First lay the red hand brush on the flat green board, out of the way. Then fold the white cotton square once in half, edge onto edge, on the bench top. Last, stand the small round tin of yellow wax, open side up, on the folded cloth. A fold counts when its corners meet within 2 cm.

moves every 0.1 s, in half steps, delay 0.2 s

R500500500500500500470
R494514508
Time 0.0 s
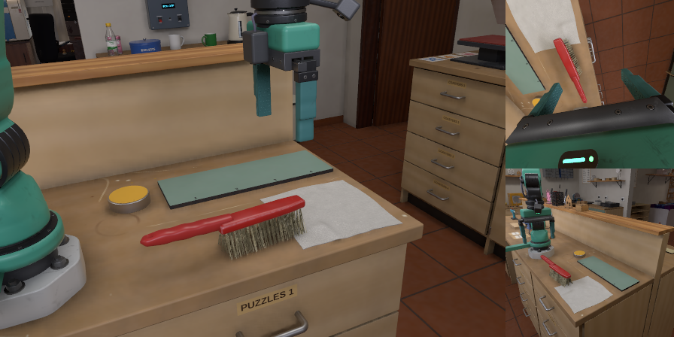C524 R509545384500600500539500408110

R485534520500498500500
R472562536500494500500
R463582549500492500500
R458596554500492500500
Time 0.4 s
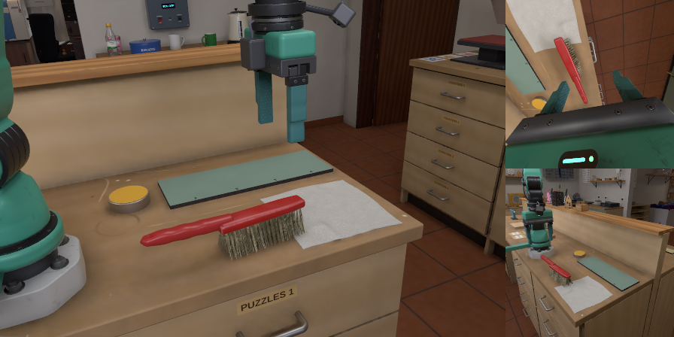C524 R507548386500600500539500408080

R456604556500492500500
R457608552500492500500
R462610547500492500500
R470600536500494500500
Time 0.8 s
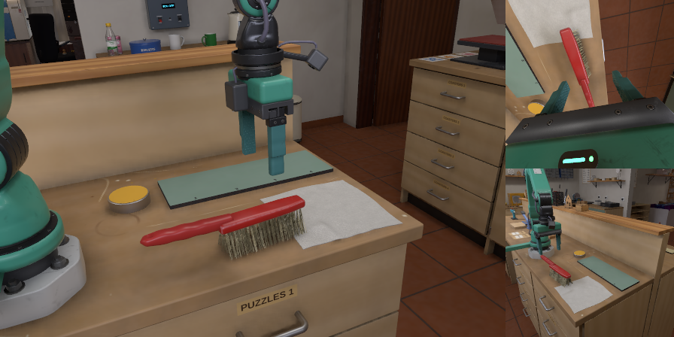C524 R500564395500600500544500410080

R481588523
R491562513
R497536505
hold
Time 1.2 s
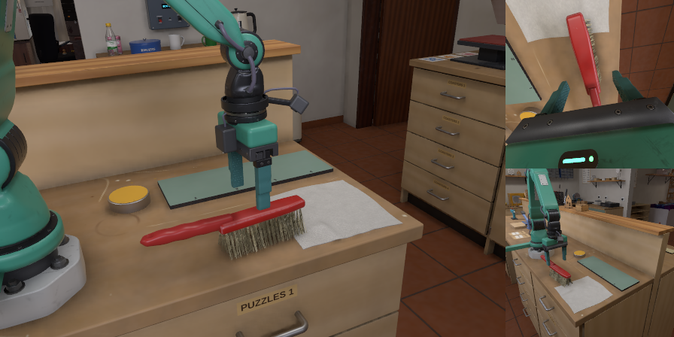C524 R496581401500600500546500411080

hold
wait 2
R500502500
R500506500
R500512500
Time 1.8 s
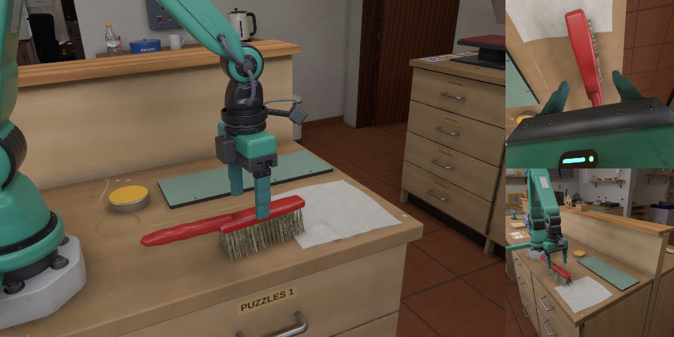C524 R496584401500600500546500411080

R500514500
R500514500
R500514500
R500516500
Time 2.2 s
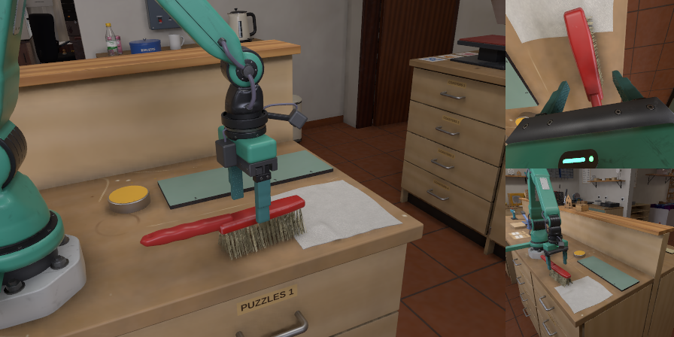C524 R496586401500600500546500411080

R500516500
R500516500
R500514500
R500514498
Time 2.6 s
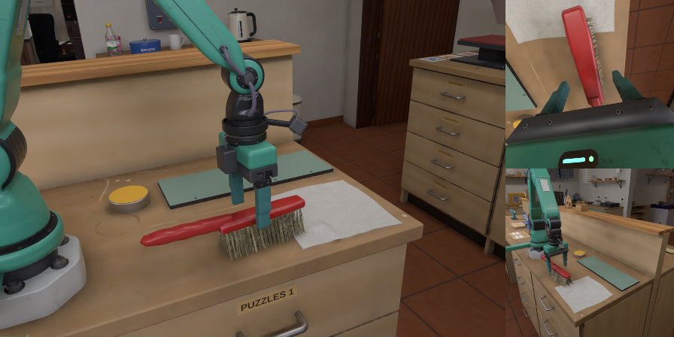C524 R496588401500600500546500411080

R500514498
R500514500
R500516500
R498516500
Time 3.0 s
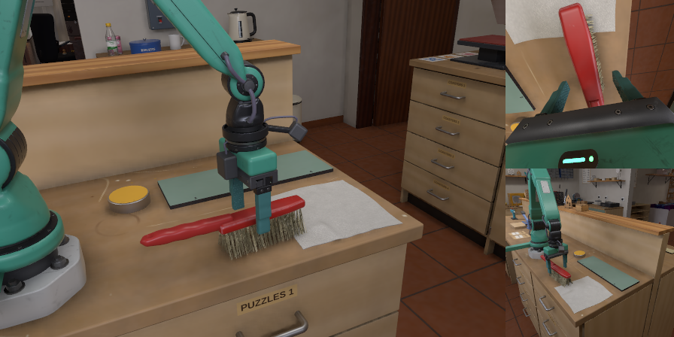C524 R496591401500600500546500411080

R498512500
hold
hold
hold
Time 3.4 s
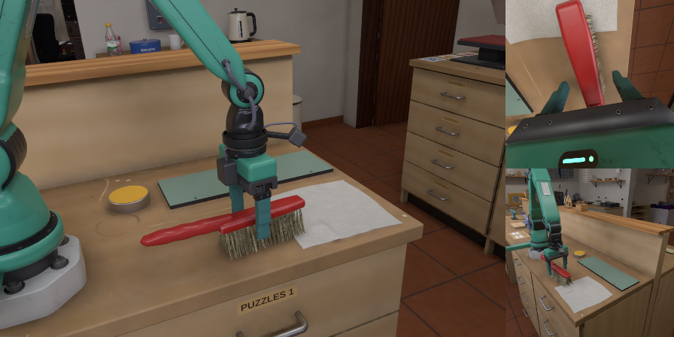C524 R495593401500600500546500411080

R500500500500500500460
R500500500500500500460
R500500500500500500460
R502500500500500500460
R502500500500500500460
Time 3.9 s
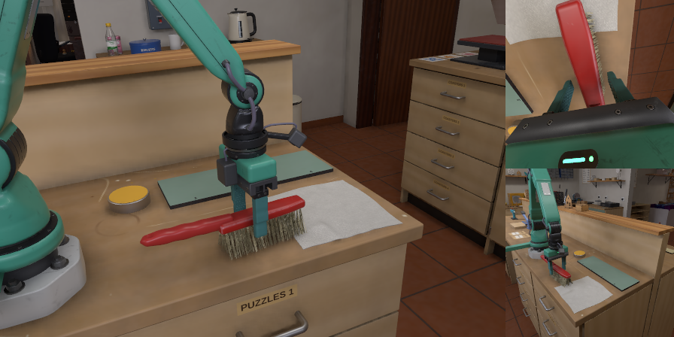C524 R495593401500600500546500411052

R500500500500500500460
hold
hold
R500498500
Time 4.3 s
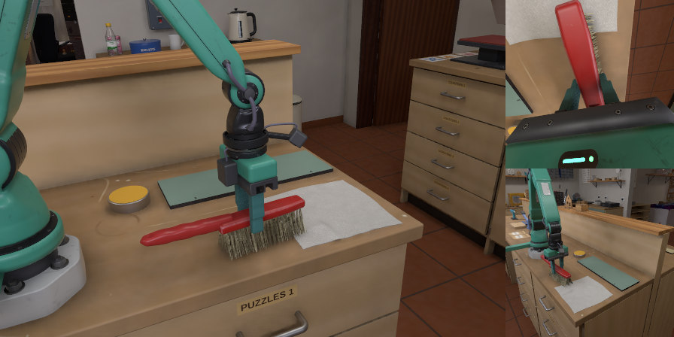C524 R495593401500600500546500411035

R500484500
R500468500
R500454500
R500450500
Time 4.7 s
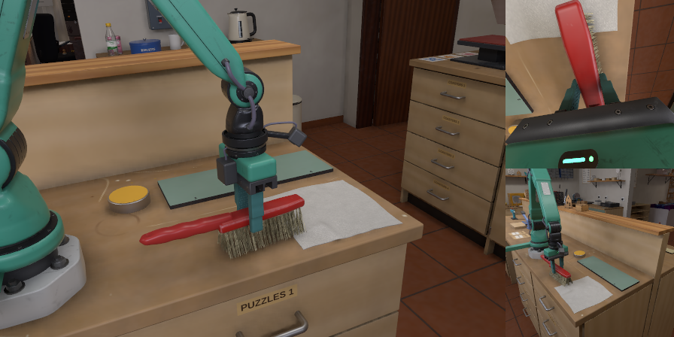C524 R495592401500600500546500411035

R500462500
hold
R500490500
hold
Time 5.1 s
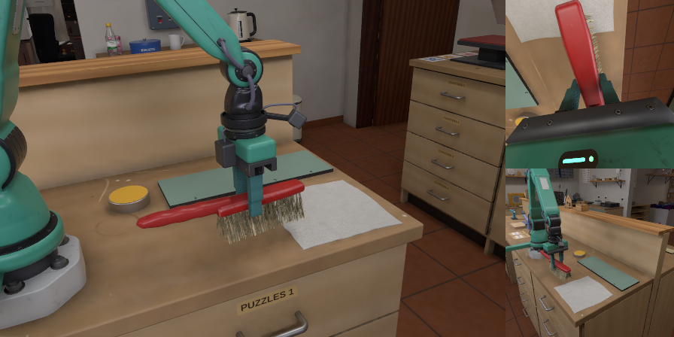C524 R495585401500600500546500411035

hold
hold
R504492524
R506488550
R509486584500502500500
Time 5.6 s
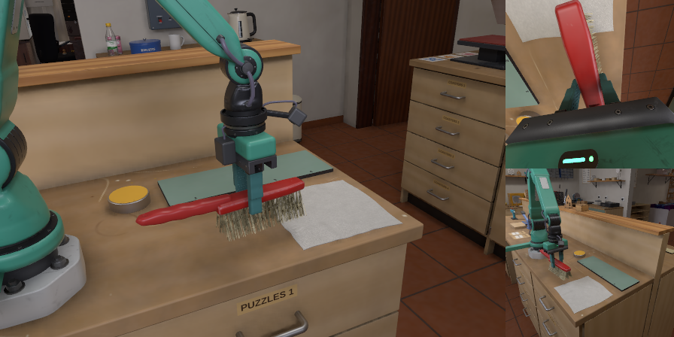C524 R495584401500600500546500411035

R510488605500504500500
R512490621
R511492627500504500500
R512494629500504500500
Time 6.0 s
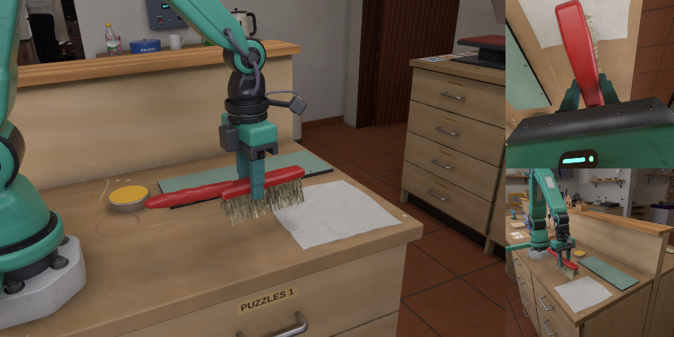C524 R497583412500600500546500411035

R510494629500504500500
R512496629500504500500
R512498631500504500500
R512504631500506500500
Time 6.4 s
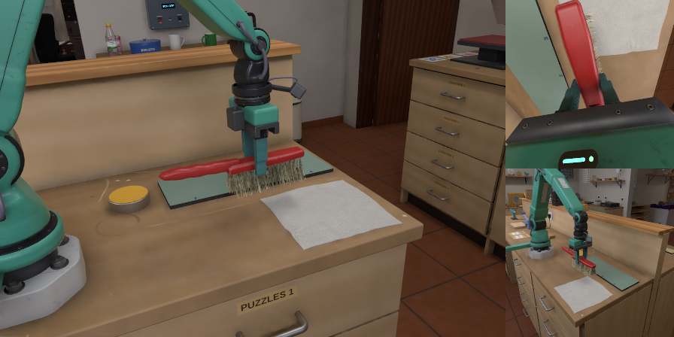C524 R498582434500600500544500410035

R512510629
R511520619501504498500
R510530605501504498500
R506540575
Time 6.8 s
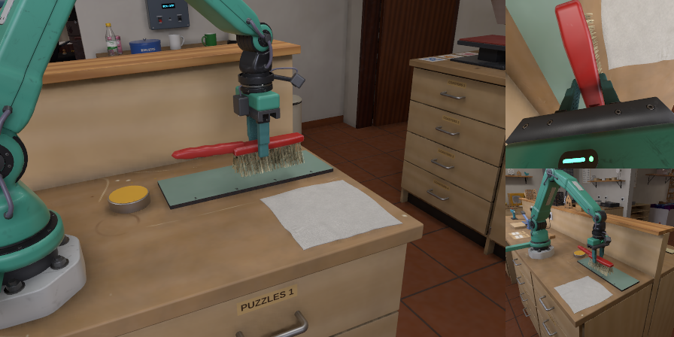C524 R500582456499600499541500409035

R504546542
R502538516
R501526504
hold
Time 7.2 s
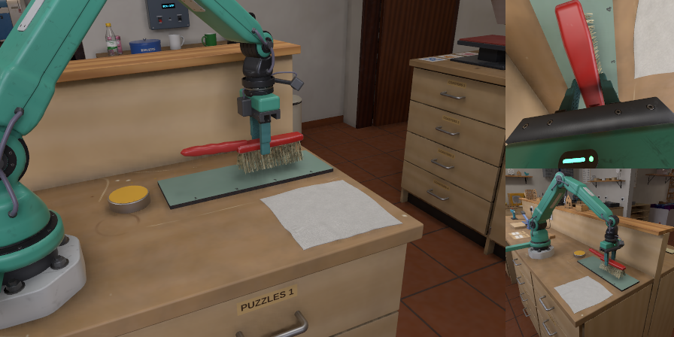C524 R501588470500600500539500408035

R500504500
hold
hold
R500498500500500500500
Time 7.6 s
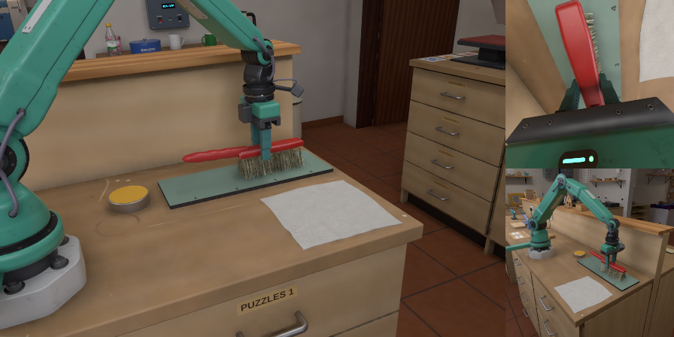C524 R502591471500600500539500408035

hold
hold
hold
R500500500500500500524
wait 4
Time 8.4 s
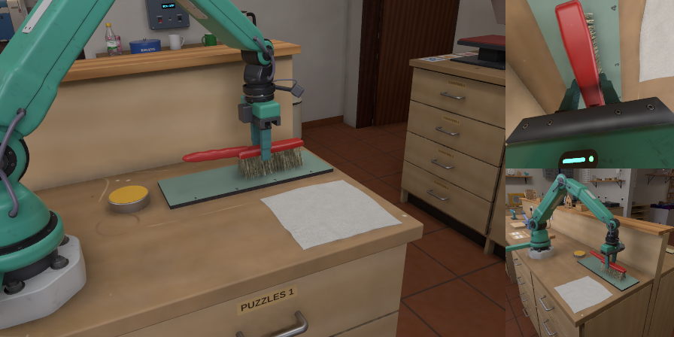C524 R502591471500600500539500408046

hold
R500492500
R500470500
R503444497
R513420486
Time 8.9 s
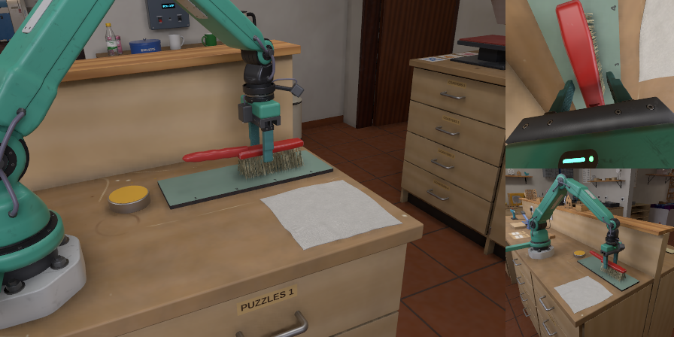C524 R502590471500600500539500408059

R530424472
R556458453
R583498444500502500500
R602524447
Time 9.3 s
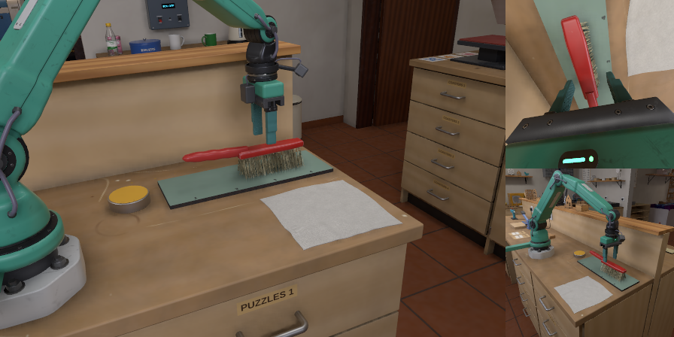C524 R505579468500600500539500408059

R615532458500502500500
R620534470500502500500
R622536477
R617542481500504500500
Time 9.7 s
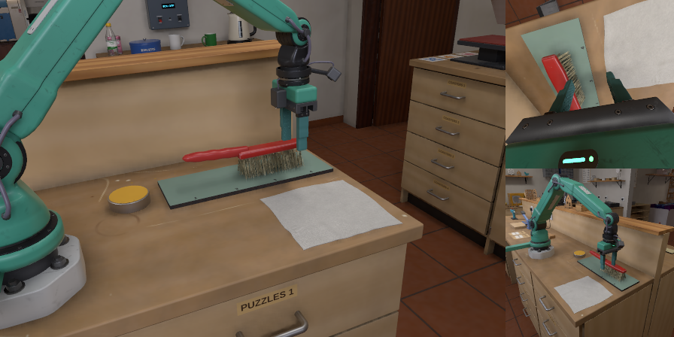C524 R522582460500600500538500408059

R603550484
R574558490
R544554495
R520538497501500498500
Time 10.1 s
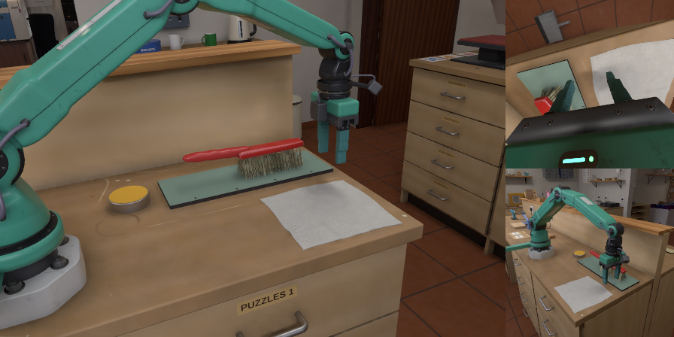C524 R541589457499600500537500407059

hold
R502506500
hold
hold
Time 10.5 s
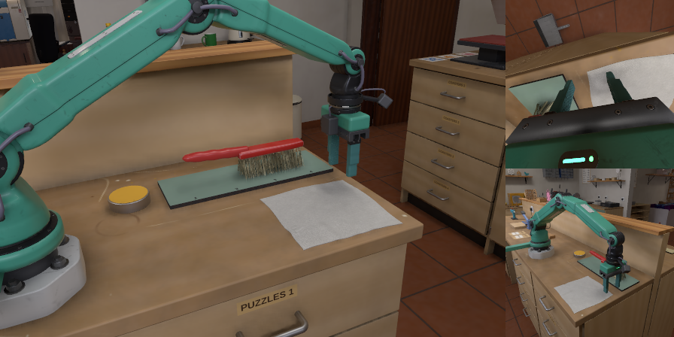C524 R544595456500600500537500407059

R498506500500500500461
R498514500500502500500
R500522498
R500526498500502500500
R500526500500502500500
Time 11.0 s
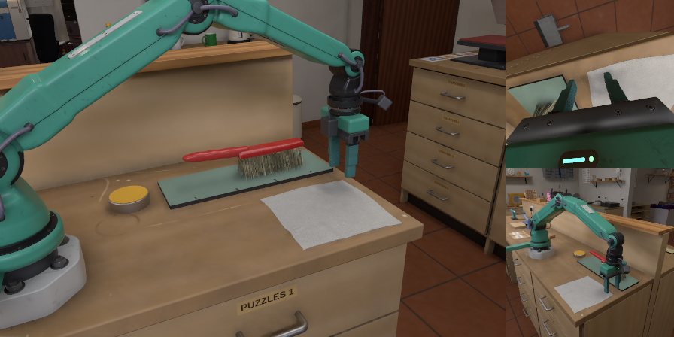C524 R544596456500600500536500407041

R500524500
R500522500
R500516500
R500512500
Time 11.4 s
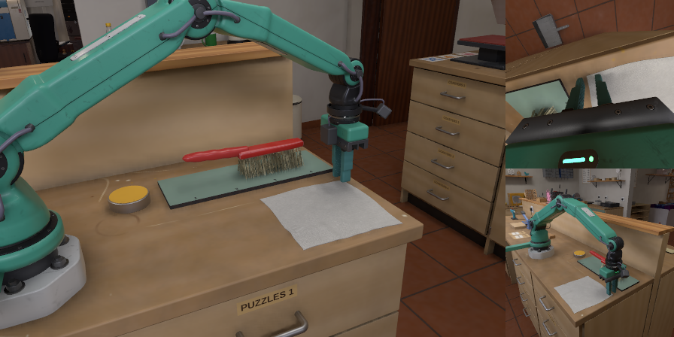C524 R544600456500600500535500406020

hold
hold
R500504500500500500479
hold
hold
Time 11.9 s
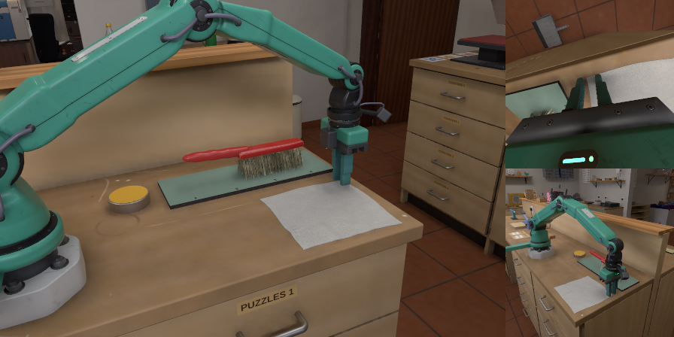C524 R544602456500600500535500406021

hold
R500502498
R501488496
R503470489
R508448482
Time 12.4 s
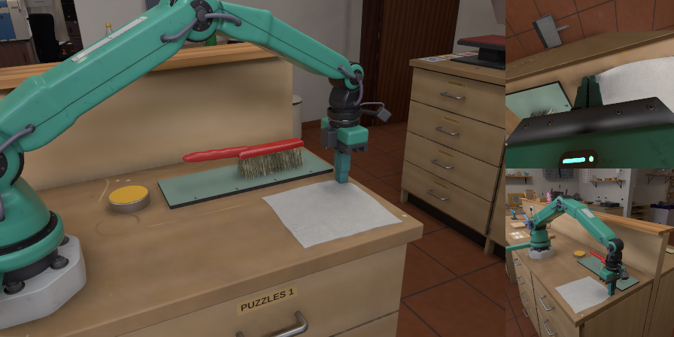C524 R544602456500600500535500406002

R509434471
R514434459
R520442448
R522454439
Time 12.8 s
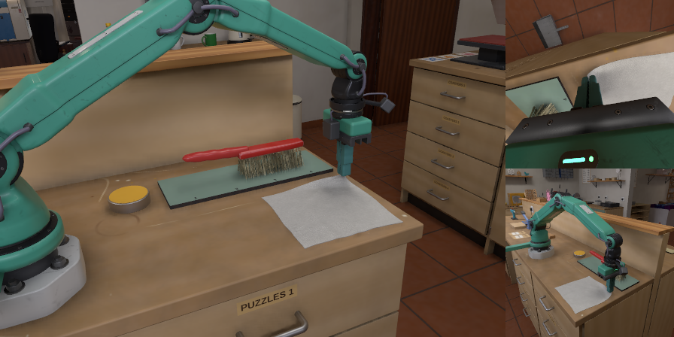C524 R545595453500600500535500406001

R522466439
R515478455
R508490475
hold
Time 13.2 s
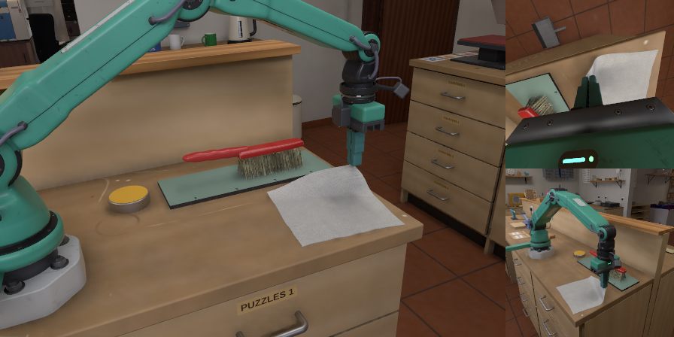C524 R549586444500600500535500406001

hold
hold
hold
R513494478
R526488454
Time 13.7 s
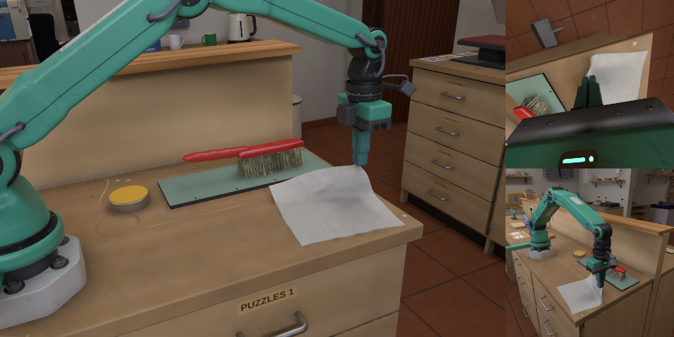C524 R550585441500600500535500406001

R537482433
R539484424
R538494422
R535508419
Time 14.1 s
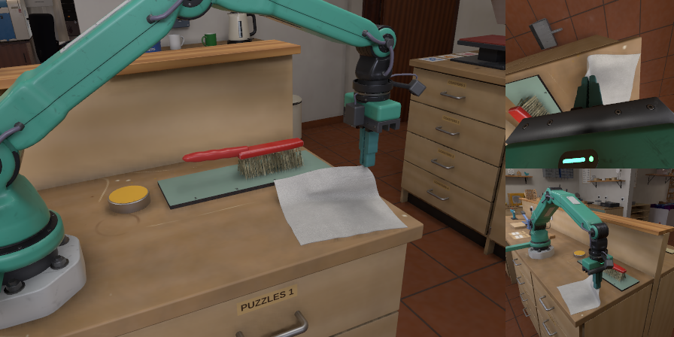C524 R553583435500600500535500406001

R530528422
R524544430
R517562444
R513572455
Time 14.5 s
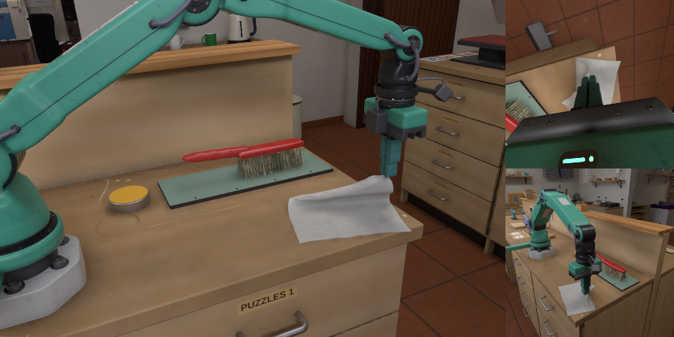C524 R559584422500600500535500406001

R509572469
R506562482
R502542491
hold
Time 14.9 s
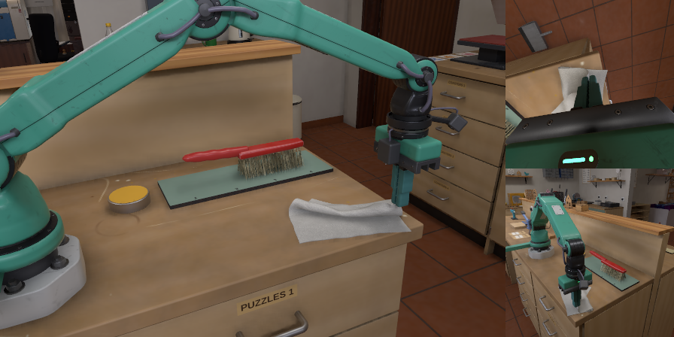C524 R562595413500600500535500406001

hold
hold
hold
R501480512500508500500
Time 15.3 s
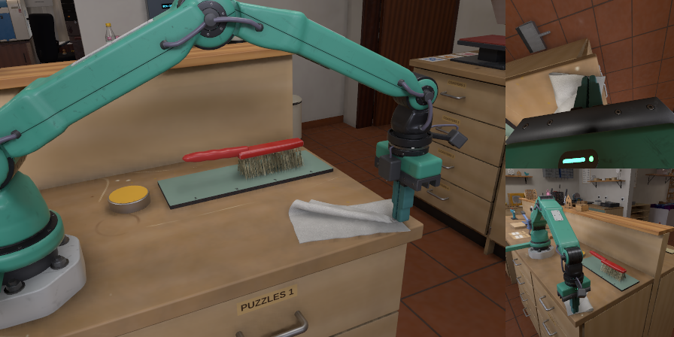C524 R562600412500600500535500406001

R500462523500516500500
R499442537500524500500
R497438546500528500500
R498436556500530500500
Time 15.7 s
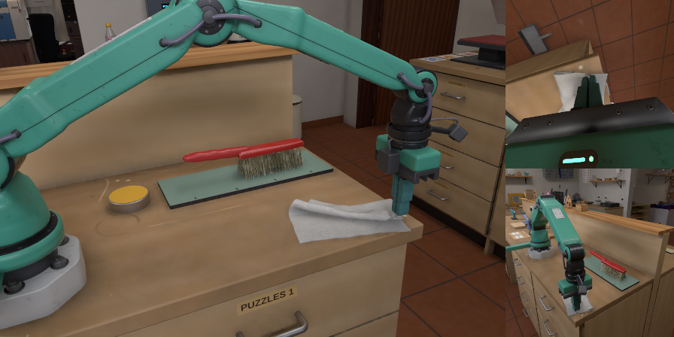C524 R562596414500600500530500405001

R496440559500530500500
R497442552500526500500
R498446540500520500500
R500462525
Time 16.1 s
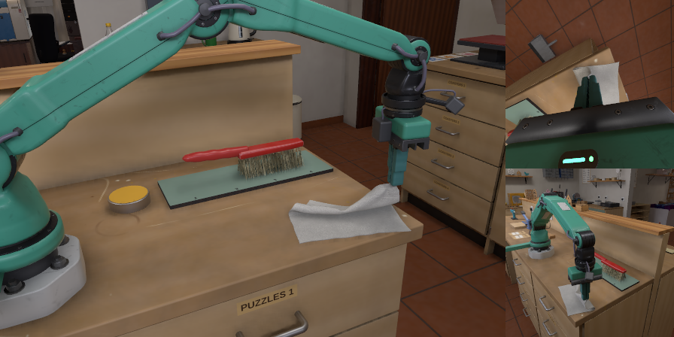C524 R562586423500600500513500401001

R499480513
hold
hold
hold
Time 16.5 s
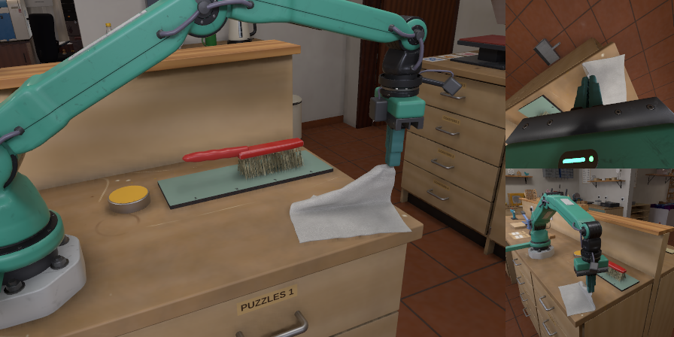C524 R561580428500600500507500400001

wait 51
R504506476
R507512453
R508522434
R507530430
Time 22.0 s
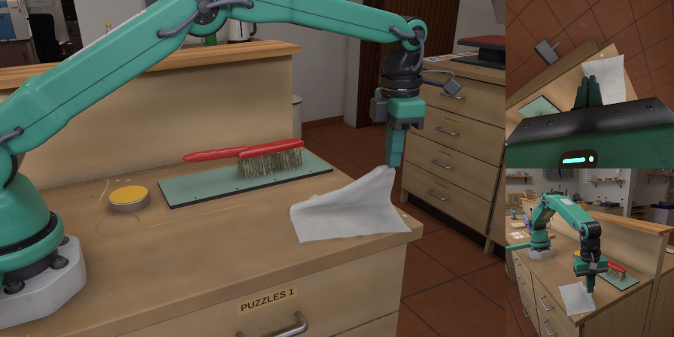C524 R562580426500600500507500400001

R506542435
R506552441
R504564451
R503570464
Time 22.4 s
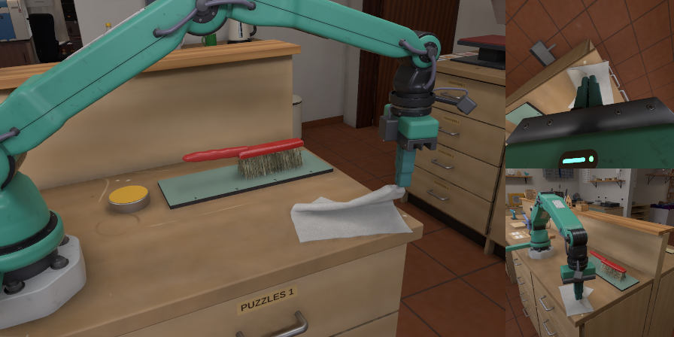C524 R563586415500600500507500400001

R502564475
R500554485
R500534494
hold
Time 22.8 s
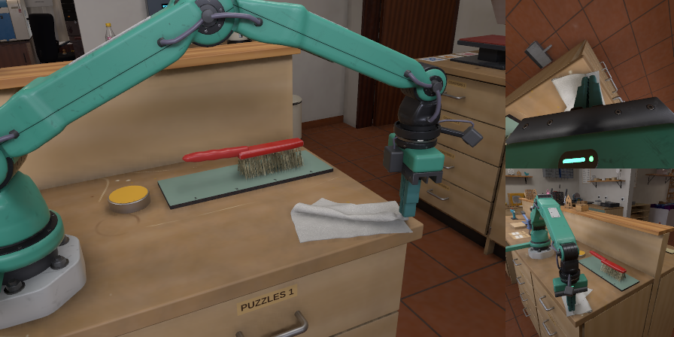C524 R564597408500600500507500400001

hold
hold
R500500500
hold
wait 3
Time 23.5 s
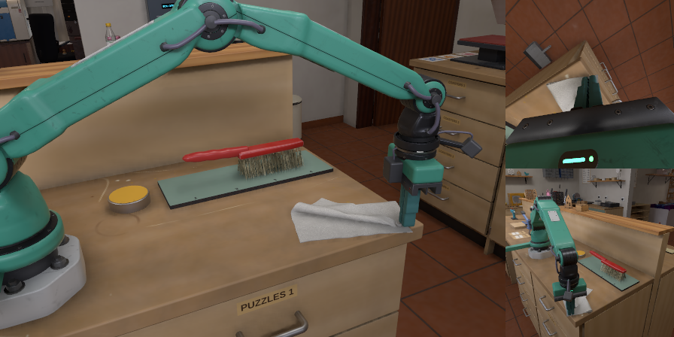C524 R564600408500600500507500400001

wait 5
R500500500500500500521
hold
hold
hold
R500496500
R500480500
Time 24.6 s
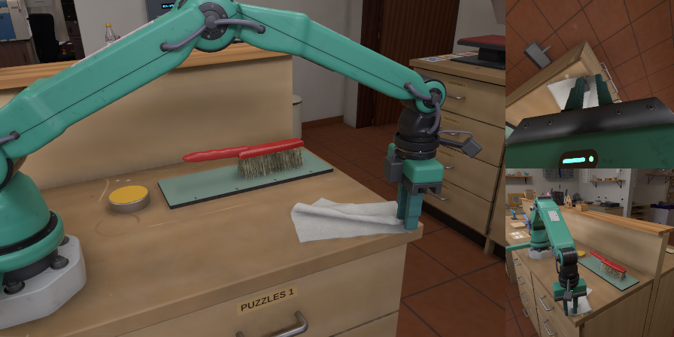C524 R564600408500600500507500400022

R497462503500502500500
R482446517500506500500
R461444535500510500500
R438456557500518500500
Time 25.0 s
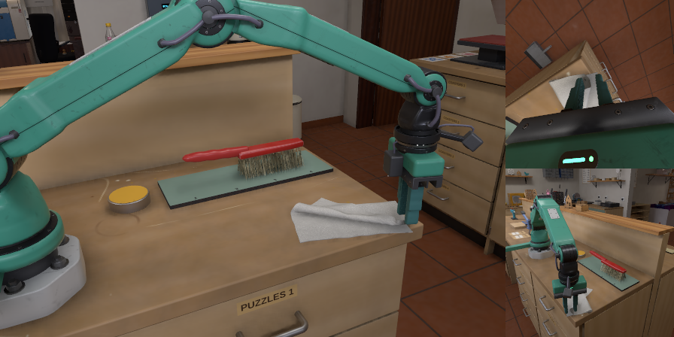C524 R563596408501600500506500400022

R420474574500526500500
R409490583500532500500
R406498586500534502500
R408504583500534502500
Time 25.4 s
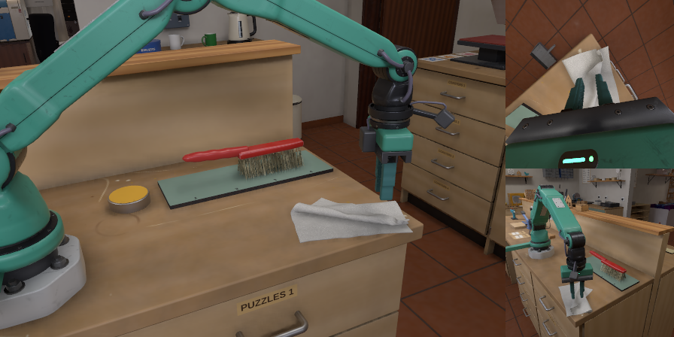C524 R553589418501600500495500400022

R411512580500532502500
R427524564500524500500
R450532546500518500500
R471526526
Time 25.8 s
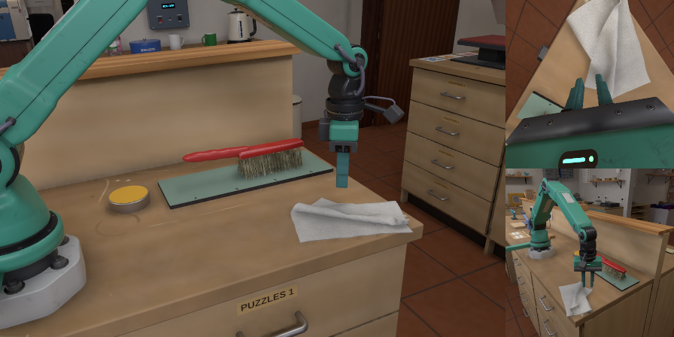C524 R538590432500600500476500403022

hold
hold
hold
hold
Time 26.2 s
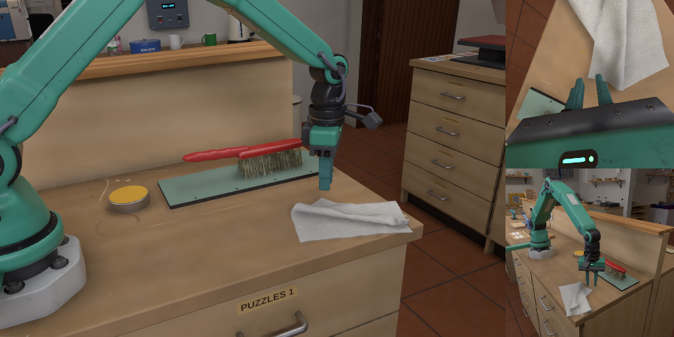C524 R532594436500600500470500405022

R500508500
R500516500
R500524500
R498528499
R498528499500498500500
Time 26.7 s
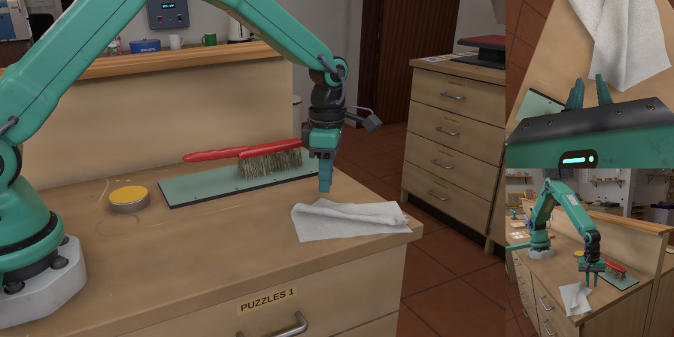C524 R532596436500600500470500405022

R498528500
R500522500
R500518500
R500512500
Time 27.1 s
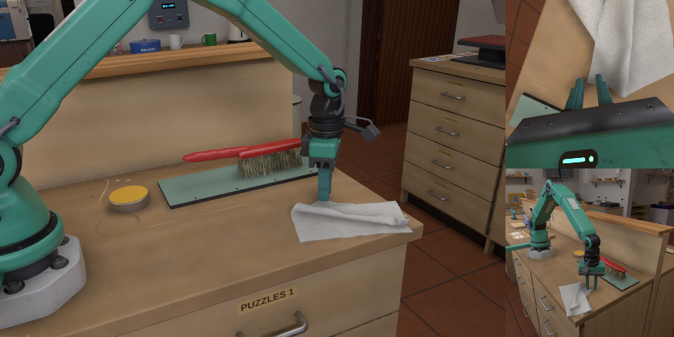C524 R532601436500600500471500404022

R500508500
hold
hold
R500506500500500500477
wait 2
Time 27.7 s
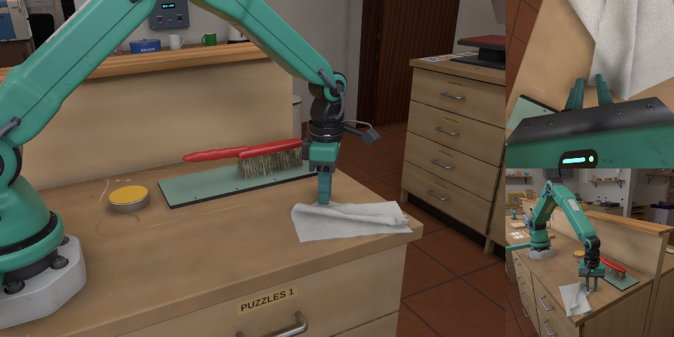C524 R532602436500600500471500404023

hold
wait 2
R497496495
R495478487
R492454475
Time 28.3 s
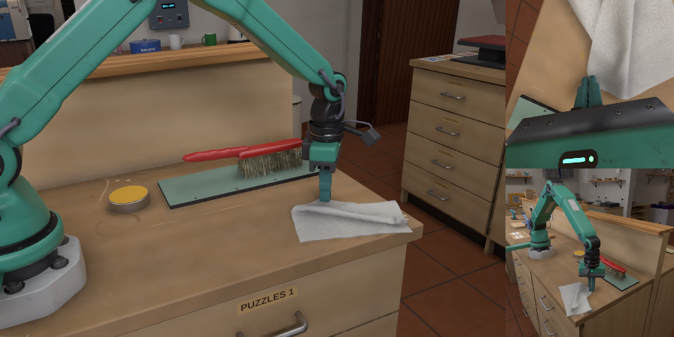C524 R532602436501600500471500404001

R489434466
R486430454
R482438445
R485454450
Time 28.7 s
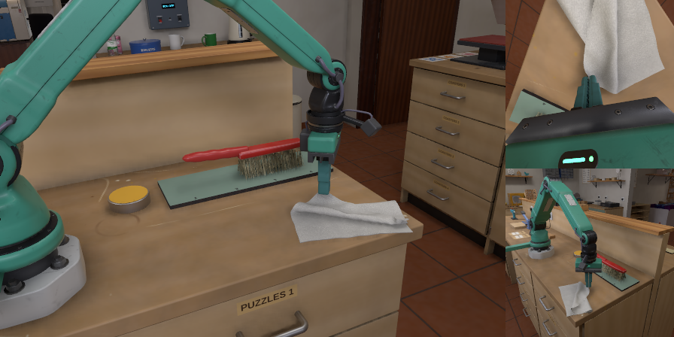C524 R531594432501600500471500404001

R490474468
hold
hold
R500500498
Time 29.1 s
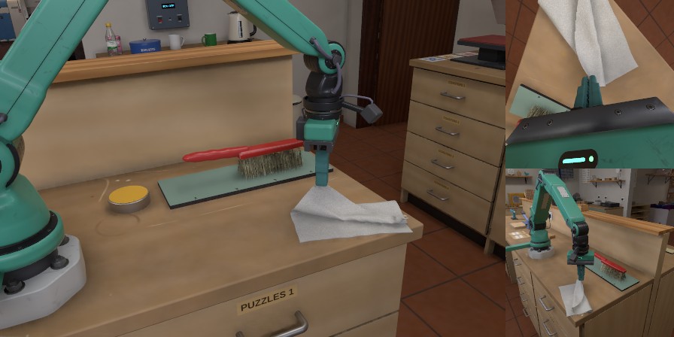C524 R529587425501600500471500404001

hold
R499498496
R499482482
R497466462
R492460442
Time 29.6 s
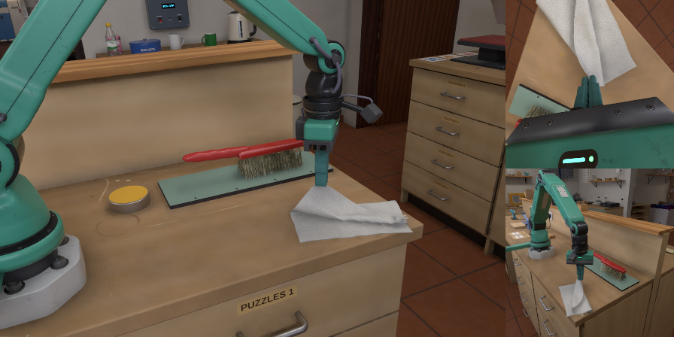C524 R528587424500600500471500404001

R485468432
R477490425
R473514426
R469538436
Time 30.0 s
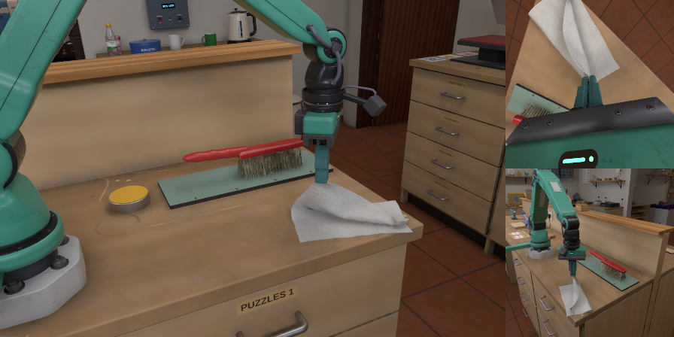C524 R527581415501600500471500404001

R470554446
R472566462
R475574473
R480572486
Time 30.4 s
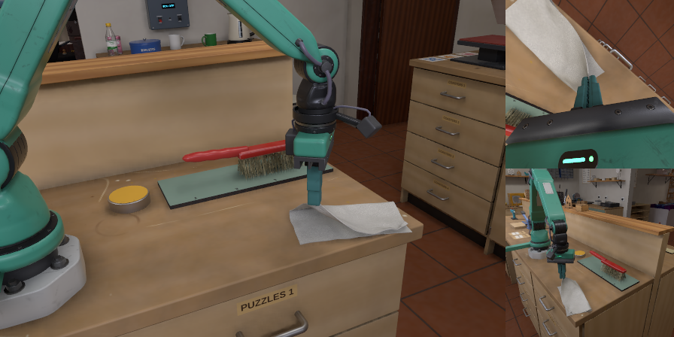C524 R522587404500600500471500404001

R486560493
R491538498
hold
hold
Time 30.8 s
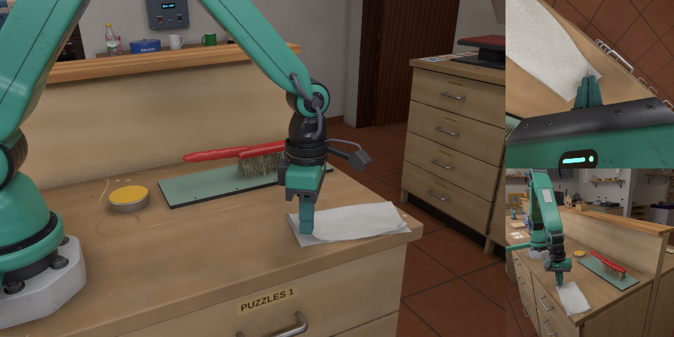C524 R519599402500600500471500404001

hold
hold
R504486509
R507470519
R510454532
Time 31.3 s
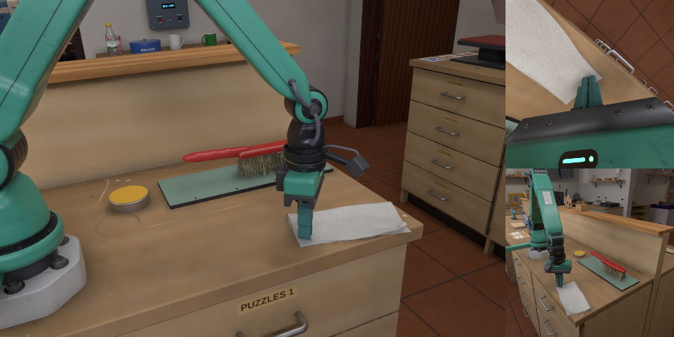C524 R518600402500600500471500404001

R512446538
R518444545
R520448547
R521450542
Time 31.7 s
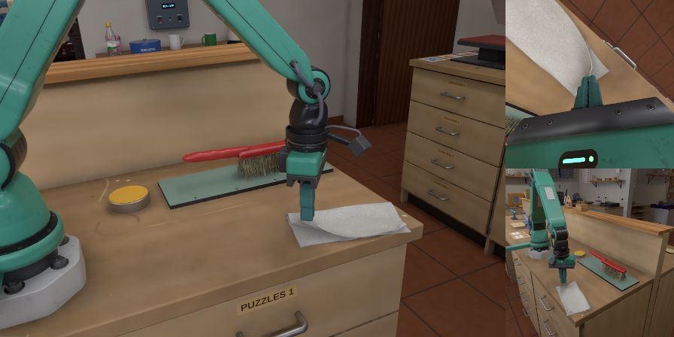C524 R520593407500600500471500404001

R519456534
R511470520
R505484511
hold
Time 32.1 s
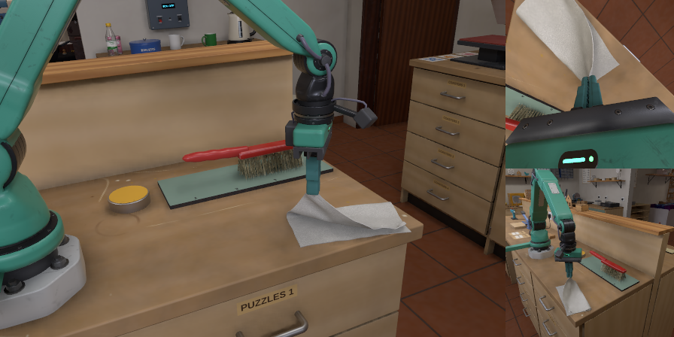C524 R523585413500600500471500404001

hold
hold
R493510479
R487522458
R481534441
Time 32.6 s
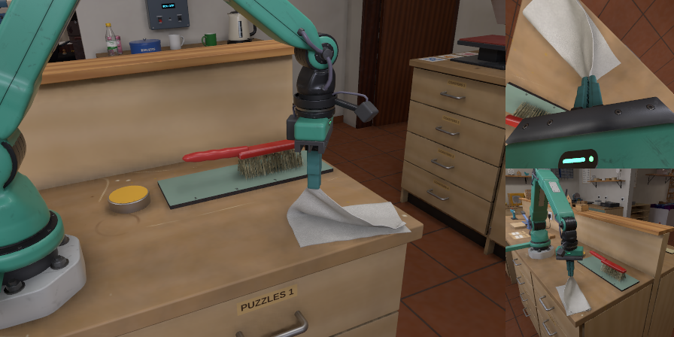C524 R524583414500600500471500404001

R478544436
R479554439
R480560445
R486560460
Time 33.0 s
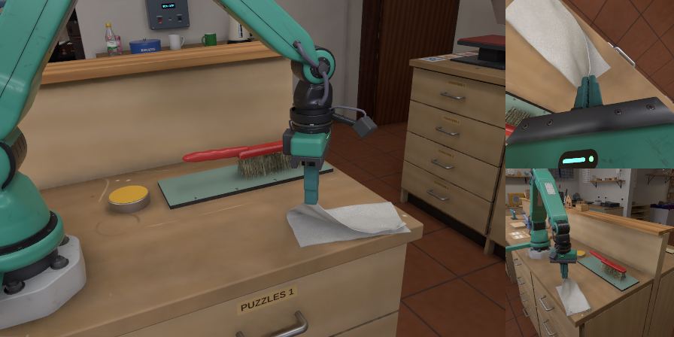C524 R521588406500600500471500404001

R491554471
R494536485
hold
hold
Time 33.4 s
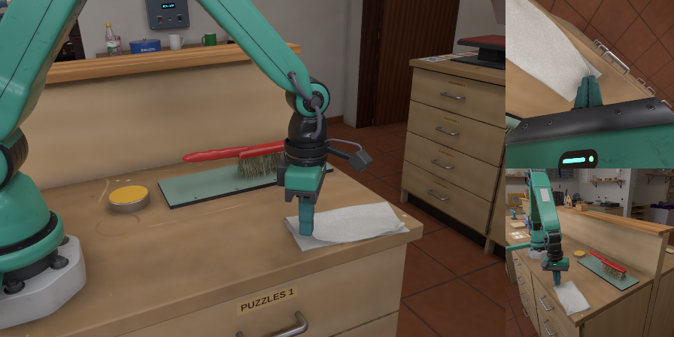C524 R519598399500600500471500404001

hold
hold
R500500500500500500522
hold
hold
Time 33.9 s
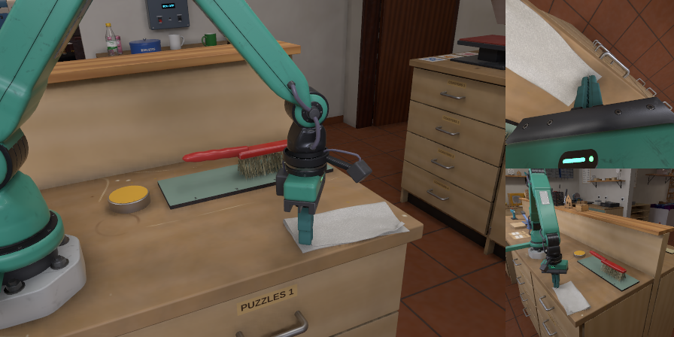C524 R518600398500600500471500404001

hold
hold
hold
R500490500
R500472500
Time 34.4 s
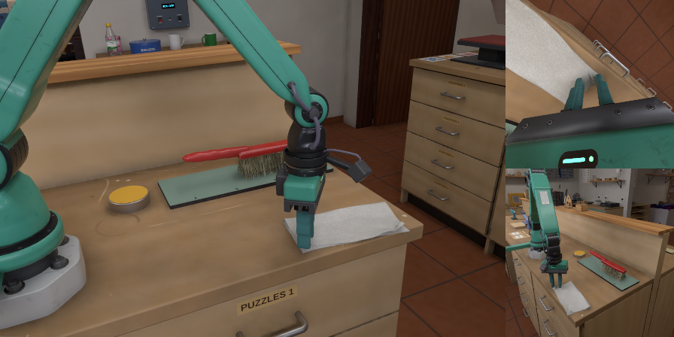C524 R518600398500600500471500404023

R500448502500502500500
R500424502500506500500
R499404502500514500500
R496390501500522500500
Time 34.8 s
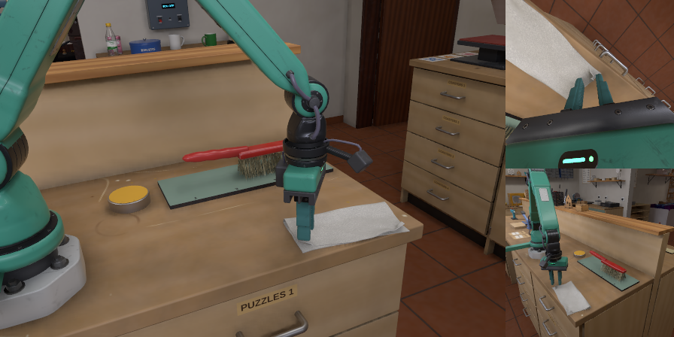C524 R518595398500600500471500404023

R496392501500524500500
R496404501500522502500
R496430501500518502500
R498460500
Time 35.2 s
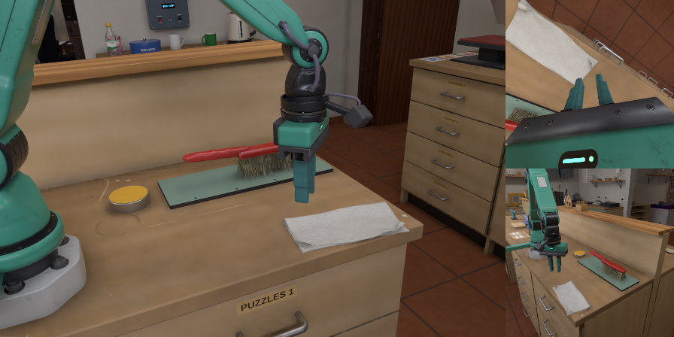C524 R518577398501600500460500408023

R498484500
hold
R500498500500500500500
hold
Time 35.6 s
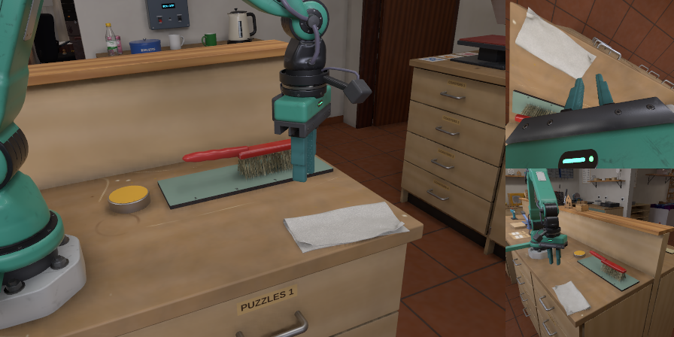C524 R517570398500600500454500411023

R500504500500498500477
R501524504500490502500
R502550508500480506500
R503576512498470509500
R503592514499466511500
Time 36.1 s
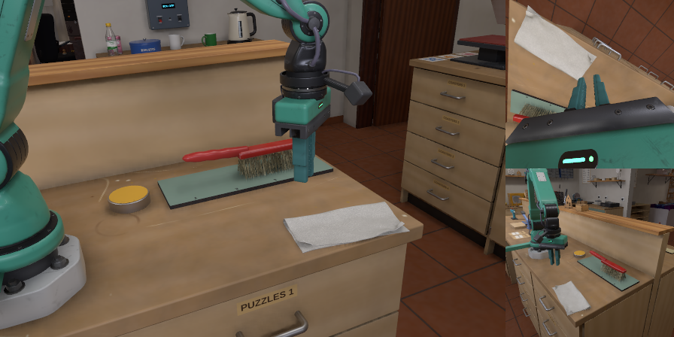C524 R517572398499600500457500410005

R503600512499466511500
R502600510500470508500
R501590506
R501576504500490502500
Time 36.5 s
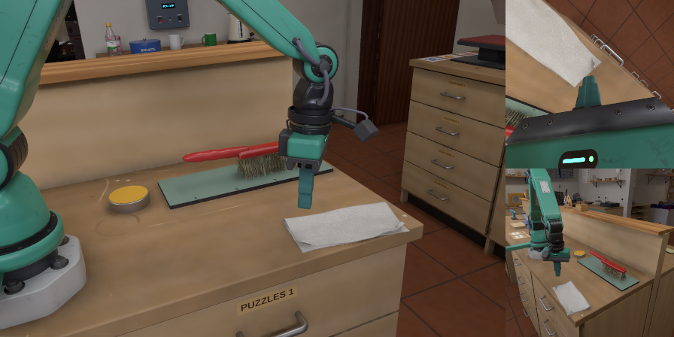C524 R518587400493600499475497403000

R500558502
R500542500
R500524500
hold
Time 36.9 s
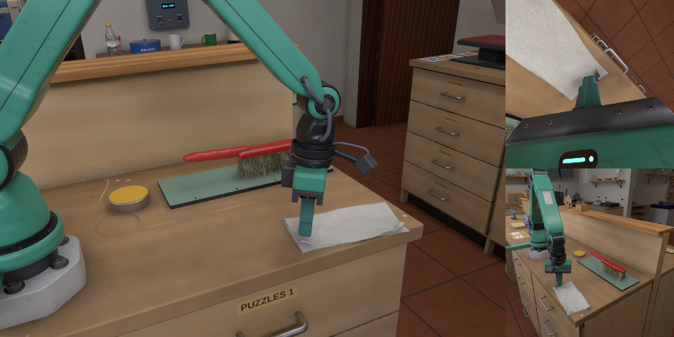C524 R518600401492600498481497402000

hold
hold
R500500500500500500527
hold
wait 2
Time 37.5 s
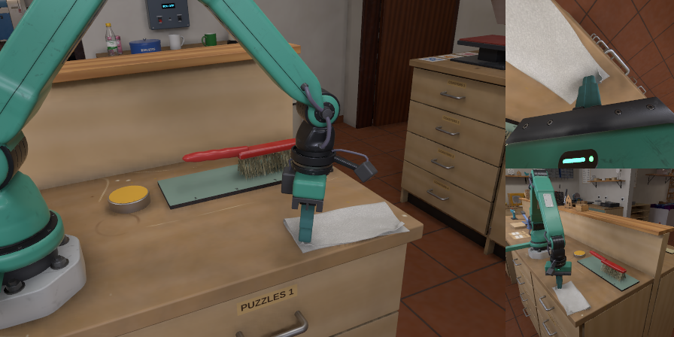C524 R518602401492600498481497402000

hold
hold
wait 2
R500482500
R500458500500502500500
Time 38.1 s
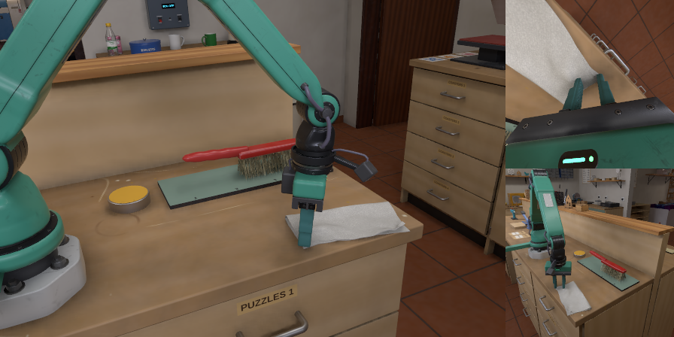C524 R518601401492600498481497402027

R500426500500512498500
R498406499500522494500
R497392497500532492500
R495388495499536490500
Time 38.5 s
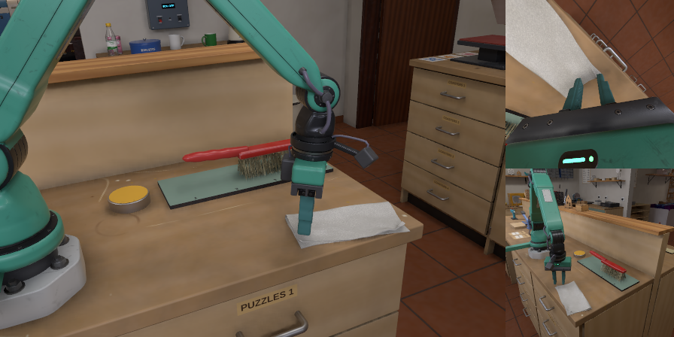C524 R518594401493600498478497403027

R495396495501536489500
R495412495502530491500
R495444497501520496500
R498472499
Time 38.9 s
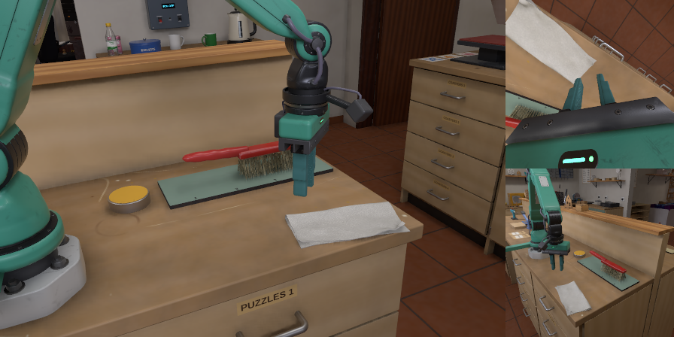C524 R517576400499600500459499409027

hold
hold
hold
R474504511500500500540
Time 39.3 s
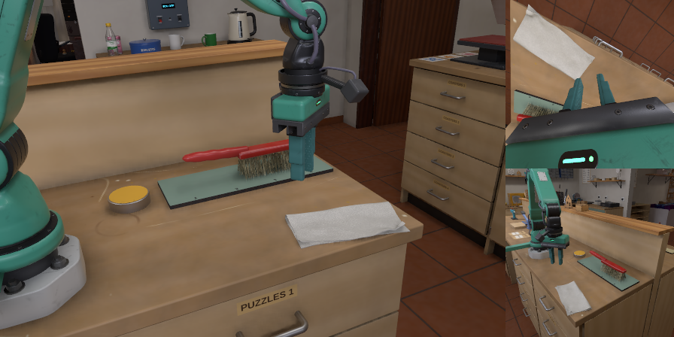C524 R517570400500600500453500412027

R445508520500500500540
R413512532500498500540
R394514537500498500540
R383518542500498500540
R377518543500498500523
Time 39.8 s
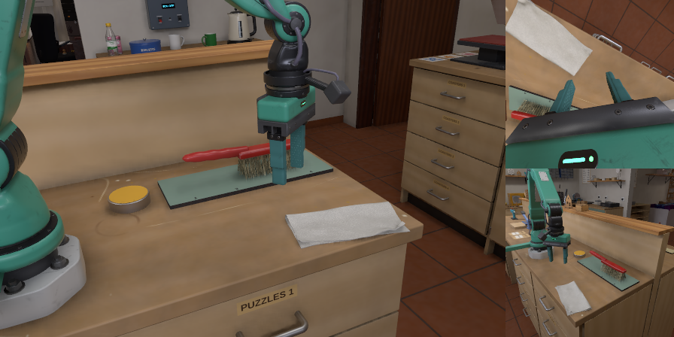C524 R510571403500600500453500412067

R375518546
R375518546
R376518548
R376518548
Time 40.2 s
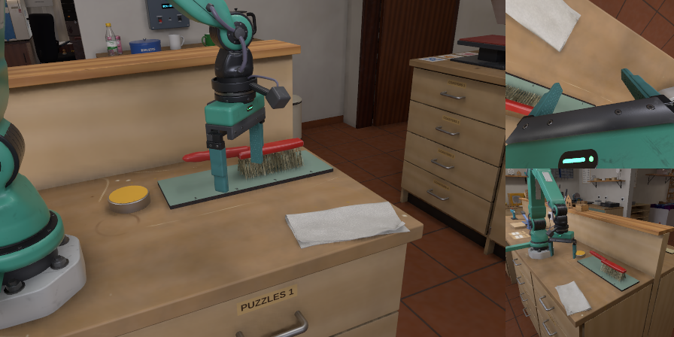C524 R490574410500600500454500411110

R377518552500498500500
R377520554
R380520557
R384520562
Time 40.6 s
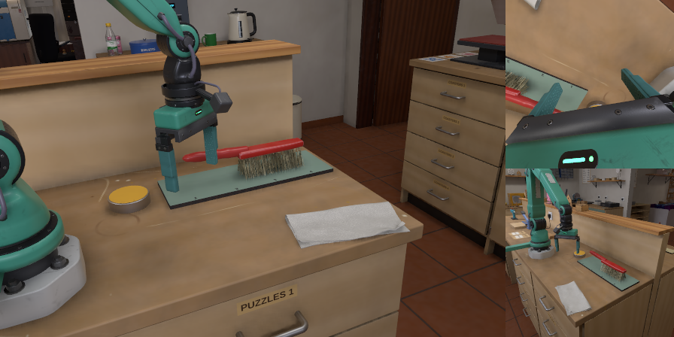C524 R469577418500600500454501411110

R387520568498498500500
R393524574
R399536575
R412548570500498500500
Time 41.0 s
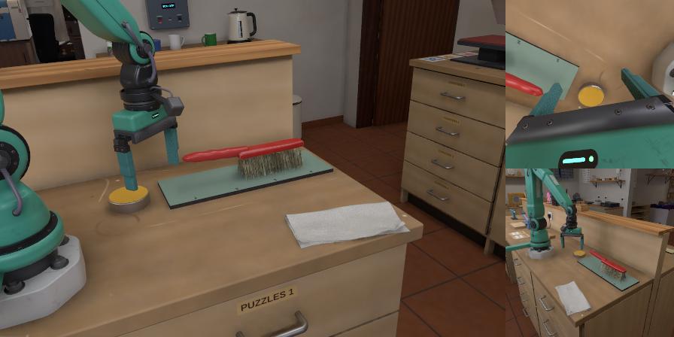C524 R449581428500600500455501411110

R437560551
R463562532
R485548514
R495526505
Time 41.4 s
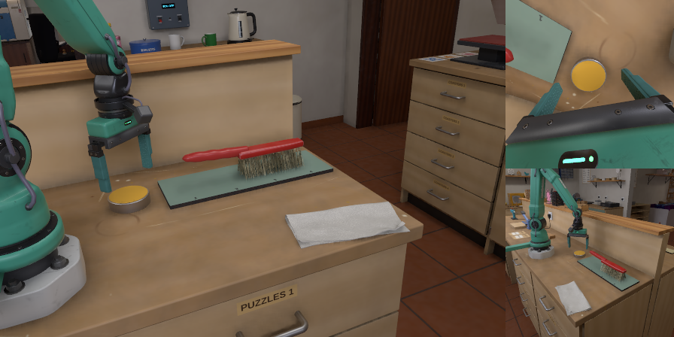C524 R434588440500600500456500410110

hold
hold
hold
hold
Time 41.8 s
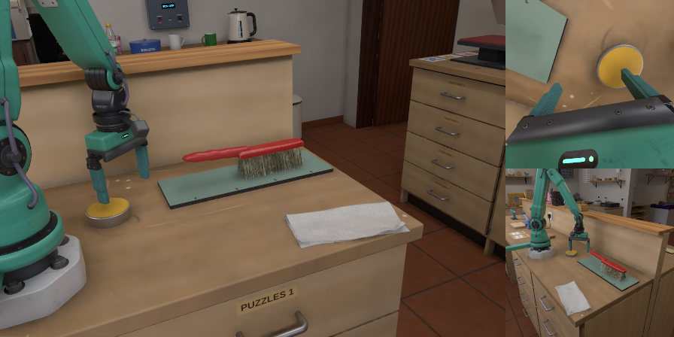C524 R432594441500600500456500410110

R499498494498486500500
R495498489494470501500
R494498485493460504500
R492498484491456504500
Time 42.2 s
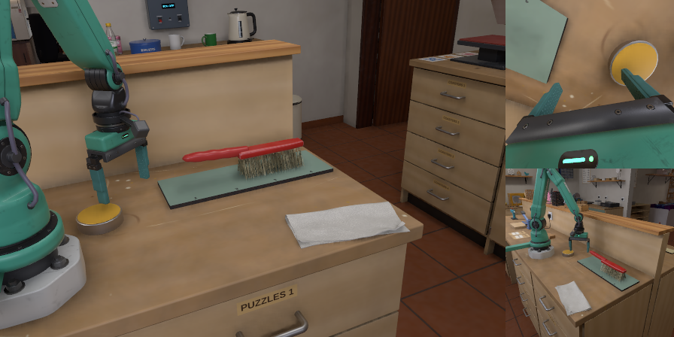C524 R432594441500600500458500409110

R492498484491454504500
R492498484491454506500
R494498483493454506500
R494498483493454506500
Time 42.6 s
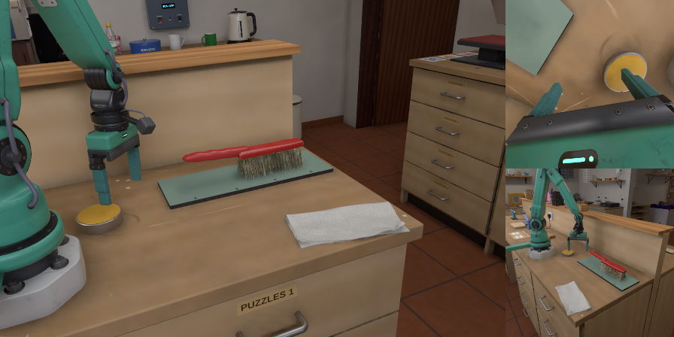C524 R430594438498600495481495402110

R494498483494454508500
R494498483492454508500
R494498483492454508500
R491500482492456508500
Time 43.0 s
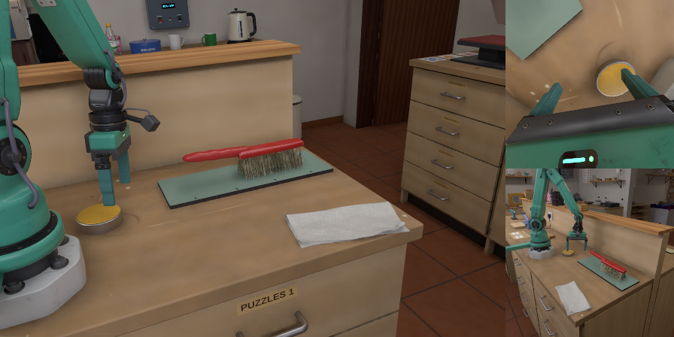C524 R429593436497599490508490401110

R491500482494456510500
R491498482494456510500
R494498483494454510500
R494498483495454512500
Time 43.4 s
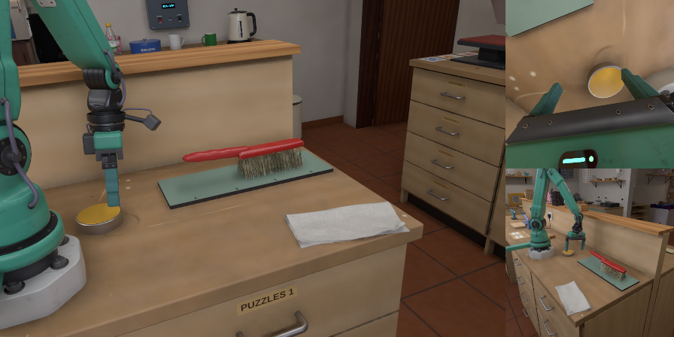C524 R428593433495599485535487407110

R494498483493456512500
R494498483493456512500
R494498483495456512500
R492500484495456514500
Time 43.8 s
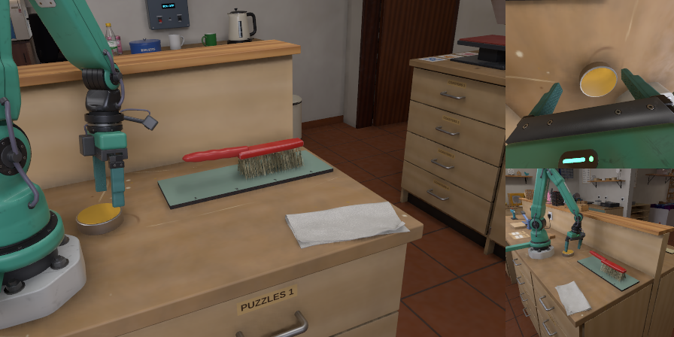C524 R427593430494598480559487420110

R491500482495456514500
R492500484493456514500
R493500481494456516500
R494500483496456516500
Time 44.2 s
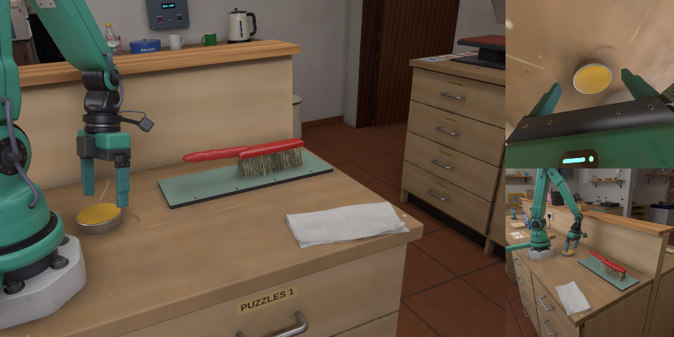C524 R425593427492596475578490438110

R494502483496458516500
R494504483495462514500
R495504489496474509500
hold
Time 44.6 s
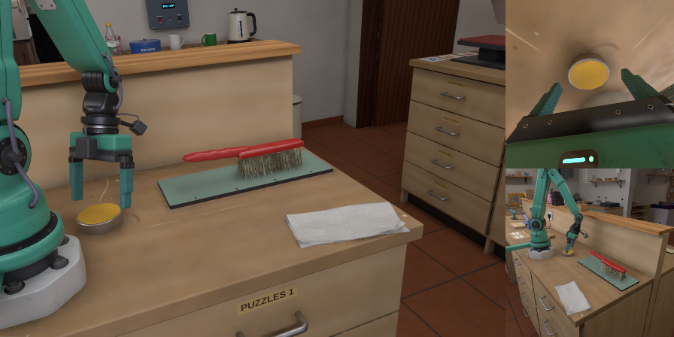C524 R424593424491595470592496461110

hold
hold
R500500500500500500500
hold
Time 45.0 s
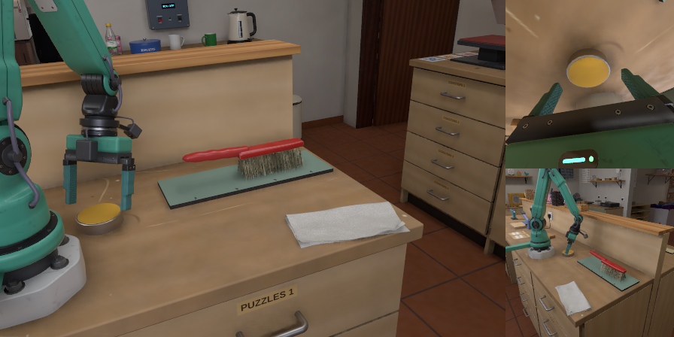C524 R424593422490594467596500471110

R500504500
R500508500
R500512500
R500514498
R500514498
R500514498
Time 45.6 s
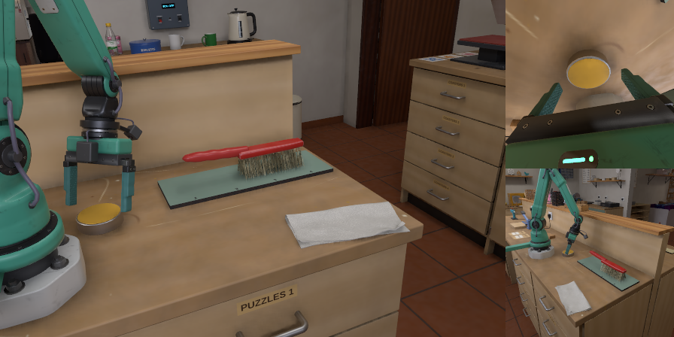C524 R424594423490594467596500471110

R500514500
R500516498
R498516499
R498516499
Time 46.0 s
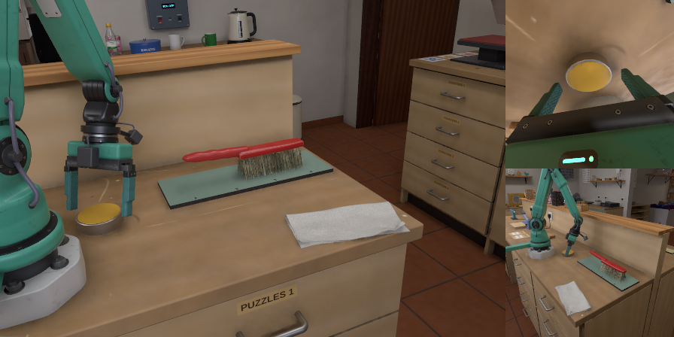C524 R424597422490594467596500471110

R498514500
R500512500
R500508500
hold
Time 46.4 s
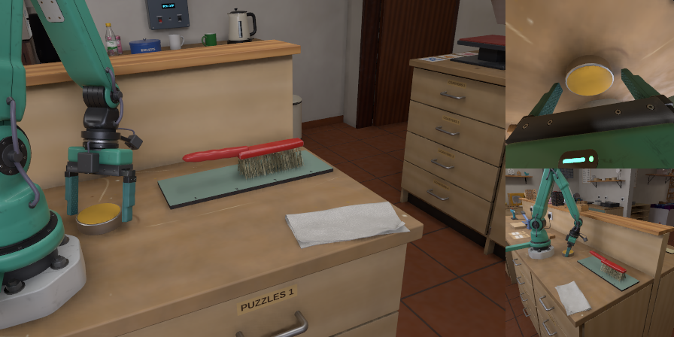C524 R423599422490594467596500471110

hold
hold
R500500500500500500460
R500500500500500500460
R500500500500500500460
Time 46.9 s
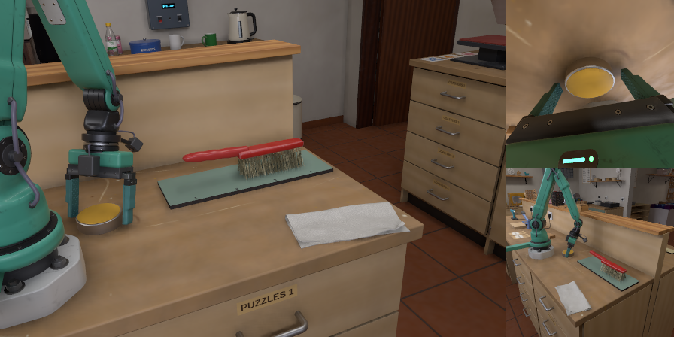C524 R423600422490594467596500471110

R500500500500500500460
R500500500500500500490
R500500500500500500490
R502492500500500500490
R504470499500504500500
R516452498500510500500
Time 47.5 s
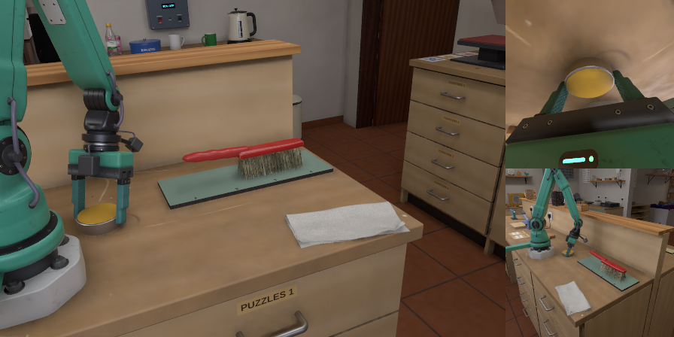C524 R423600422490594467596500471082

R538444497500524500500
R561450495500536500500
R577462493500542500500
R583472493500546500500
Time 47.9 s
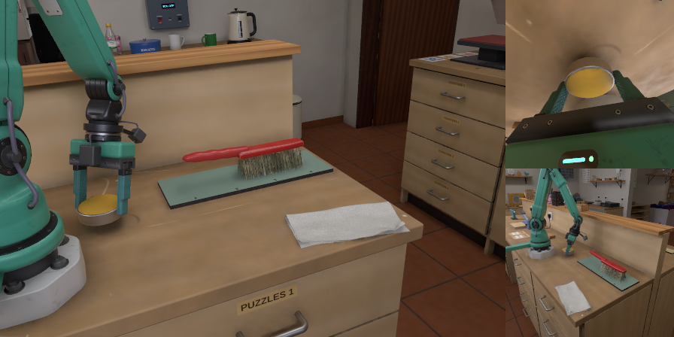C524 R426594422489594468594500466082

R589480494500546500500
R597486494500548498500
R608490493500546498500
R618492493500546500500
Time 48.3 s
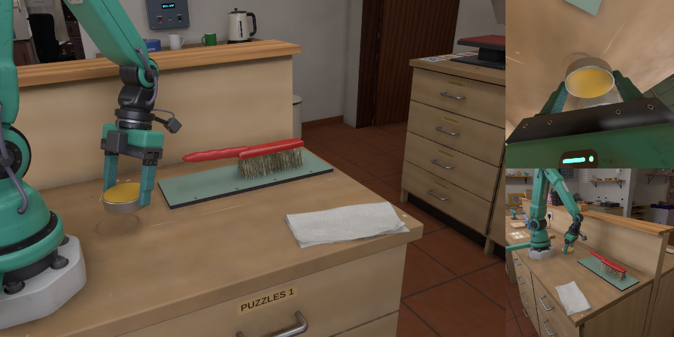C524 R440589420480594472582500443082

R626494493500544500500
R630496492500540500500
R632498491500538498500
R634498491500534498500
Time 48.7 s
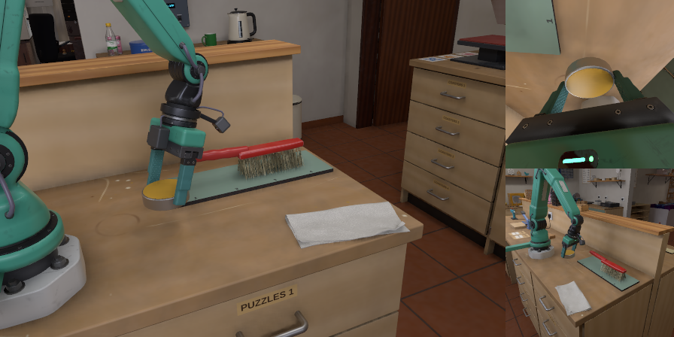C524 R460587418474594478564500424082

R636498490500530500500
R636500490500526500500
R638500490500522500500
R638500490500520498500
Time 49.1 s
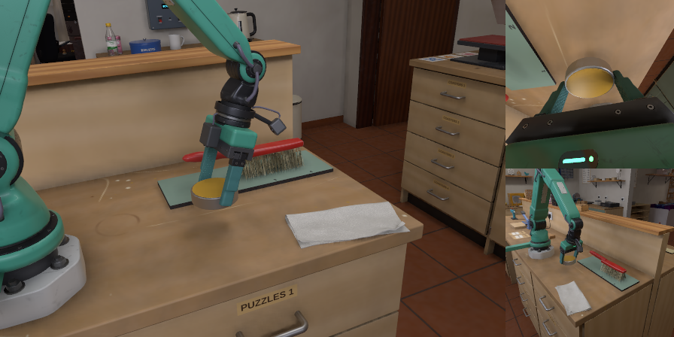C524 R482586416470594484548500412082

R638500490500520498500
R638502490500518498500
R637506488500516500500
R635510489500514500500
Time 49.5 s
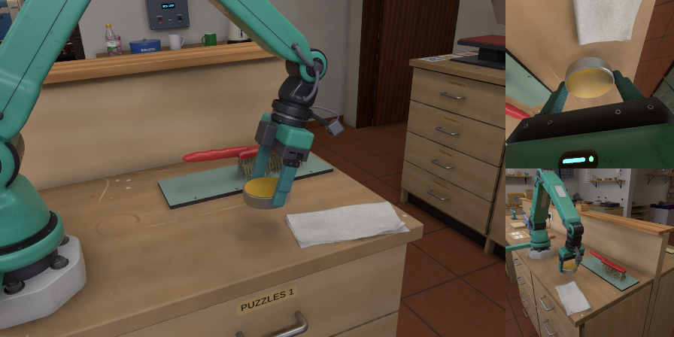C524 R505586414468594488536500407082

R629518488500512500500
R613528490500510498500
R581542494
R549544498
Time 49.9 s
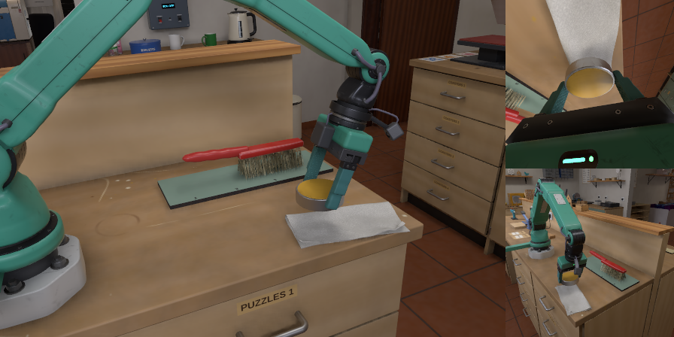C524 R528587412467594490528500404082

R523532500
R509516502500500500500
hold
hold
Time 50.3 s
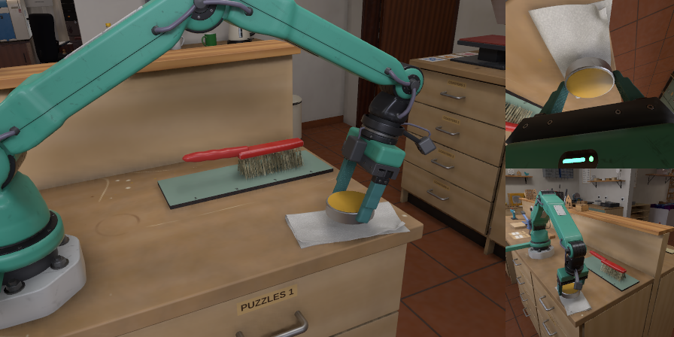C524 R539594411467594491525500403082

R500498500
hold
R500506500
R500516500
R500524500
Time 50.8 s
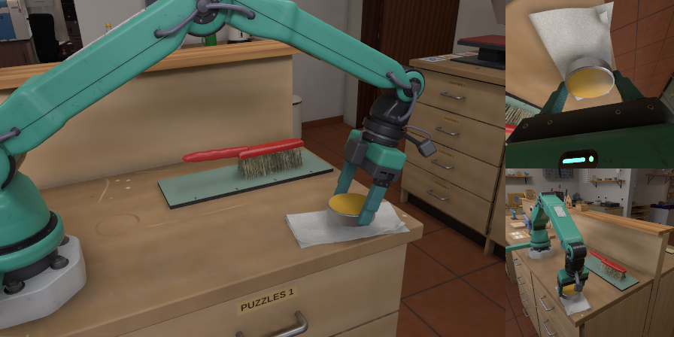C524 R539594411467594491525500403082

R500524500
R500520500
R500514500
R500508500
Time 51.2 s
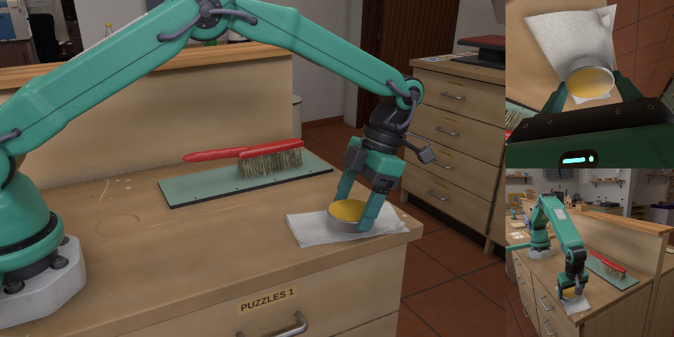C524 R539598411467594491525500403082

hold
hold
hold
R500500500
R500504500
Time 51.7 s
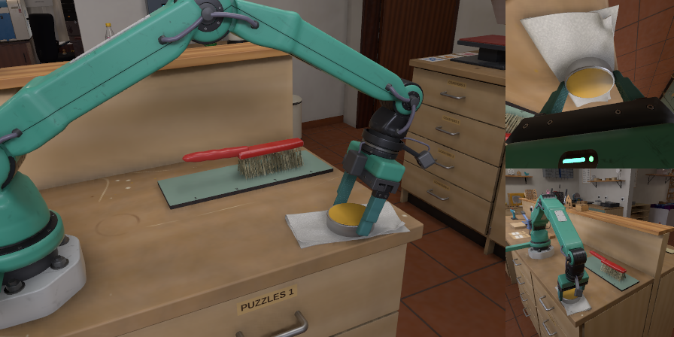C524 R539600411467594491525500403082

R500506500
R500506500
R500500498
hold
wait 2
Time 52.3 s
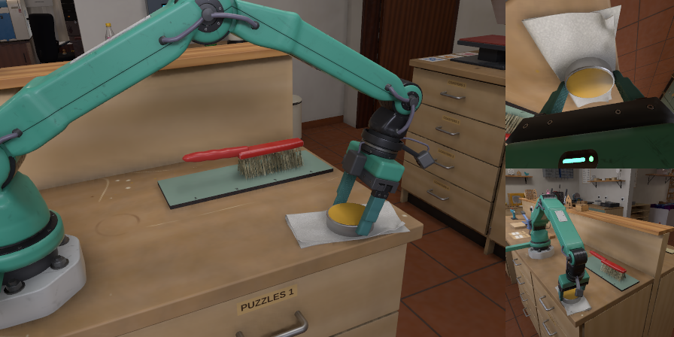C524 R539600412467594491525500403082

R501500498
hold
R501500498500500500522
hold
hold
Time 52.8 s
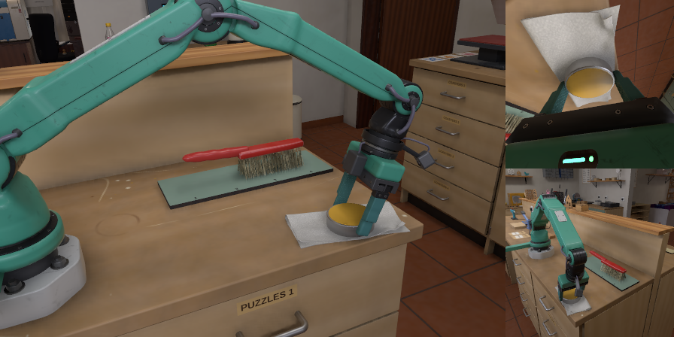C524 R539600411467594491525500403082

hold
R500496500
R500478500
R498456500500500498500
R496432499502500493500
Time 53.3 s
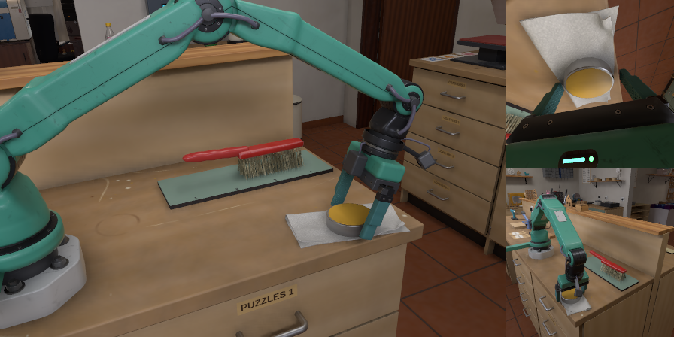C524 R539600411467594491525500403104

R491418498503500487500
R485412498507500478500
R480412495509500469500
R476416494510500465500
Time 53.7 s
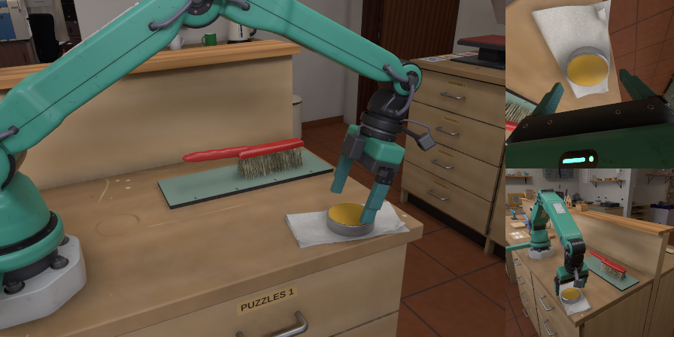C524 R539590411470595492525500403104

R473422492510500465500
R473434492509500469500
R476448494506500476500
R484468496504500484500
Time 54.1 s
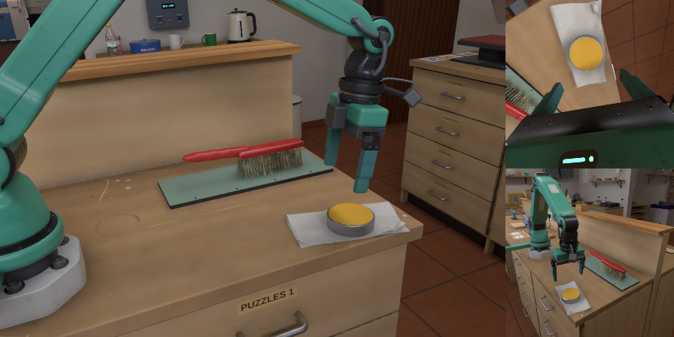C524 R535576410489599497525500403104

hold
hold
hold
hold
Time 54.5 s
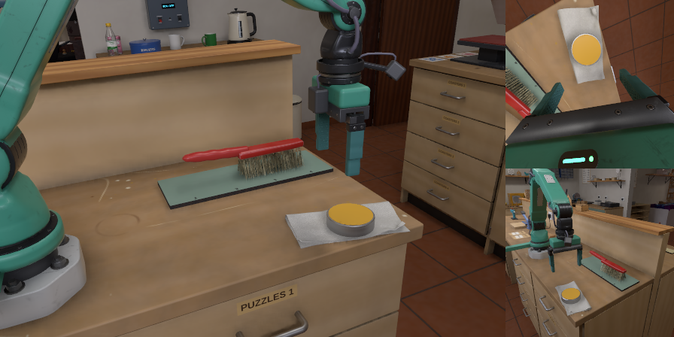C524 R532569409500600500525500403104

hold
hold
hold
hold
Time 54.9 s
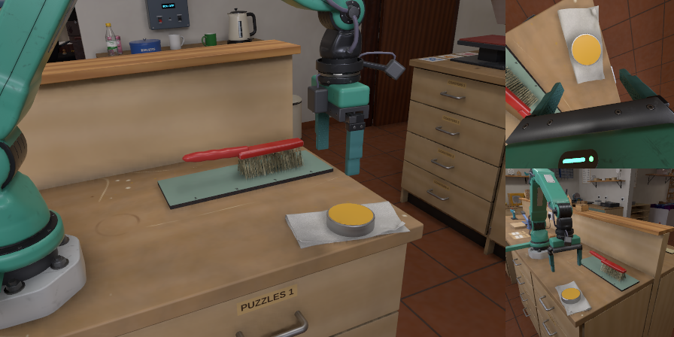C524 R532569409500600500525500403104

hold
hold
hold
hold
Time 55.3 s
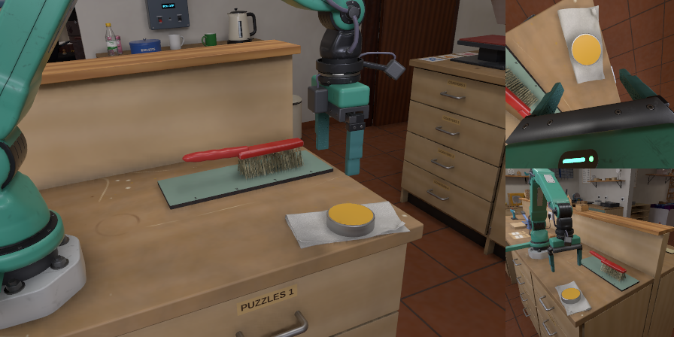C524 R532569409500600500525500403104

done
